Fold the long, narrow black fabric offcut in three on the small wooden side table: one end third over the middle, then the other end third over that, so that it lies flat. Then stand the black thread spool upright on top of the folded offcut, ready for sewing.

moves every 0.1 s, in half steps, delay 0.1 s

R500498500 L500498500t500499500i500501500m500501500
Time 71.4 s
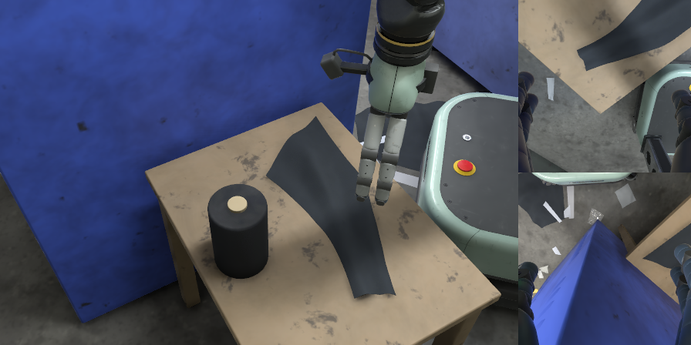C548 R564623477500600500472500404126t500425646i512574647m488574647e587564484 L539628377500600500528500596126t500575645i512426647m488426647e561568388

L500512498500496500500t500488500i500512500m500512500
L503532492500490500500
L507564485500480500500t500489500i500511500m500511500
L508592477500472500500t500492499i500511499m500511499
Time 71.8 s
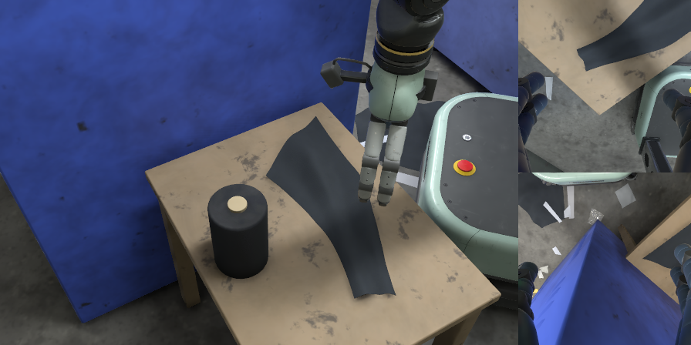C548 R564623477500600500472500404126t500425646i512574647m488574647e587564484 L539633376500600500523500597108t500563646i512438647m488438647e562572387

L509612473500466500500t500494500i500511500m500511500
L509620471500464500500t500494500i500511500m500511500
L511612471498466500500t500494500i500512500m500512500
L508600475498470502500t500493500i500512500m500512500
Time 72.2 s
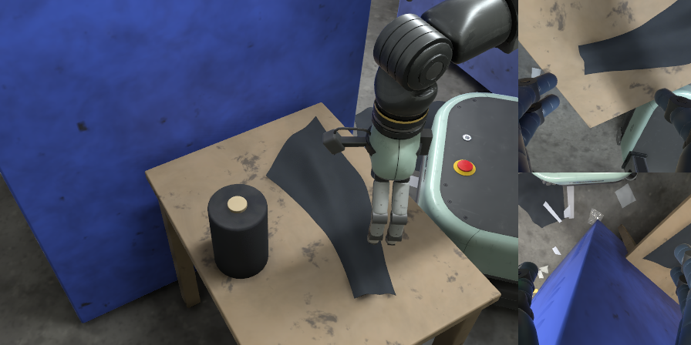C548 R564623477500600500471500404126t500425646i512574647m488574647e587564484 L541654370501600501502499600089t500556646i512450647m488450647e562589382

L507578481498476502500t500492500i500512500m500512500
L507560485500480500500t500492500i500512500m500512500
L504538490500488500500t500491500i500512500m500512500
R500500502 Lt500491500i500511500m500511500
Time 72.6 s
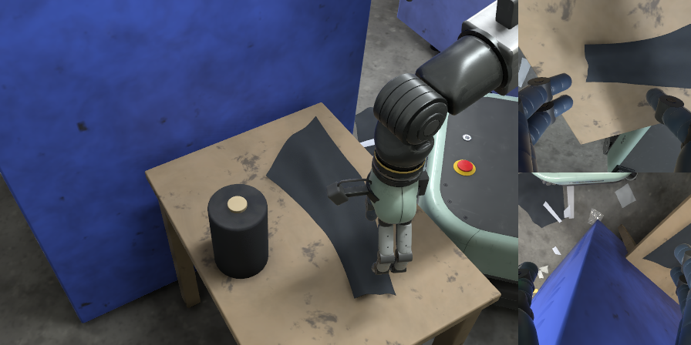C548 R564623476500600500471500404126t500425646i512574647m488574647e587564484 L542667367500600500489500599065t500547646i512464647m488464647e562598379

Lt500491500i500505500m500505500
Lt500489500i500504500m500504500
Lt500488500
Lt500496499i500504499m500504499
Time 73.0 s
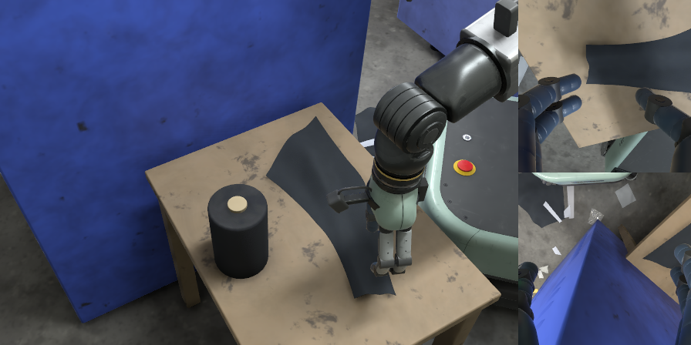C548 R563623477500600500472500404126t500425646i512574647m488574647e587564484 L542667367500600500488500599047t500535646i512471647m488471647e563599379

Lt500486496i500513497m500513497
Lt500494499i500505499m500505499
L500496502t500484497i500510498m500510498
Lt500503502i500493502m500493502
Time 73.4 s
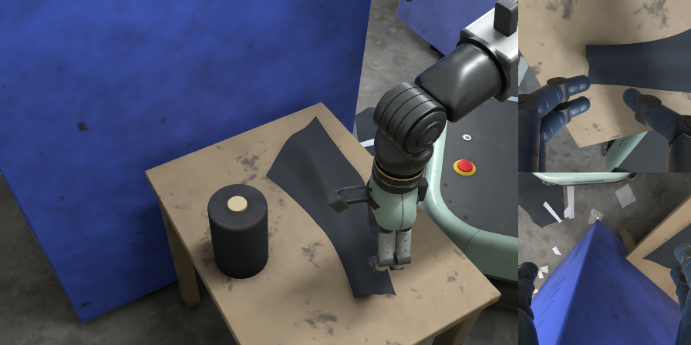C548 R563623477500600500472500404126t500425646i512574647m488574647e587564484 L542667367500600500488500599028t500524644i512479645m488479645e563599379

hold
hold
L500498500
Li500499500m500499500
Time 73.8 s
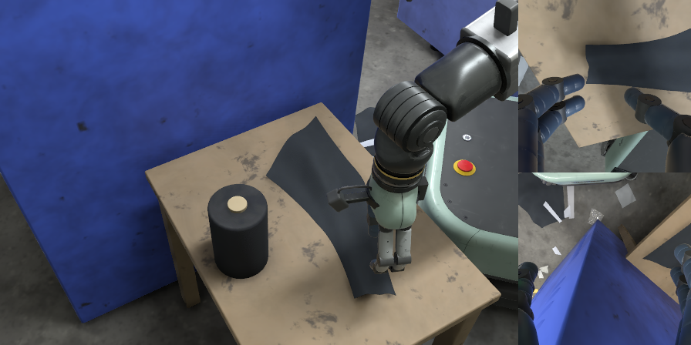C548 R563623477500600500472500404126t500425646i512574647m488574647e587564484 L542667367500600500488500599039t500529645i512472647m488472647e562599380

L500502500
L500514500
L500532500
L498552500498498500500
L498564500
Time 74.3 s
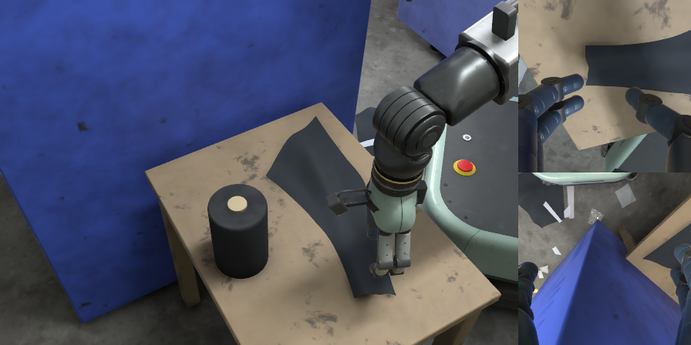C548 R563623477500600500471500404126t500425646i512574647m488574647e587564484 L542671367500600500488500599039t500529646i512472647m488472647e562603379

L498564500
L498558500498500500500
L500546500
L500538502
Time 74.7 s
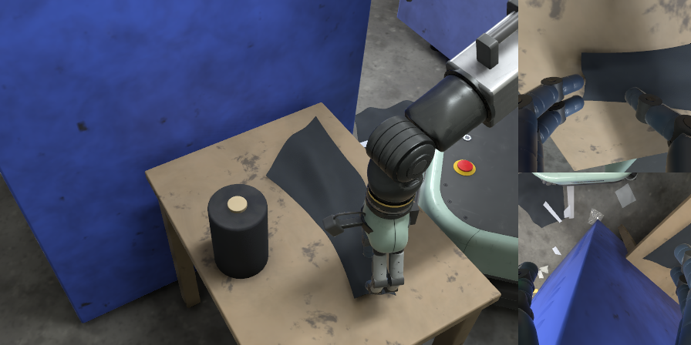C548 R563623477500600500472500404126t500425646i512574647m488574647e587564484 L542682367501600499488501599039t500529646i512472647m488472647e561612379

L500524502
L500516502
L500510500
L500510500
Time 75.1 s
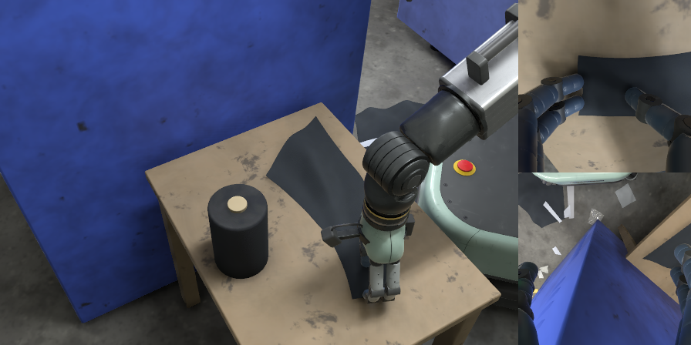C548 R564623477500600500472500404126t500425646i512574647m488574647e587564484 L542687367501600499488501599039t500528645i512472647m488472647e561615379

hold
hold
Lt500501501
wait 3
L500508500t500502501
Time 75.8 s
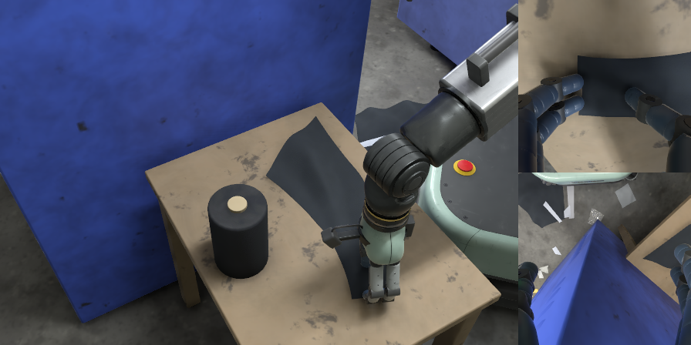C548 R564623477500600500471500404126t500425646i512574647m488574647e587564484 L542687367500600500488501599039t500529645i512472647m488472647e561615379

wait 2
Lt500497501i500505500m500505500
Lt500496501
Li500505500m500505500
Lt500501500i500505500m500505500
L500508498t500501500i500505500m500505500
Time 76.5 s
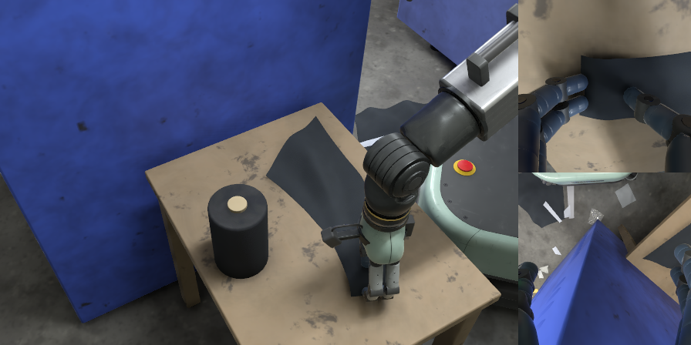C548 R564623477500600500471500404126t500425646i512574647m488574647e587564484 L542687367500600500488500599033t500528645i512477647m488478647e561615379

Li500505500m500505500
Li500505500m500505500
Li500505500m500505500
Li500505500m500505500
Li500506500m500506500
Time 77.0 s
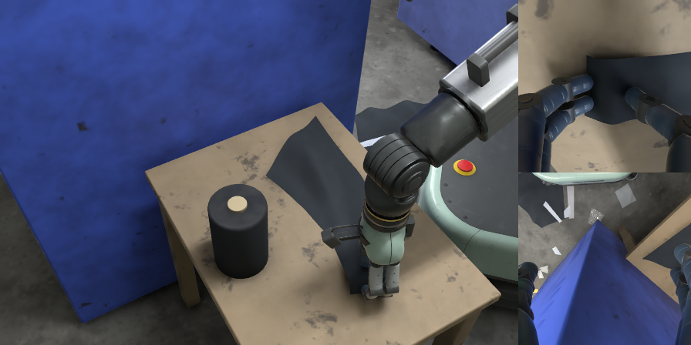C548 R564623477500600500472500404126t500425646i512574647m488574647e587564484 L542687367500600500488500599029t500529645i512482647m488483647e561615379

Li500506500m500506500
Li500506500m500506500
Li500506500m500506500
Li500506500m500506500
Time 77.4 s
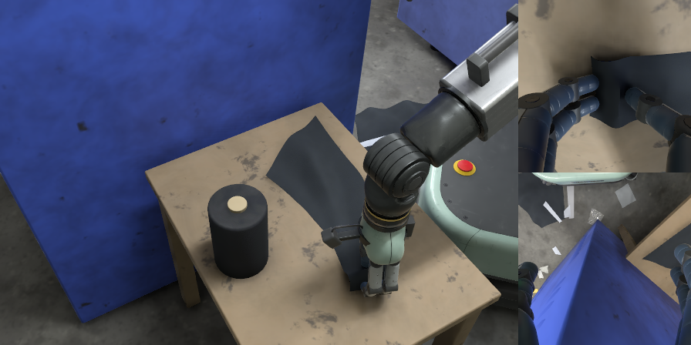C548 R564623477500600500472500404126t500425646i512574647m488574647e587564484 L542687367500600499488501599023t500529645i512488647m488489647e561615379

Li500506499m500506499
Li500506499m500506499
Li500506500m500506500
L500508500i500505500m500505500
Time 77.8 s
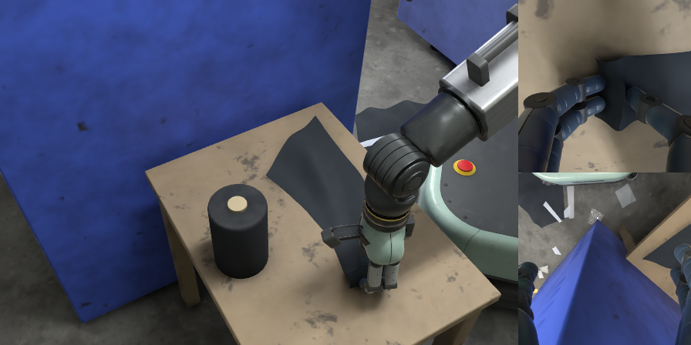C548 R564623477500600500472500404126t500425646i512574647m488574647e587564484 L542687367500600500488500599017t500529645i512494646m488495646e561615379

Li500505500m500504500
L500510500t500493498i500505497m500505497
Lt500479493i500514492m500514492
L500508500t500467486i500522486m500522486
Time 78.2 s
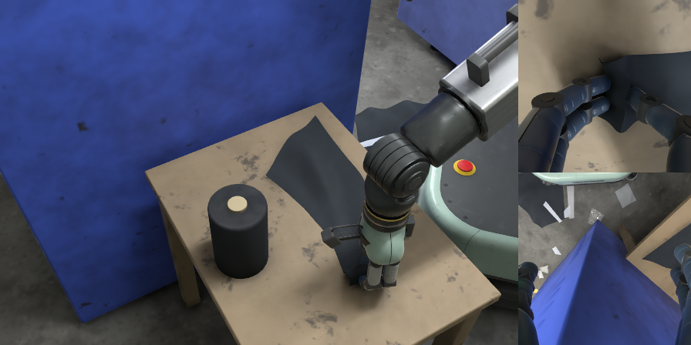C548 R564623477500600500471500404126t500425646i512574647m488574647e587564484 L542687367500600500488500599010t500527644i512499646m488500646e561616379

Lt500470486i500520487m500521486
L500504500t500475488i500518490m500520488
hold
hold
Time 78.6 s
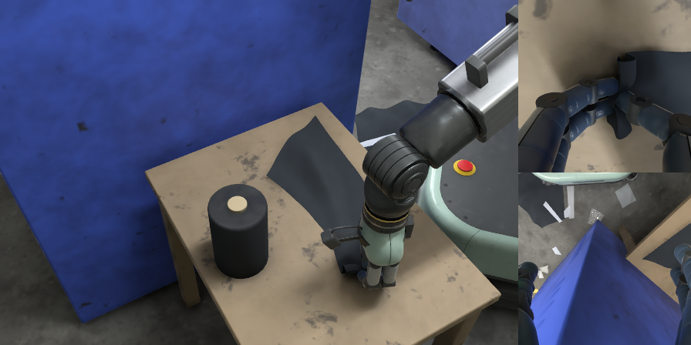C548 R564623477500600500472500404126t500425646i512574647m488574647e587564484 L541688367500600499488501599000t500517642i512506642m488505644e561616379

Lm500520488
Lt500476488
L502506500
Lt500475488i500517489m500520487
L500502500498498500500
L499488504496494499500
L499470508492490499500
L497446516490484498500
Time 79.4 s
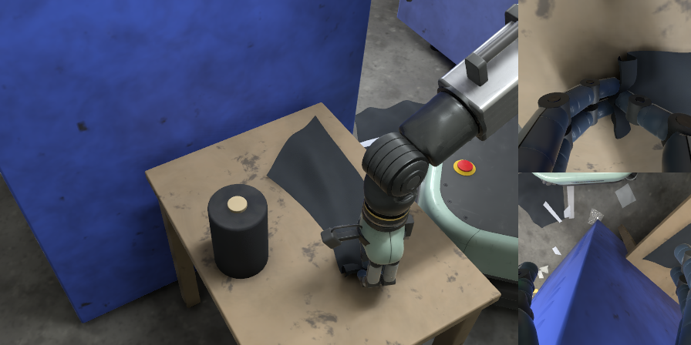C548 R563623477500600500471500404126t500425646i512574647m488574647e587564484 L541686367501600497485503599000t500517642i512506642m488505644e561614380

L494428523486480498500t500475487i500518489
L490416535478482496500
L486414546473488493500
L484422562467494490500
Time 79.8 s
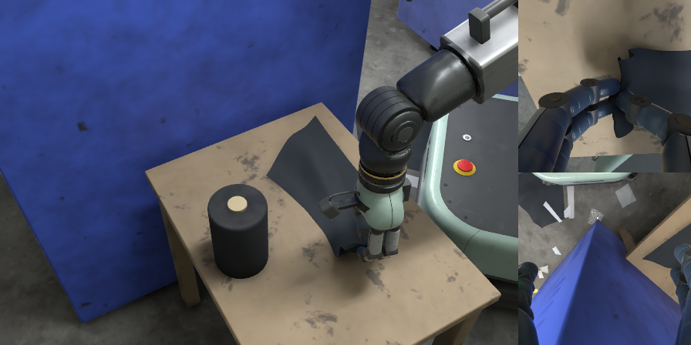C548 R563623477500600500471500404126t500425646i512574647m488574647e587564484 L540672373504599485475515596000t500516642i512506643m488505644e559603391

L480434574467498490500
L475452587467498490500
L472470593473500493500
L474496595483500495500
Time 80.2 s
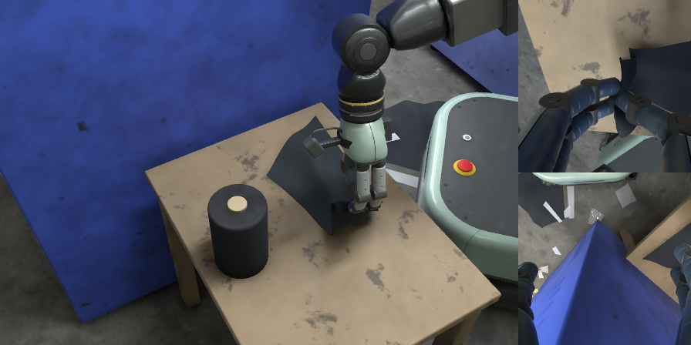C548 R563623477500600500472500404126t500425646i512574647m488574647e587564484 L536662387509594466475535590000t500517642i512506643m488505644e554598411

L475518587
L480544572502500500500
L485562554512500502500
L492572533519500505500
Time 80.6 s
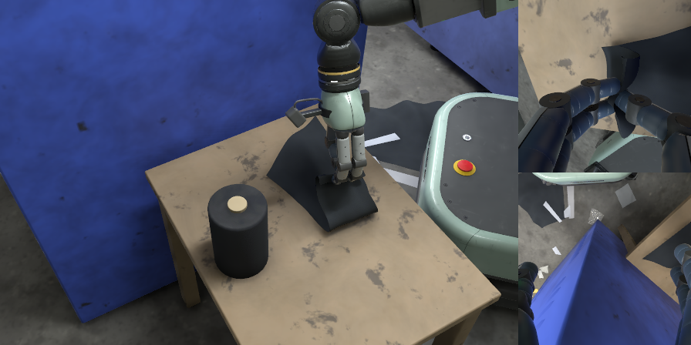C548 R563623477500600500472500404126t500425646i512574647m488574647e587564484 L532669400510593465475536590000t500516642i512507643m488505644e550604423

L495572517525500506500
L499560506525500508500
L500546502525500508500
L500532500519500505500
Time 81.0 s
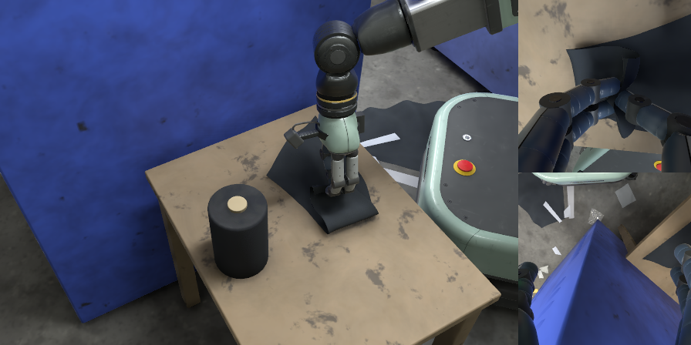C548 R563623477500600500471500404126t500425646i512574647m488574647e587564484 L532680403506598479474522594000t500516642i512506643m488505644e551611418

L500522498513500504500
L500512498508500503500
hold
Lt500475487
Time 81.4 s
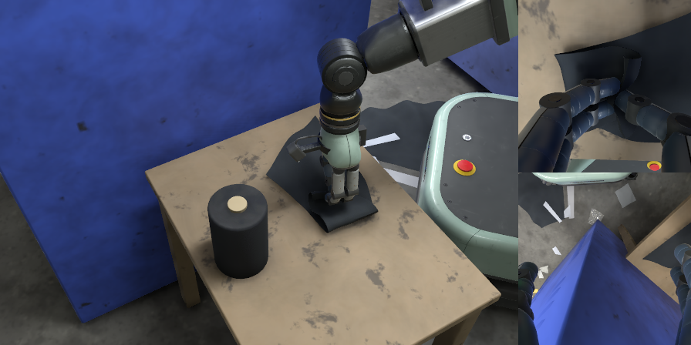C548 R563623477500600500471500404126t500425646i512574647m488574647e587564484 L532684403504599485474515595000t500516642i512506643m488505644e552613415

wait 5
L500500500
hold
hold
L500498502506500501500t500476488i500516490m500518488
L500496502512500502500t500489496i500499499m500500498
L500492500517500505500t500515503i500467506m500468505
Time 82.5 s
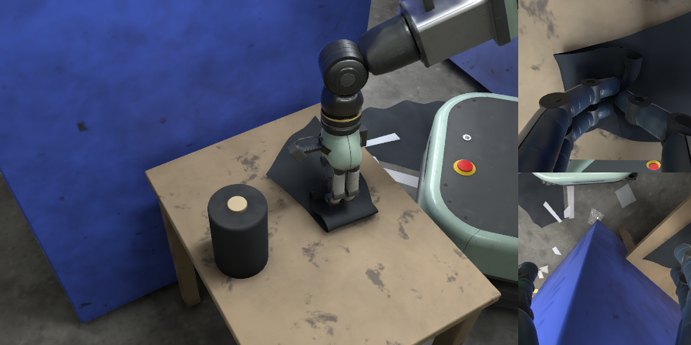C548 R563623477500600500472500404126t500425646i512574647m488574647e587564484 L532683403503599489474512596000t500516642i512506643m488505644e552613413

L500488498519500505500t500532503i500453505m500454504
L500486498517500505500t500537503i500454503m500455503
L500490500515500505500t500524501i500468499m500468499
L500502500515500505500t500509500i500483498
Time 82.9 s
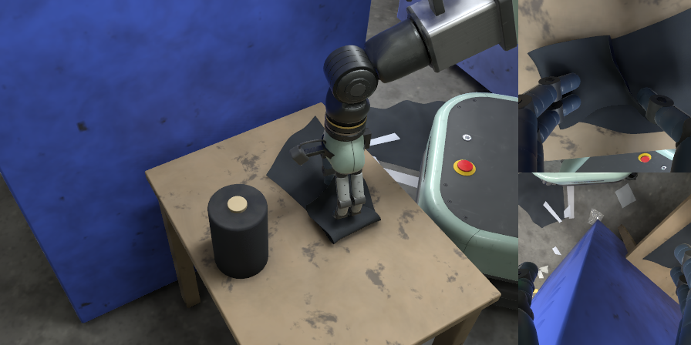C548 R563623477500600500471500404126t500425646i512574647m488574647e587564484 L532682403500600499474501596071t500548646i512460648m488460648e554611408

L500512498513500504500t500501500
L500520498
L502520498i500499500
L500514500
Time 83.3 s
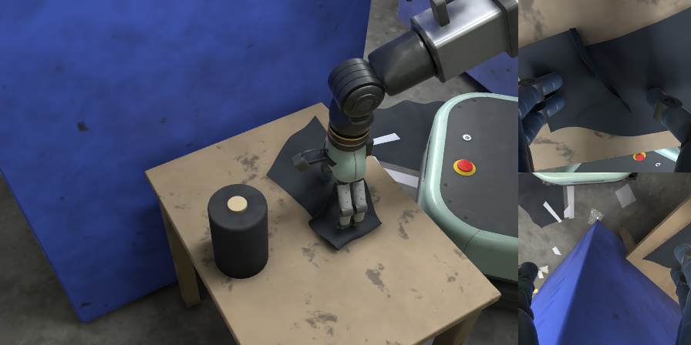C548 R563623477500600500471500404126t500425646i512574647m488574647e587564484 L532685403498600505474494596080t500549646i512452647m488452647e555613405

L500508500
L501504494
L504502488
L505502483
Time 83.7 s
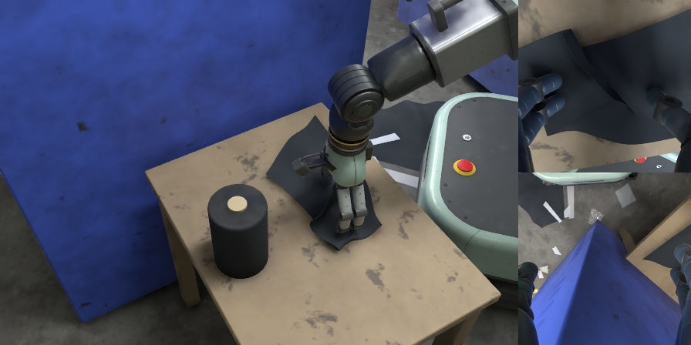C548 R564623477500600500472500404126t500425646i512574647m488574647e587564484 L532686402498600505474494596079t500549646i512452647m488453647e555614404

L507502481
L507500481
L505500485
L501496496m500498500
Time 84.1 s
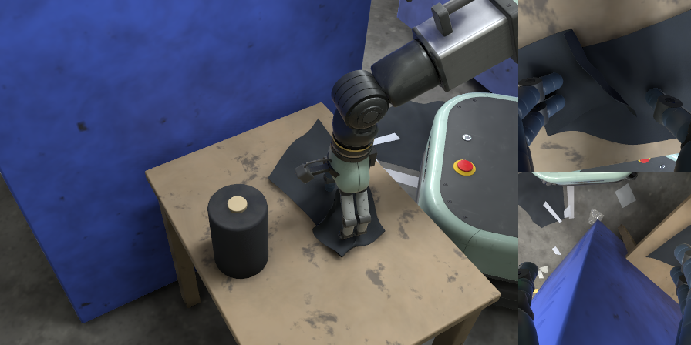C548 R564623477500600500471500404126t500425646i512574647m488574647e587564484 L533686398498600505474495596079t500549646i512453647m488453647e556614402

L496492512
L491492531
L488494549
L484496560m500501500
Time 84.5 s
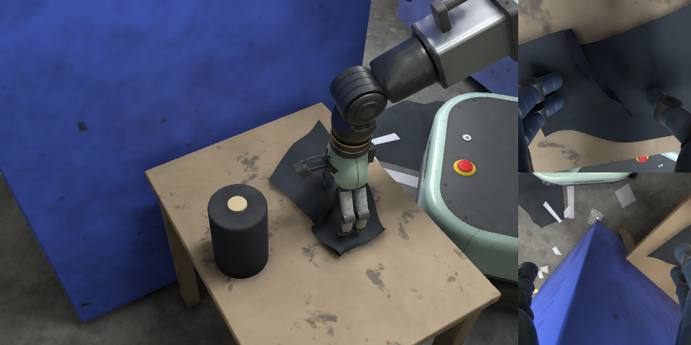C548 R563623477500600500472500404126t500425646i512574647m488574647e587564484 L532685403498600505474495596080t500549646i512452647m488451647e555613405

L483498568m500501500
L480498570
L480498570
L481492568
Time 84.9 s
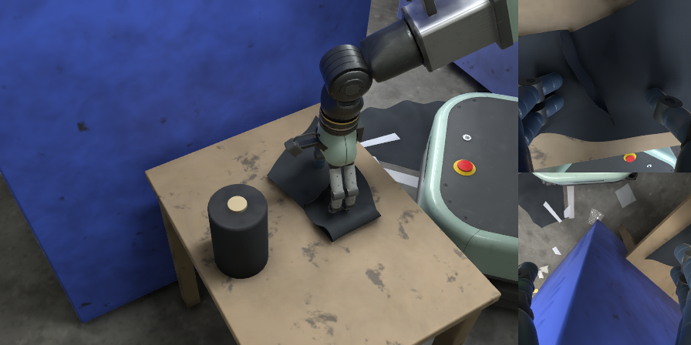C548 R563623477500600500472500404126t500425646i512574647m488574647e587564484 L528685415498600505474495596080t500549646i512452647m488452647e552613415

L481486566
L484470560498500500500
L486458550496500497500
L492464533496500497500
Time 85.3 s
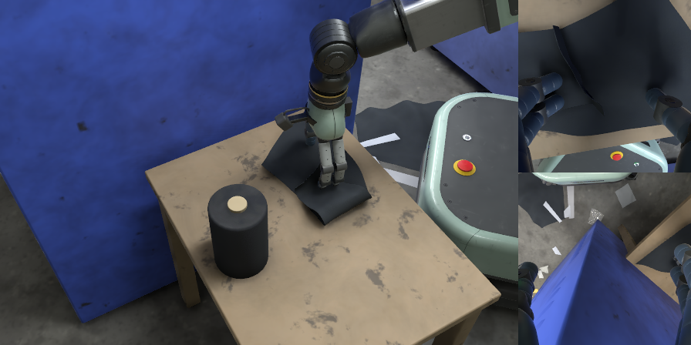C548 R563623477500600500471500404126t500425646i512574647m488574647e587564484 L525681426499600504474496596080t500549646i512452647m488452647e549610424

hold
hold
hold
hold
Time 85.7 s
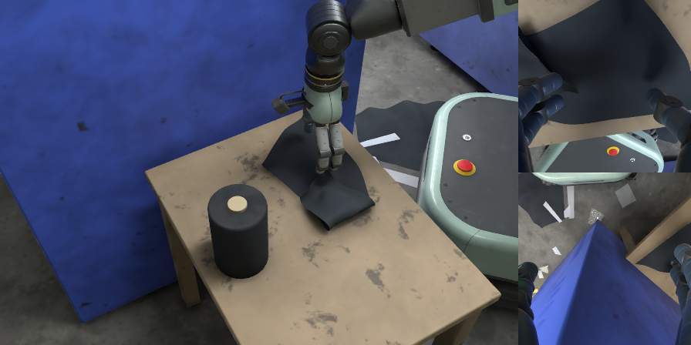C548 R563623477500600500472500404126t500425646i512574647m488574647e587564484 L525678428500600503474497596080t500549646i512452647m488452647e548608426

L497482504498516500500t500489500i500511500m500512500
L497466508496538499500
L493454515496566501500t500490500i500511500m500512500
L493452517496584501500t500490500i500512500m500512500
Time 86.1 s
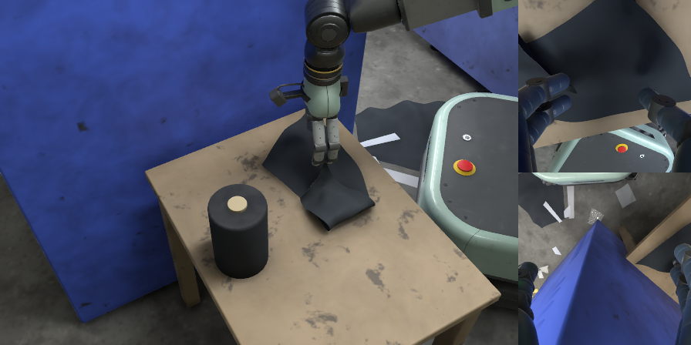C548 R563623477500600500471500404126t500425646i512574647m488574647e587564484 L524674429500600501493499600060t500539646i512462647m488462647e548604428

L491460519496596499500t500499500i500501500m500501500
L489470518498600500500t500490498i500508499m500507499
L488478520500602500500t500495500i500505500m500505500
L488484520500602500500t500495500m500505500
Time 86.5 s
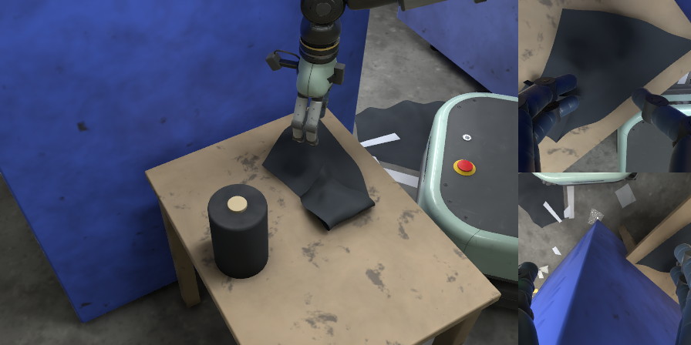C548 R563623477500600500472500404126t500425646i512574647m488574647e587564484 L523668432500600500552500586045t500531645i512469647m488469646e547600431

L488490520500602500500t500493499i500506499m500506499
L486494522500602500500t500480494i500516496m500516496
L486496524500602500500t500499500i500501500m500500501
L486496526500602500500t500505501i500497501m500496501
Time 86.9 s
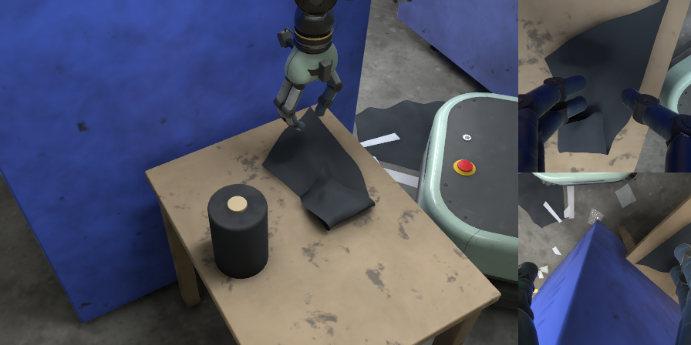C548 R563623477500600500472500404126t500425646i512574647m488574647e587564484 L520667436500600500592500538021t500518642i512480645m488480645e544599434

L486498526500602500500t500511503m500492502
L485498528500600500500
L485498528500590500500
L488498524500578500500
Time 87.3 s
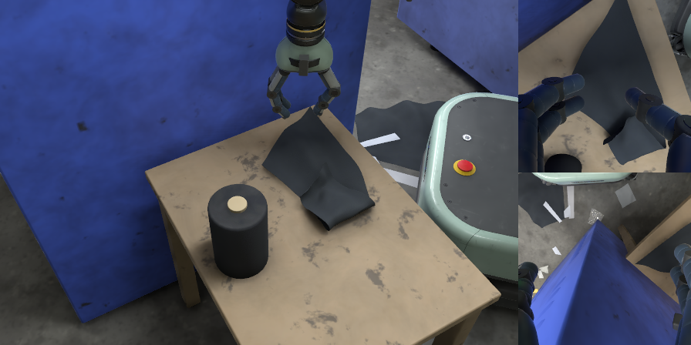C548 R563623477500600500471500404126t500425646i512574647m488574647e587564484 L518666441500600500598500478039t500529645i512473647m488473647e542599438

L491498519500562500500
L493500515500546500500
L494500509500526500500
L497500504500512500500
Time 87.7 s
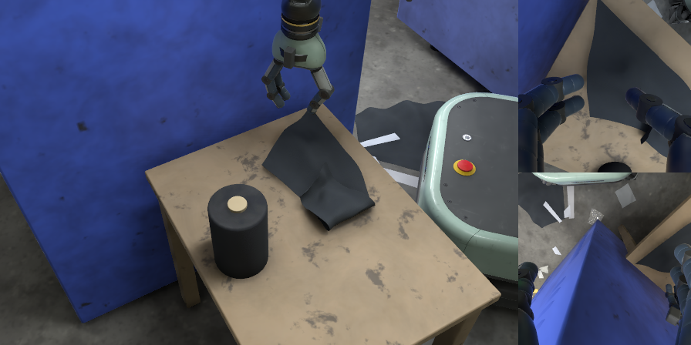C548 R563623477500600500472500404126t500425646i512574647m488574647e587564484 L516667444500600500586500449039t500529645i512473647m488472647e540599440

hold
L500498500
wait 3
L500508500
L500524500
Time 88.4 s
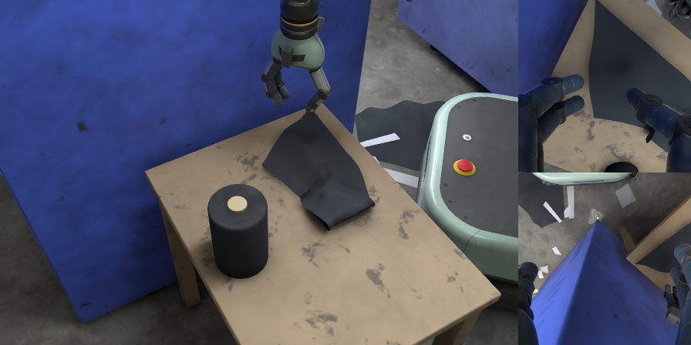C548 R563623477500600500471500404126t500425646i512574647m488574647e587564484 L516667444500600500585500448039t500529645i512473647m488472647e540599440

L498544500
L496564497502498502500
L494572497
L496570497
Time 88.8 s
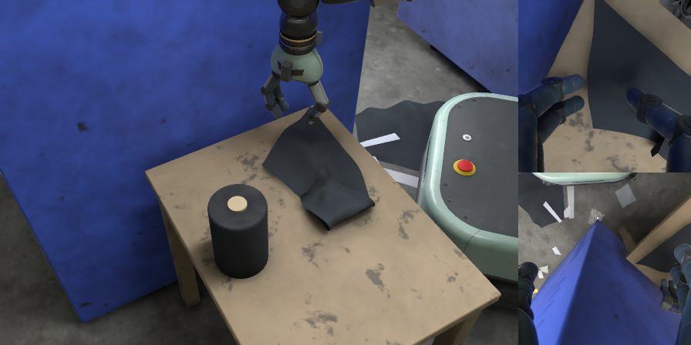C548 R563623477500600500472500404126t500425646i512574647m488574647e587564484 L515677443499600501586501448039t500529645i512472647m488472647e539608440

L496560499
L498550500
L498536500
L500522500
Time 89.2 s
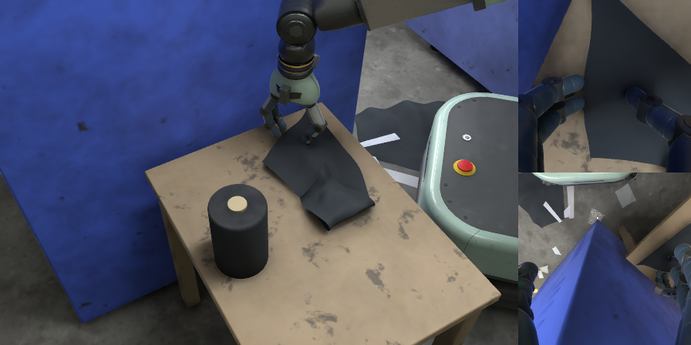C548 R563623477500600500472500404126t500425646i512574647m488574647e587564484 L515687443499600501586501448039t500529645i512473647m488472647e538616440

L500514500
hold
L500512500i500499500
L500510500t500500501m500499500
L500508500
hold
L500508500
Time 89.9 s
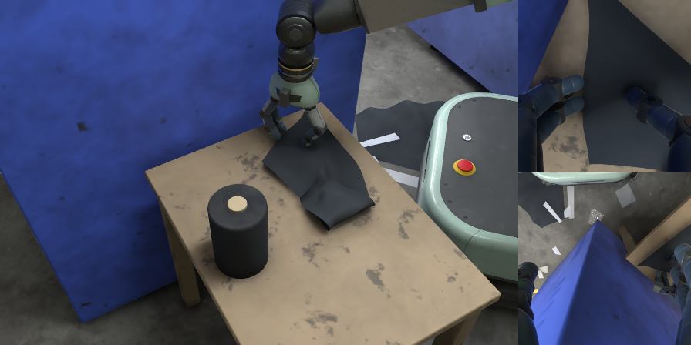C548 R564623477500600500472500404126t500425646i512574647m488574647e587564484 L515687443500600500586501448039t500529645i512472646m488472646e538616440

Lt500500501
hold
Li500499501m500499501
L500508500502500502500
Lt500501501
hold
Lt500495500i500505500m500505500
hold
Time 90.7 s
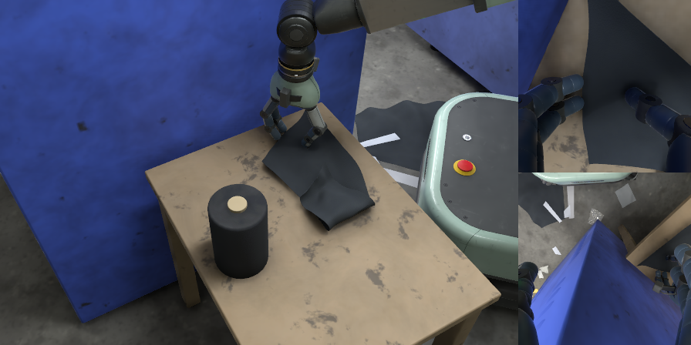C548 R564623477500600500472500404126t500425646i512574647m488574647e587564484 L515687443499600501586501448039t500528645i512472647m488472647e538616440

Li500506500m500506500
Lt500495500i500506500m500506500
Lt500495500i500506500m500506500
L498508502t500499500i500506500m500506500
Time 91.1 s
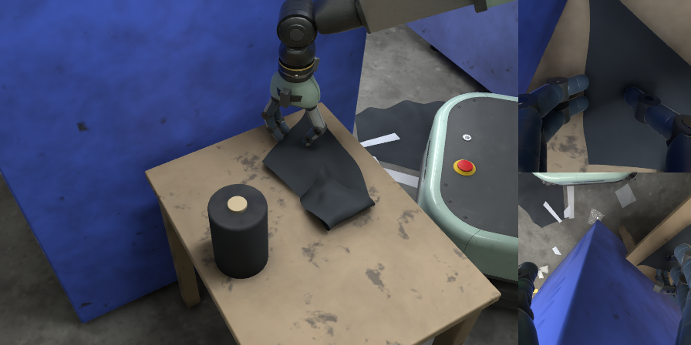C548 R564623477500600500472500404126t500425646i512574647m488574647e587564484 L515687443499600501586501448032t500527646i512479647m488478647e538616440

Li500506500m500506500
Li500506500m500506500
Lt500499500i500506500m500506500
L500508500t500499500i500506500m500506500
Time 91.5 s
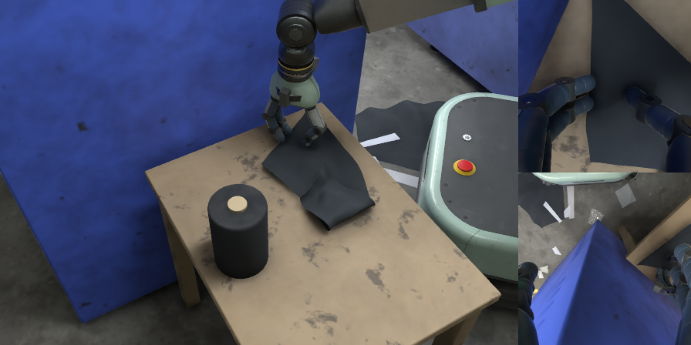C548 R564623477500600500471500404126t500425646i512574647m488574647e587564484 L515687443499600501586501448028t500529646i512485647m488483647e538616440

Lt500499500i500506500m500506500
Li500506500m500506500
Lt500499500i500506500m500506500
Lt500499500i500506500m500507500
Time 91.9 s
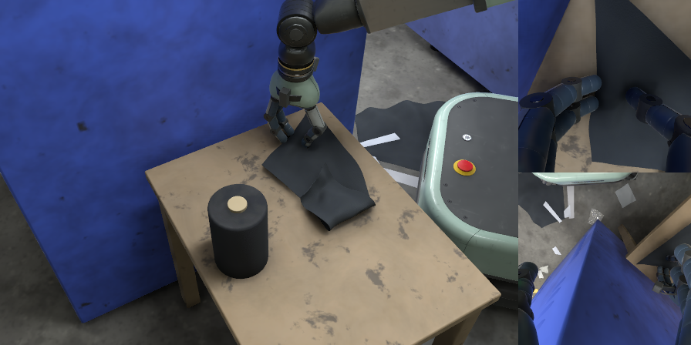C548 R564623477500600500471500404126t500425646i512574647m488574647e587564484 L515687443499600501586502448023t500530646i512490647m488488647e538616440

Li500507499m500507499
Li500507499m500507499
Li500506499m500507499
Li500505500m500506500
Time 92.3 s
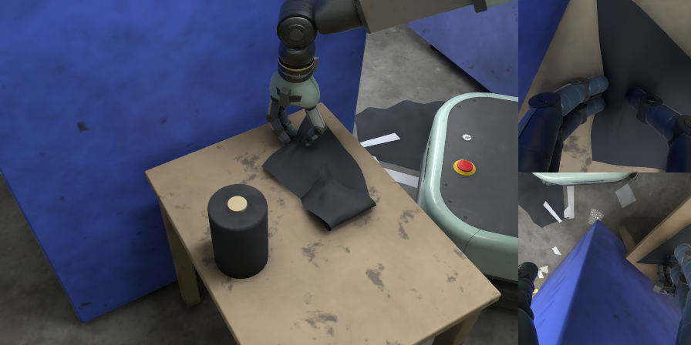C548 R564623477500600500472500404126t500425646i512574647m488574647e587564484 L515687443499600501586501448016t500529645i512496647m488495647e538616440

Lm500505500
Lt500487496i500509495m500509495
Lt500473490i500519489m500518489
Lt500463483i500525483m500523484
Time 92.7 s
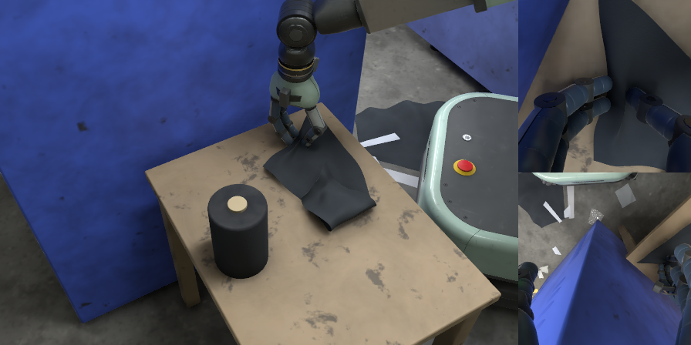C548 R564623477500600500472500404126t500425646i512574647m488574647e587564484 L515687443499600501586501448001t500521643i512503644m488504643e538616440

L500506500t500471486i500520487m500518488
Lm500518489
L500506500
hold
hold
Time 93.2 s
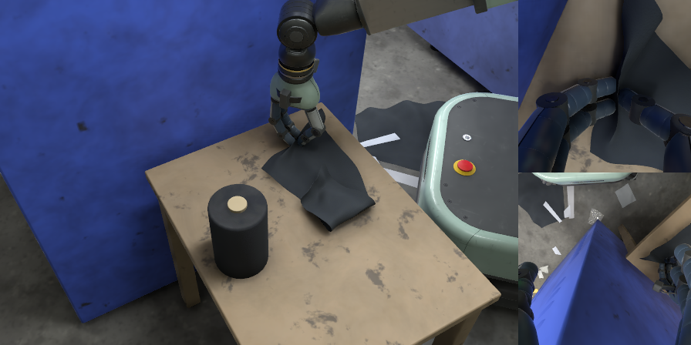C548 R564623477500600500471500404126t500425646i512574647m488574647e587564484 L515687443499600501586502448000t500520643i512504643m488504643e538617440

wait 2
L502492498502500500500
L503478494504502503500
R500498500 L506454489508504503500i500520488
L509436481511506506500
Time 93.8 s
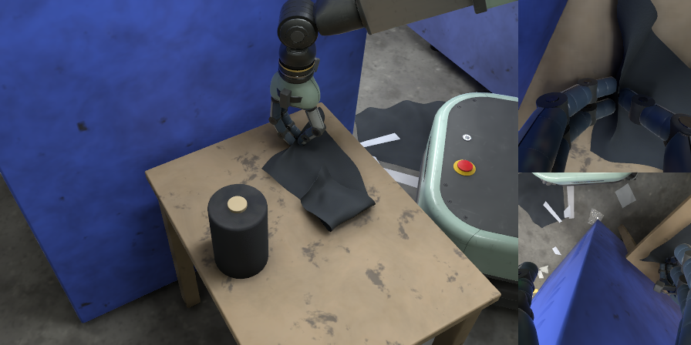C548 R563623477500600500471500404126t500425646i512574647m488574647e587564484 L515685442498600502585503448000t500520643i512504644m488504643e540614438

L515426472515508509500
L518424464517514509500i500521487
L524426455518520511500
L527432446518524513500
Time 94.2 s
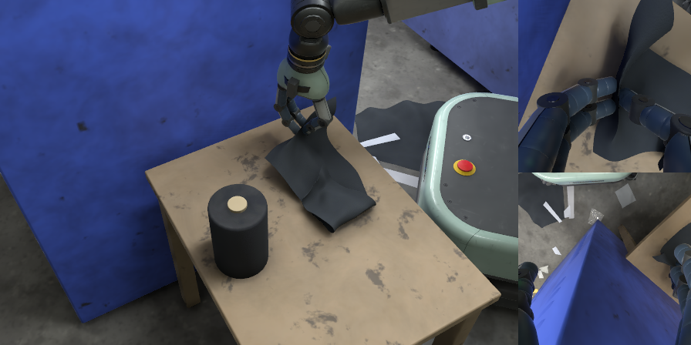C548 R564623477500600500471500404126t500425646i512574647m488574647e587564484 L518673437494599512581512443000t500520643i512504644m488504643e546603428

L533448437516530515500
L534462431512532514500
L531476434508532513500
L528484442504528511500
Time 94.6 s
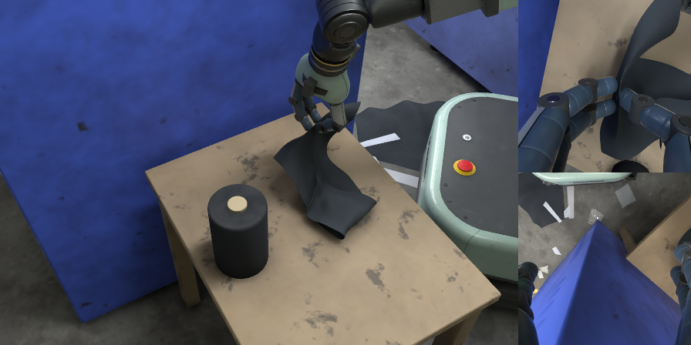C548 R564623477500600500471500404126t500425646i512574647m488574647e587564484 L523664426488597523568525431000t500520643i512504644m488504643e555597414

L524492453503522509500
L518496464501516504500
L512498480
hold
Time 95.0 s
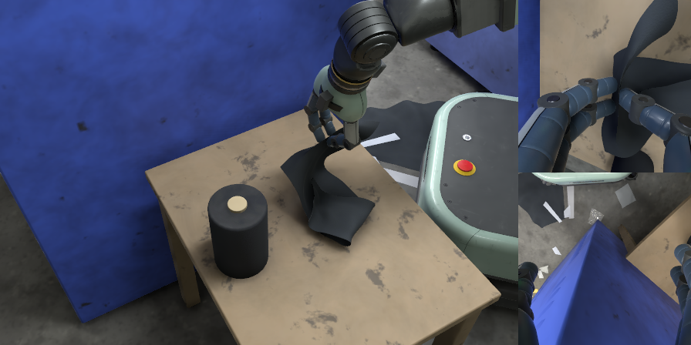C548 R564623477500600500471500404126t500425646i512574647m488574647e587564484 L527662418487595527558529424000t500520643i512504644m488504643e559597407

hold
hold
L500502486496504501500
L503508468489506502500
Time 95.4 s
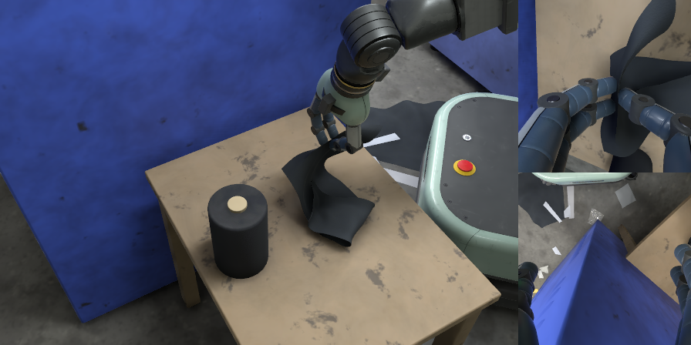C548 R564623477500600500472500404126t500425646i512574647m488574647e587564484 L527662417487596526557529423000t500520643i512504644m488504643e559597407

L509520447481512503500
L512534437475514504500
L513550445470514495500
L514560464468510485500
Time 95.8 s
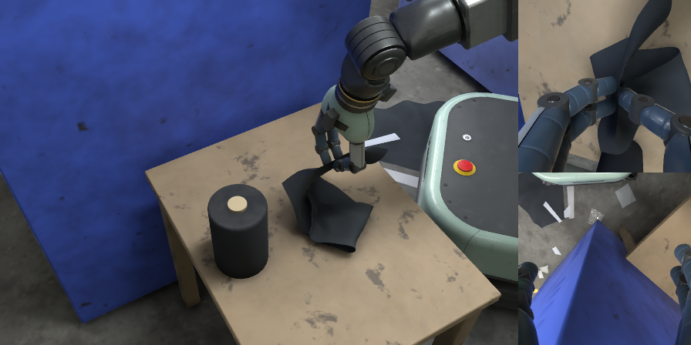C548 R564623477500600500471500404126t500425646i512574647m488574647e587564484 L529668407487598514550519416000t500520643i512504644m488504643e560600404

L511562484466502470500
L505556493464496462500
L500544500461490453500
L495530503458484448500m500519488
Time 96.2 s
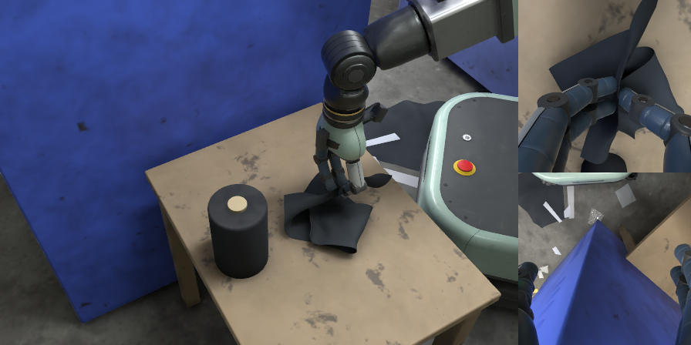C548 R564623477500600500472500404126t500425646i512574647m488574647e587564484 L531679404509599493551490415000t500520643i512504644m488504643e549609412

L495518505456482448500
L495514505454482448500
L495512505452482449500
L493512505449482451500
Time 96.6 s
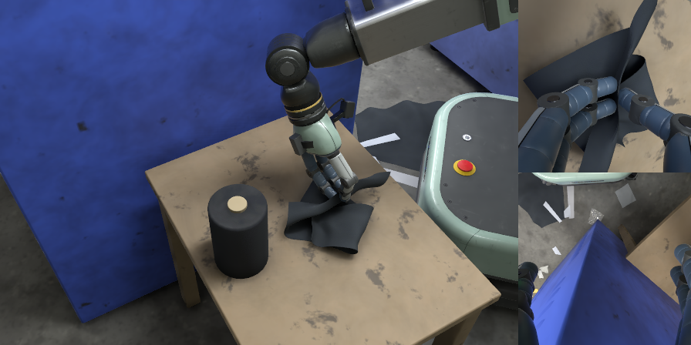C548 R564623477500600500472500404126t500425646i512574647m488574647e587564484 L531682404541586470551451429000t500520643i512504644m488504643e529619423

L495510503449482453500
L495512503450482457500
L498514502466488470500
L498518502482494485500
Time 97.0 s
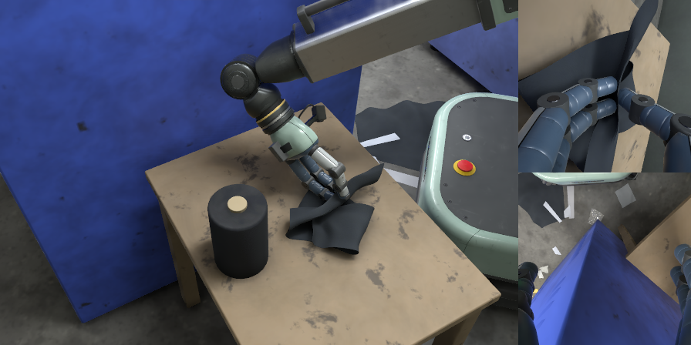C548 R563623477500600500471500404126t500425646i512574647m488574647e587564484 L531683404565561454540421453000t500520643i512504644m488505643e514635432

L500518500
L500516500
hold
L500502500502500502500
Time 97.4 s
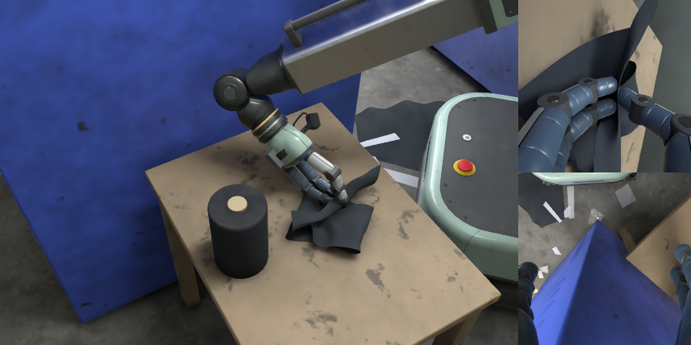C548 R564623477500600500471500404126t500425646i512574647m488574647e587564484 L531686404566558453539419455000t500520643i512504644m488505643e513639432

L502492500509500510500
L502484500515500521500
L502482498525500535500
L504484499531500544500
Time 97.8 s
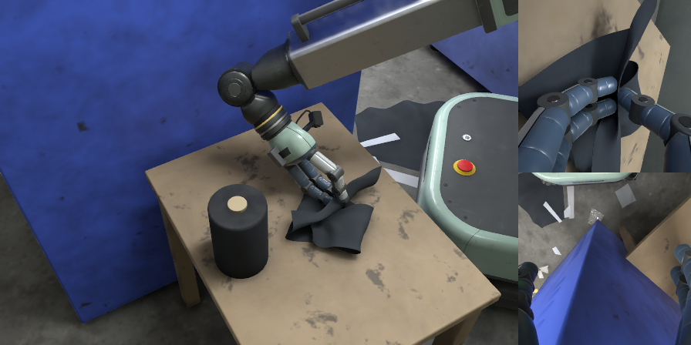C548 R563623477500600500472500404126t500425646i512574647m488574647e587564484 L531685404559569458547428449000t500520643i512504644m488505643e517632429

L505488497533500548500
L505492497531500546500
L502494498521500530500
L500496500
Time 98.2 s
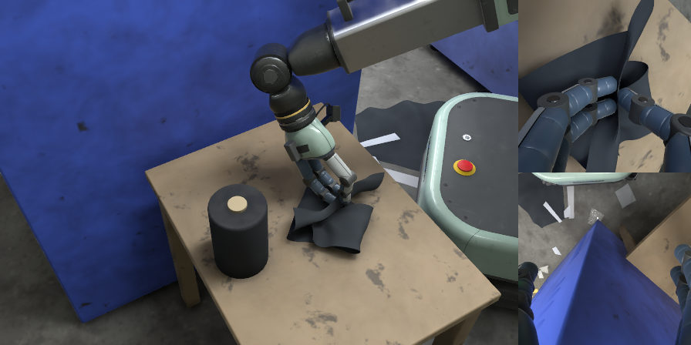C548 R564623477500600500471500404126t500425646i512574647m488574647e587564484 L531684404538588473563453438000t500520643i512503645m488505643e531620422

L498498502503500505500
L500500500
hold
L502498498t500473487i500520487m500517489
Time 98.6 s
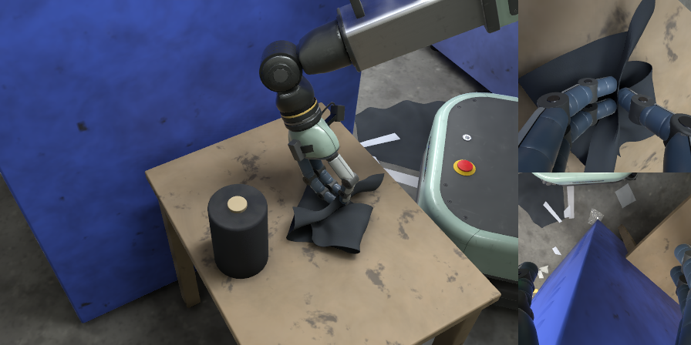C548 R564623477500600500472500404126t500425646i512574647m488574647e587564484 L531684404537589474564455437000t500520643i512503645m488505643e532619421

L512486488502500502500t500488498i500501499m500498501
L524476476t500523507i500459508m500458509
L534472467505500507500t500547504i500433504m500431504
L534476467507500509500t500554500i500436501m500435501
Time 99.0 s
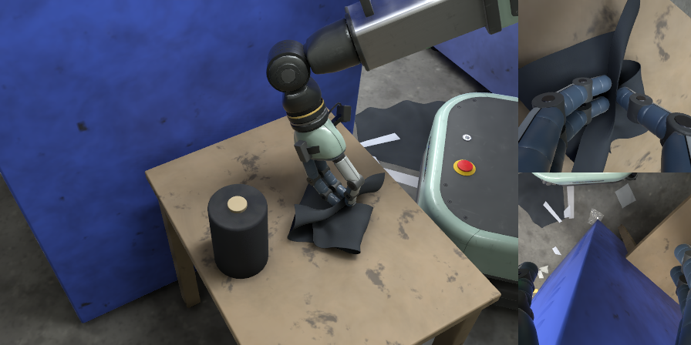C548 R564623477500600500472500404126t500425646i512574647m488574647e587564484 L534681401535590475565458437044t500536649i512475652m488475652e536616418

L534482467508500512500t500533496i500458495m500457495
L536488467508500512500t500516496i500479494m500477494
L542492464507500509500i500490497m500490497
L547496463503500507500m500496499
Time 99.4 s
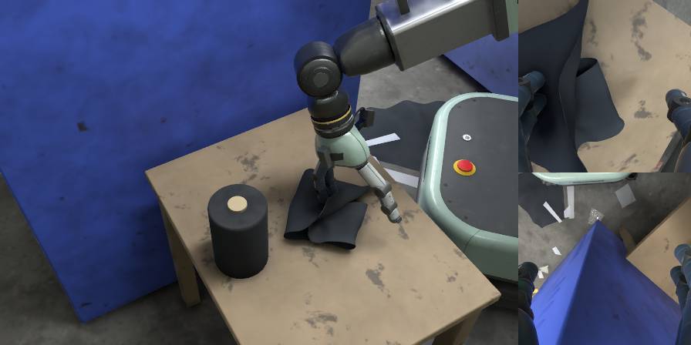C548 R564623477500600500471500404126t500425646i512574647m488574647e587564484 L541679395529594480567465435123t500571645i512432647m488430647e546612411

L544498465501500504500
L544498467t500499500
L541498470
L541496472
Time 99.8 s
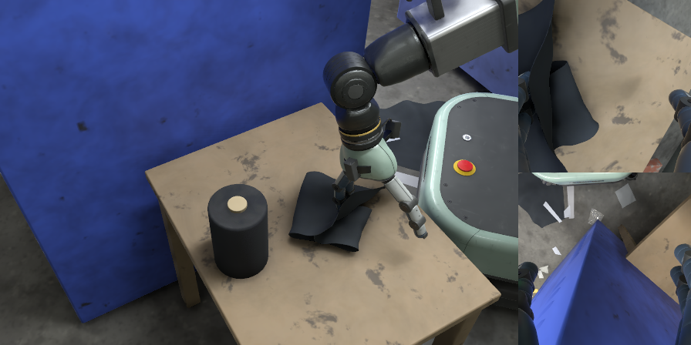C548 R564623477500600500472500404126t500425646i512574647m488574647e587564484 L549679388527594481568467434125t500572645i512430647m488429646e555611406

L539488474500500500500
L530478477502498502500
L497450481501484506500
L458424487500466510500
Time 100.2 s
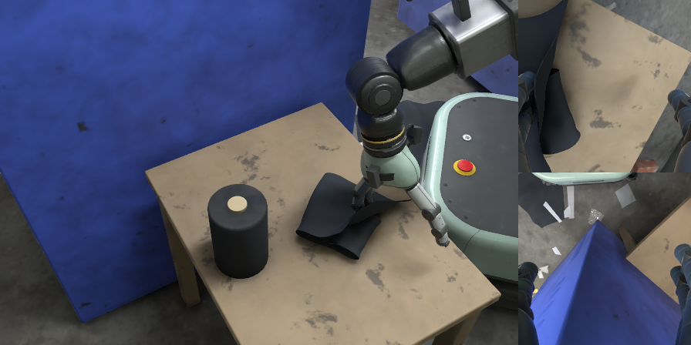C548 R564623477500600500472500404126t500425646i512574647m488574647e587564484 L554675384526595482570469436124t500571645i512430647m488430647e560607402

L427408490500454512500
L414408492500448514500
L406414492499442516500
L402422492499436516500
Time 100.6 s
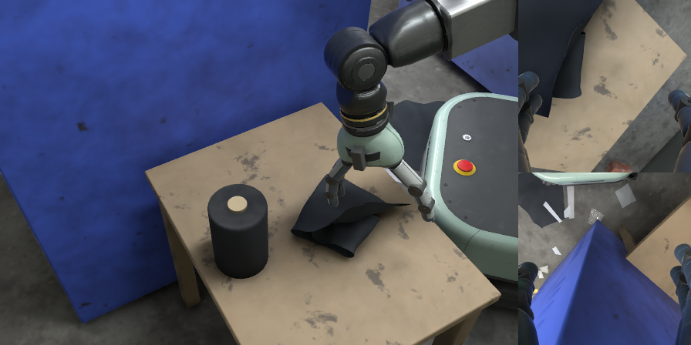C548 R564623477500600500472500404126t500425646i512574647m488574647e587564484 L539659383522597490589476461124t500571645i512430647m488430647e549594397

L394428490499430518500
L388436491499426518500
L386452491499426520500
L388470491499428520500
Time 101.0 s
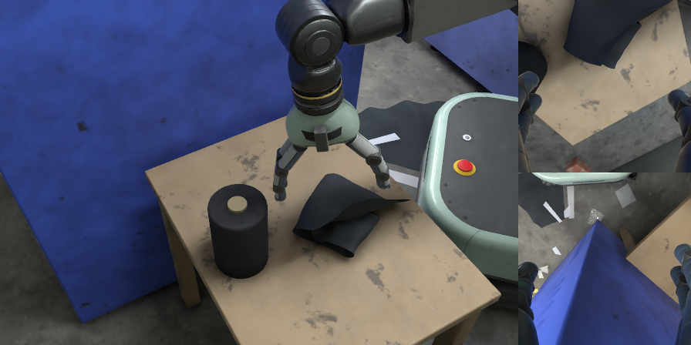C548 R564623477500600500471500404126t500425646i512574647m488574647e587564484 L520648381514599497599486504124t500571645i512430647m488430647e535585391

L392490492499434518500
L396502493499442516500
L408510493500452514500
L422514495500460512500
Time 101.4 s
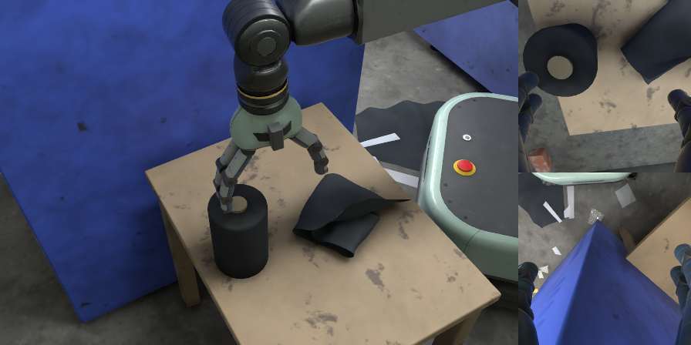C548 R563623477500600500472500404126t500425646i512574647m488574647e587564484 L500647380505600500591496541124t500571645i512430647m488430647e521584388

L442516496499470508500
L458514499499478506500
L476508500499488504500
L490502500499494504500
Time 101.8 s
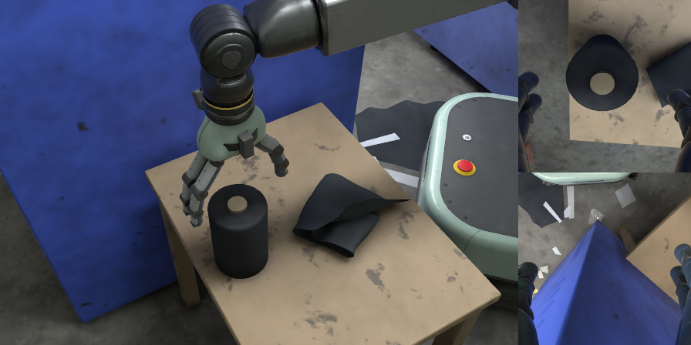C548 R563623477500600500472500404126t500425646i512574647m488574647e587564484 L492650379501600500584499554124t500571645i512430647m488430647e515586387

L498498500
hold
hold
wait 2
L500496500
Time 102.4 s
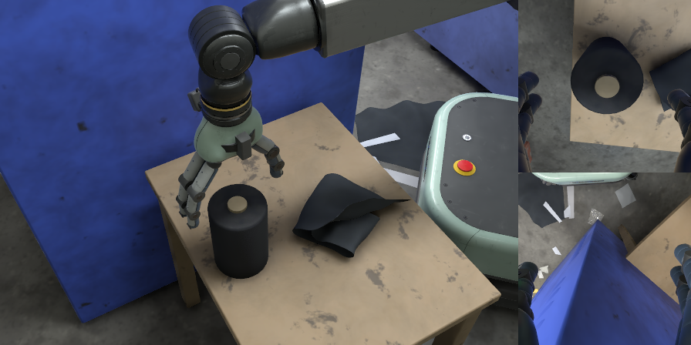C548 R563623477500600500471500404126t500425646i512574647m488574647e587564484 L491650379500600500583500555124t500571645i512430647m488430647e515586387

hold
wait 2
L502506502t500495500i500505500m500505500
L502516502
L502530502t500495500i500505500m500505500
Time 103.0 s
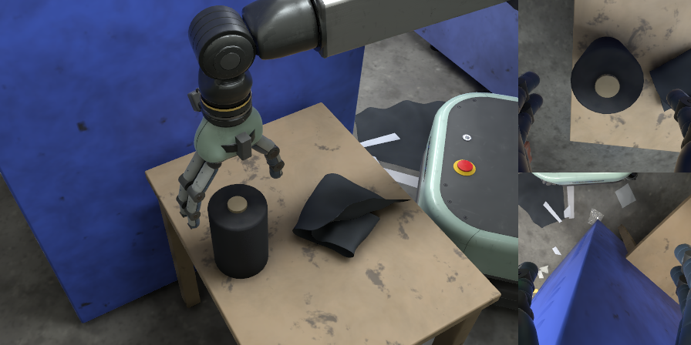C548 R564623477500600500471500404126t500425646i512574647m488574647e587564484 L491651379500600500583500555117t500568645i512434647m488433647e515587387

L502538500t500497500i500505500m500505500
L502544500t500498500m500504500
L502546500t500498500m500503500
L502542500t500499500i500501500m500500499
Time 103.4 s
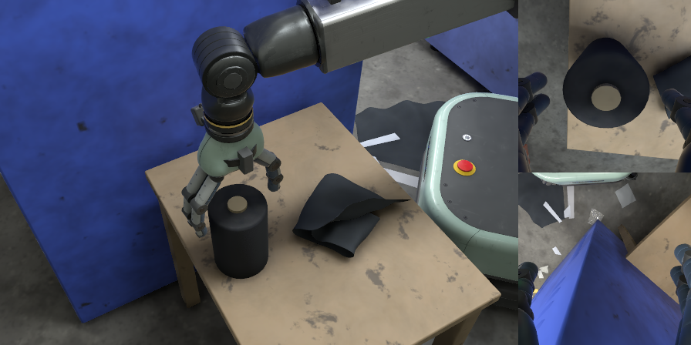C548 R564623477500600500472500404126t500425646i512574647m488574647e587564484 L492659379500600500583500555109t500564645i512438647m488438647e515594387

L502536502t500493502i500507501m500506501
L502526502t500498500i500501500m500501500
L502520502t500492501i500506501m500507501
Lt500502499i500497500m500498500
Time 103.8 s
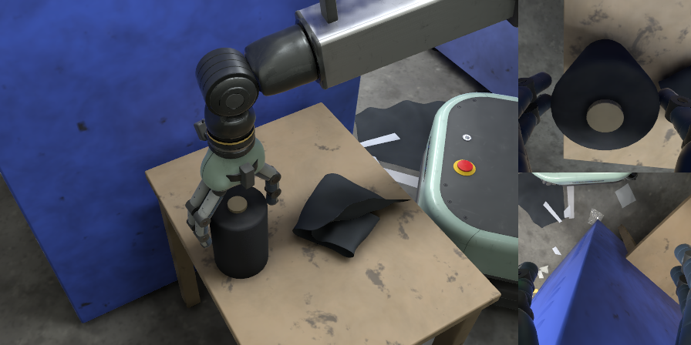C548 R563623477500600500471500404126t500425646i512574647m488574647e587564484 L492665379500600500583500555101t500560646i512442647m488441647e515599387

Li500497499
L500498500
hold
hold
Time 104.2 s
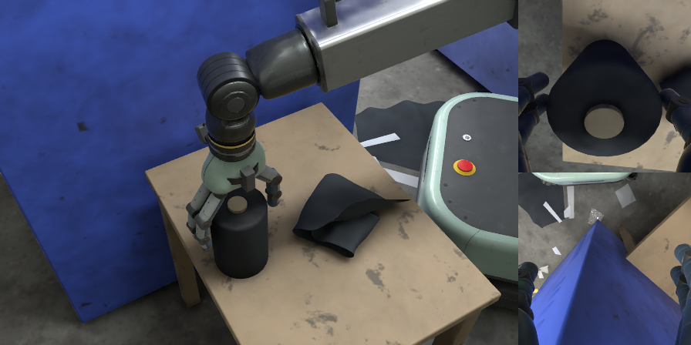C548 R563623477500600500471500404126t500425646i512574647m488574647e587564484 L492666379500600500583500555106t500562646i512439646m488439647e515599387

Lt500487500i500512500m500511499
Lt500486500i500513500
Li500513501m500511500
Li500512500m500512500
Lt500509500i500505500m500506500
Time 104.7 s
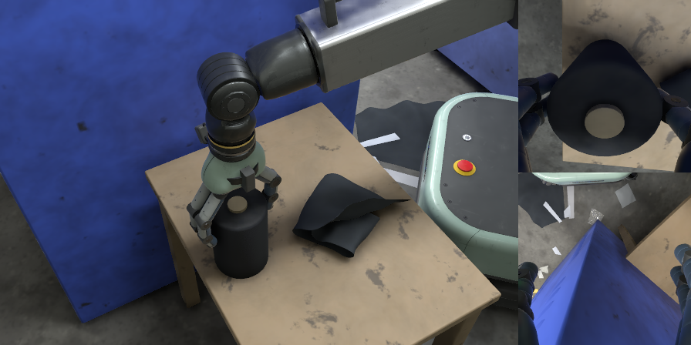C548 R564623477500600500471500404126t500425646i512574647m488574647e587564484 L492665379500600500583500555082t500550646i512452647m488450646e515599387

Lt500507500i500500499m500501500
Lt500490501i500507500m500507500
Lt500472498i500520498m500520498
Lt500462495i500529496m500529496
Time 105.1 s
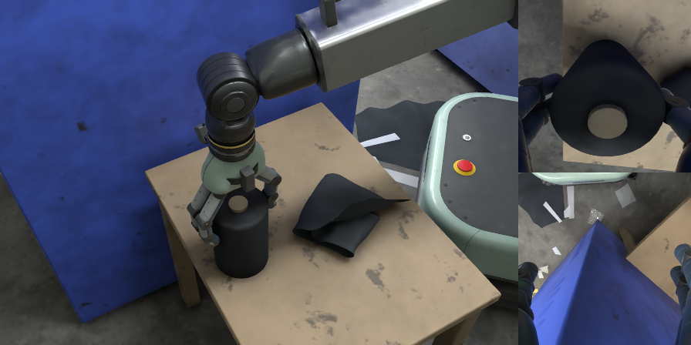C548 R563623477500600500471500404126t500425646i512574647m488574647e587564484 L492665379500600500583500555080t500552646i512455646m488454647e515599387

Lm500529496
Lt500463492i500533493m500534493
hold
Lt500463492
Li500533494m500534494
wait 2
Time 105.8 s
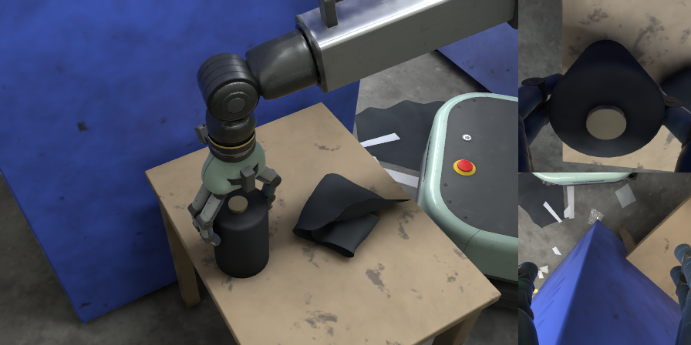C548 R563623477500600500471500404126t500425646i512574647m488574647e587564484 L492666379500600500583500555077t500550645i512456646m488455646e516599387

L500480500
L502462502
L507436505
L518422511
L541424521
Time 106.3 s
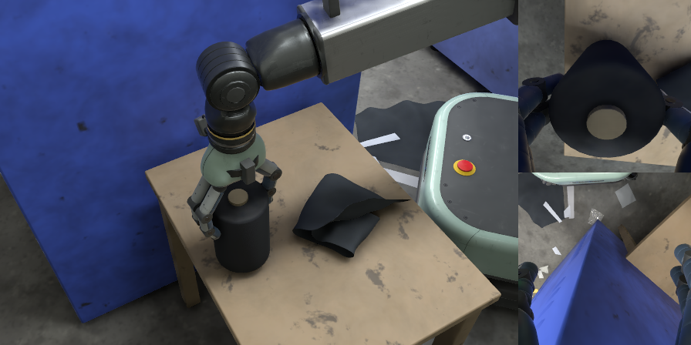C548 R563623477500600500471500404126t500425646i512574647m488574647e587564484 L493659380500600500583500555077t500550645i512456646m488455646e517592388

L565440535
L586460545
L595474550
L593486548
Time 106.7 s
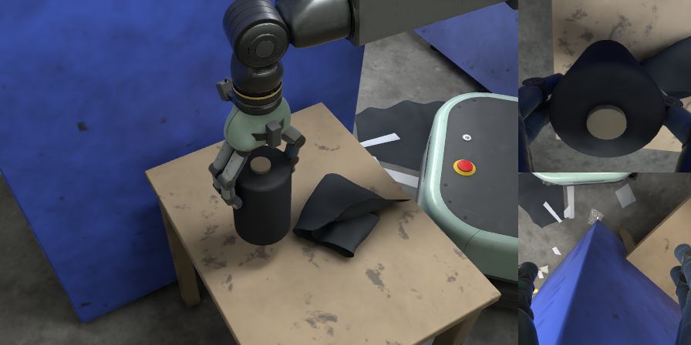C548 R563623477500600500471500404126t500425646i512574647m488574647e587564484 L505649386499600500583501555077t500550645i512456646m488455646e531585394

L589494547
L584500544
L582504544
L577512539
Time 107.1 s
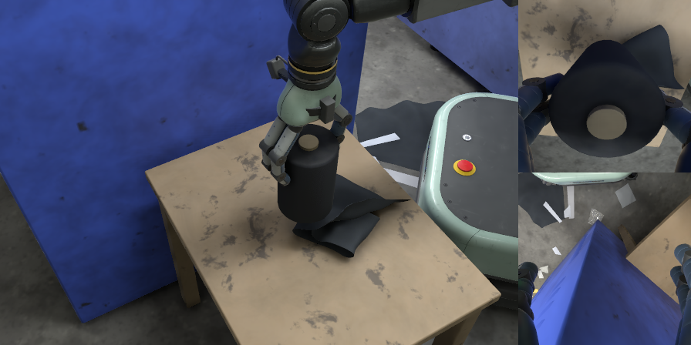C548 R563623477500600500471500404126t500425646i512574647m488574647e587564484 L520648394499600500583501555077t500550645i512457646m488455646e547584402

L567522536
L545534524
L524540514
L509542506
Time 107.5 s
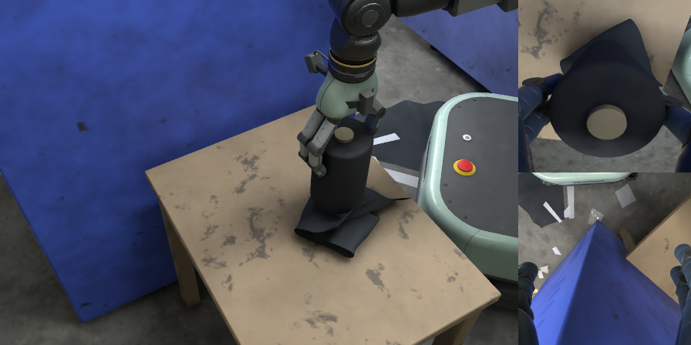C548 R564623477500600500471500404126t500425646i512574647m488574647e587564484 L531653399500600500583501555077t500550645i512457646m488455646e556589406

L504538503
L502528500
L500520500
L500510500
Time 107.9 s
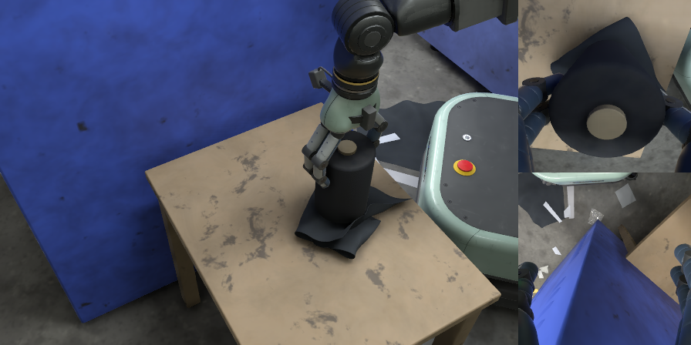C548 R564623477500600500472500404126t500425646i512574647m488574647e587564484 L532660400500600500583500555077t500550645i512457646m488455646e556594406

hold
hold
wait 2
L500502502
L500506502
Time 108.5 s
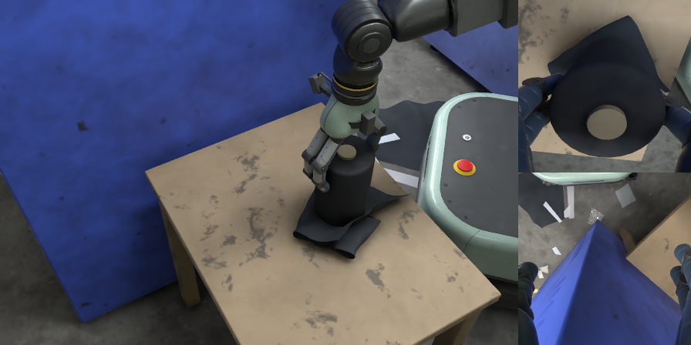C548 R564623477500600500471500404126t500425646i512574647m488574647e587564484 L532662400500600500583500555077t500550645i512457646m488455646e556594406

L500510500
L500510500
L502510500
L500510500
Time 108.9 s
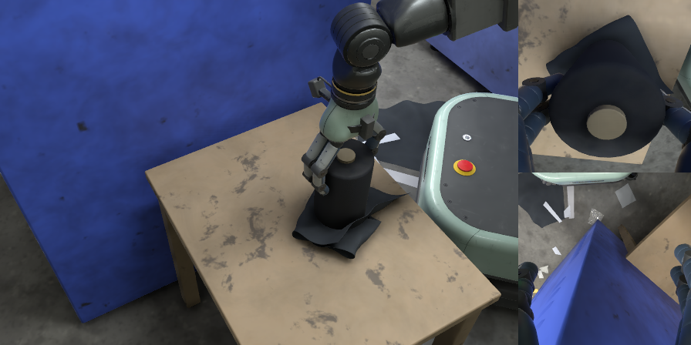C548 R564623477500600500472500404126t500425646i512574647m488574647e587564484 L532664400500600500583500555077t500550645i512457646m488455646e556596406

L500512500
L500514500
L500514502
L500496500
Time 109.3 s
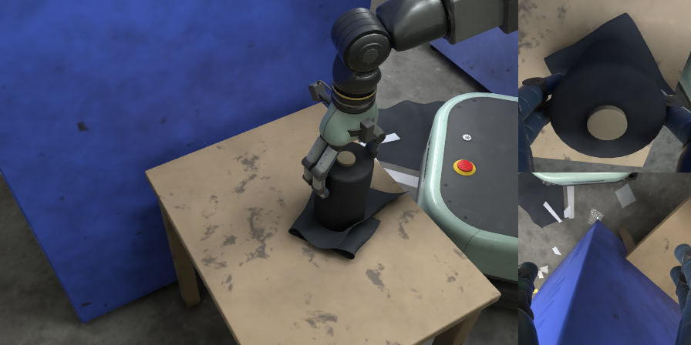C548 R564623477500600500471500404126t500425646i512574647m488574647e587564484 L532665400499600500584501555077t500550645i512457646m488456646e556597406

L500496500
hold
hold
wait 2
Lt500472497i500522497m500523497
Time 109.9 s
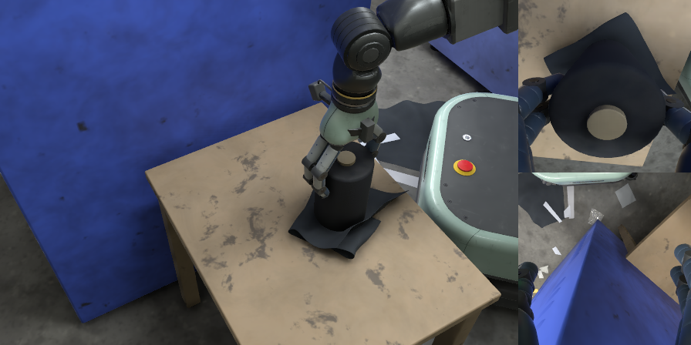C548 R564623477500600500472500404126t500425646i512574647m488574647e587564484 L532665400500600500583500555078t500551645i512456646m488455647e556597406

L500498502t500492500i500507500m500507500
L500496502t500501500i500499500m500499500
L500492502t500503500i500497500m500497500
L500484500t500504500i500494500m500494500
L500470500t500516500i500479500m500481500
L500448500t500517500i500479500m500480500
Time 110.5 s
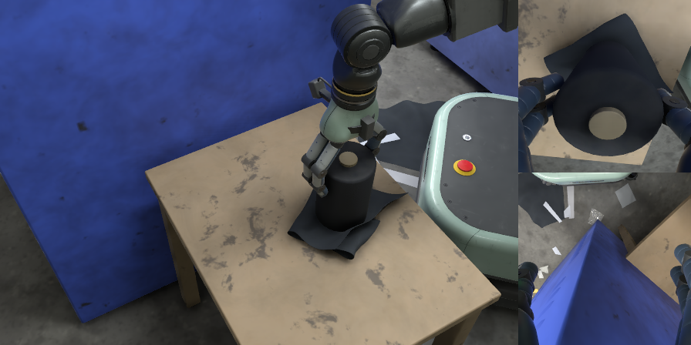C548 R564623477500600500471500404126t500425646i512574647m488574647e587564484 L532663400500600500583500555091t500557645i512449647m488448647e556595406

L500430500t500513500i500485500m500485500
L500416500t500504500m500494499
L503412496t500499501m500499500
L508412475t500497501
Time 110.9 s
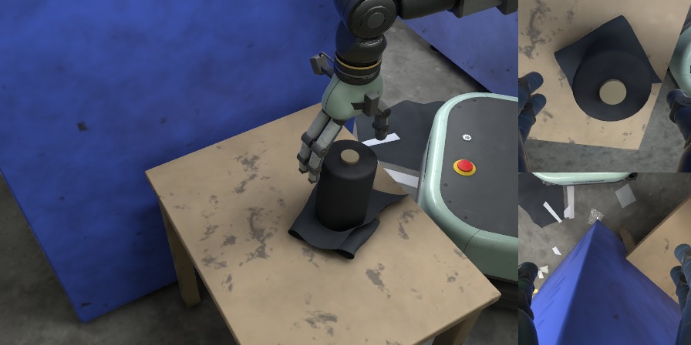C548 R564623477500600500472500404126t500425646i512574647m488574647e587564484 L532649400500600500583501555118t500569645i512434647m488434647e556584406

L514416450t500498500
L518428426
L523442413
L523458413
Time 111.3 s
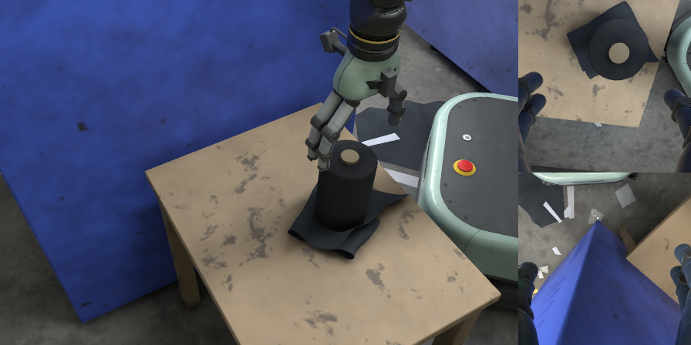C548 R564623477500600500472500404126t500425646i512574647m488574647e587564484 L535636388499600500583500555116t500567645i512434647m488434647e559574397

L521470420
L516480438
L512488453
L507494473
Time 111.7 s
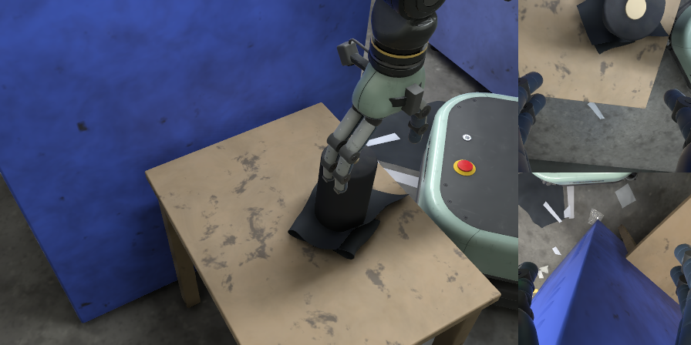C548 R564623477500600500471500404126t500425646i512574647m488574647e587564484 L538632376500600500584500555116t500567645i512434647m488434647e561571387

hold
hold
hold
hold
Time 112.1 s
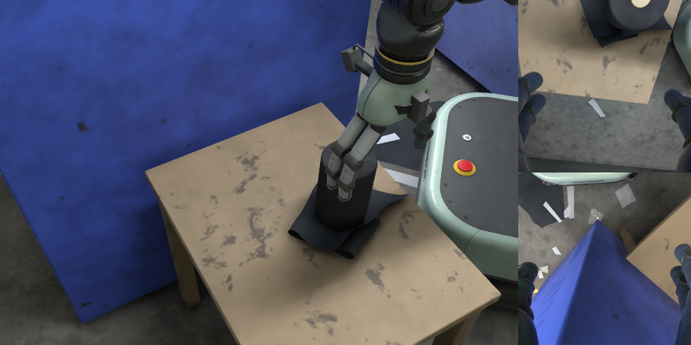C548 R564623477500600500472500404126t500425646i512574647m488574647e587564484 L539631374500600500583500555116t500567645i512434647m488434647e561571386

hold
hold
hold
L500498502
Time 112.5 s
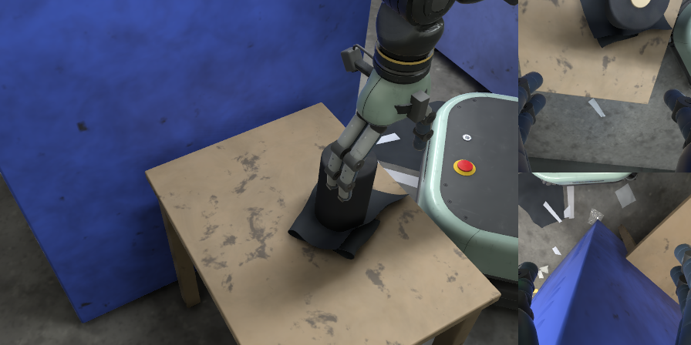C548 R564623477500600500472500404126t500425646i512574647m488574647e587564484 L539632374500600500583500555116t500567645i512434647m488434647e561571386

hold
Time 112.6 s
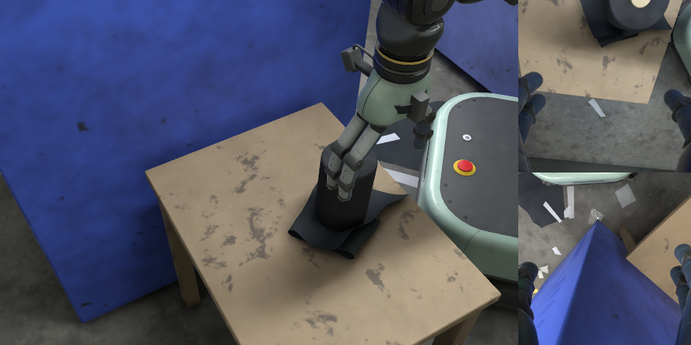C548 R564623477500600500472500404126t500425646i512574647m488574647e587564484 L539632374500600500583500555116t500567645i512434647m488434647e561571386

hold
hold
hold
hold
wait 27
done
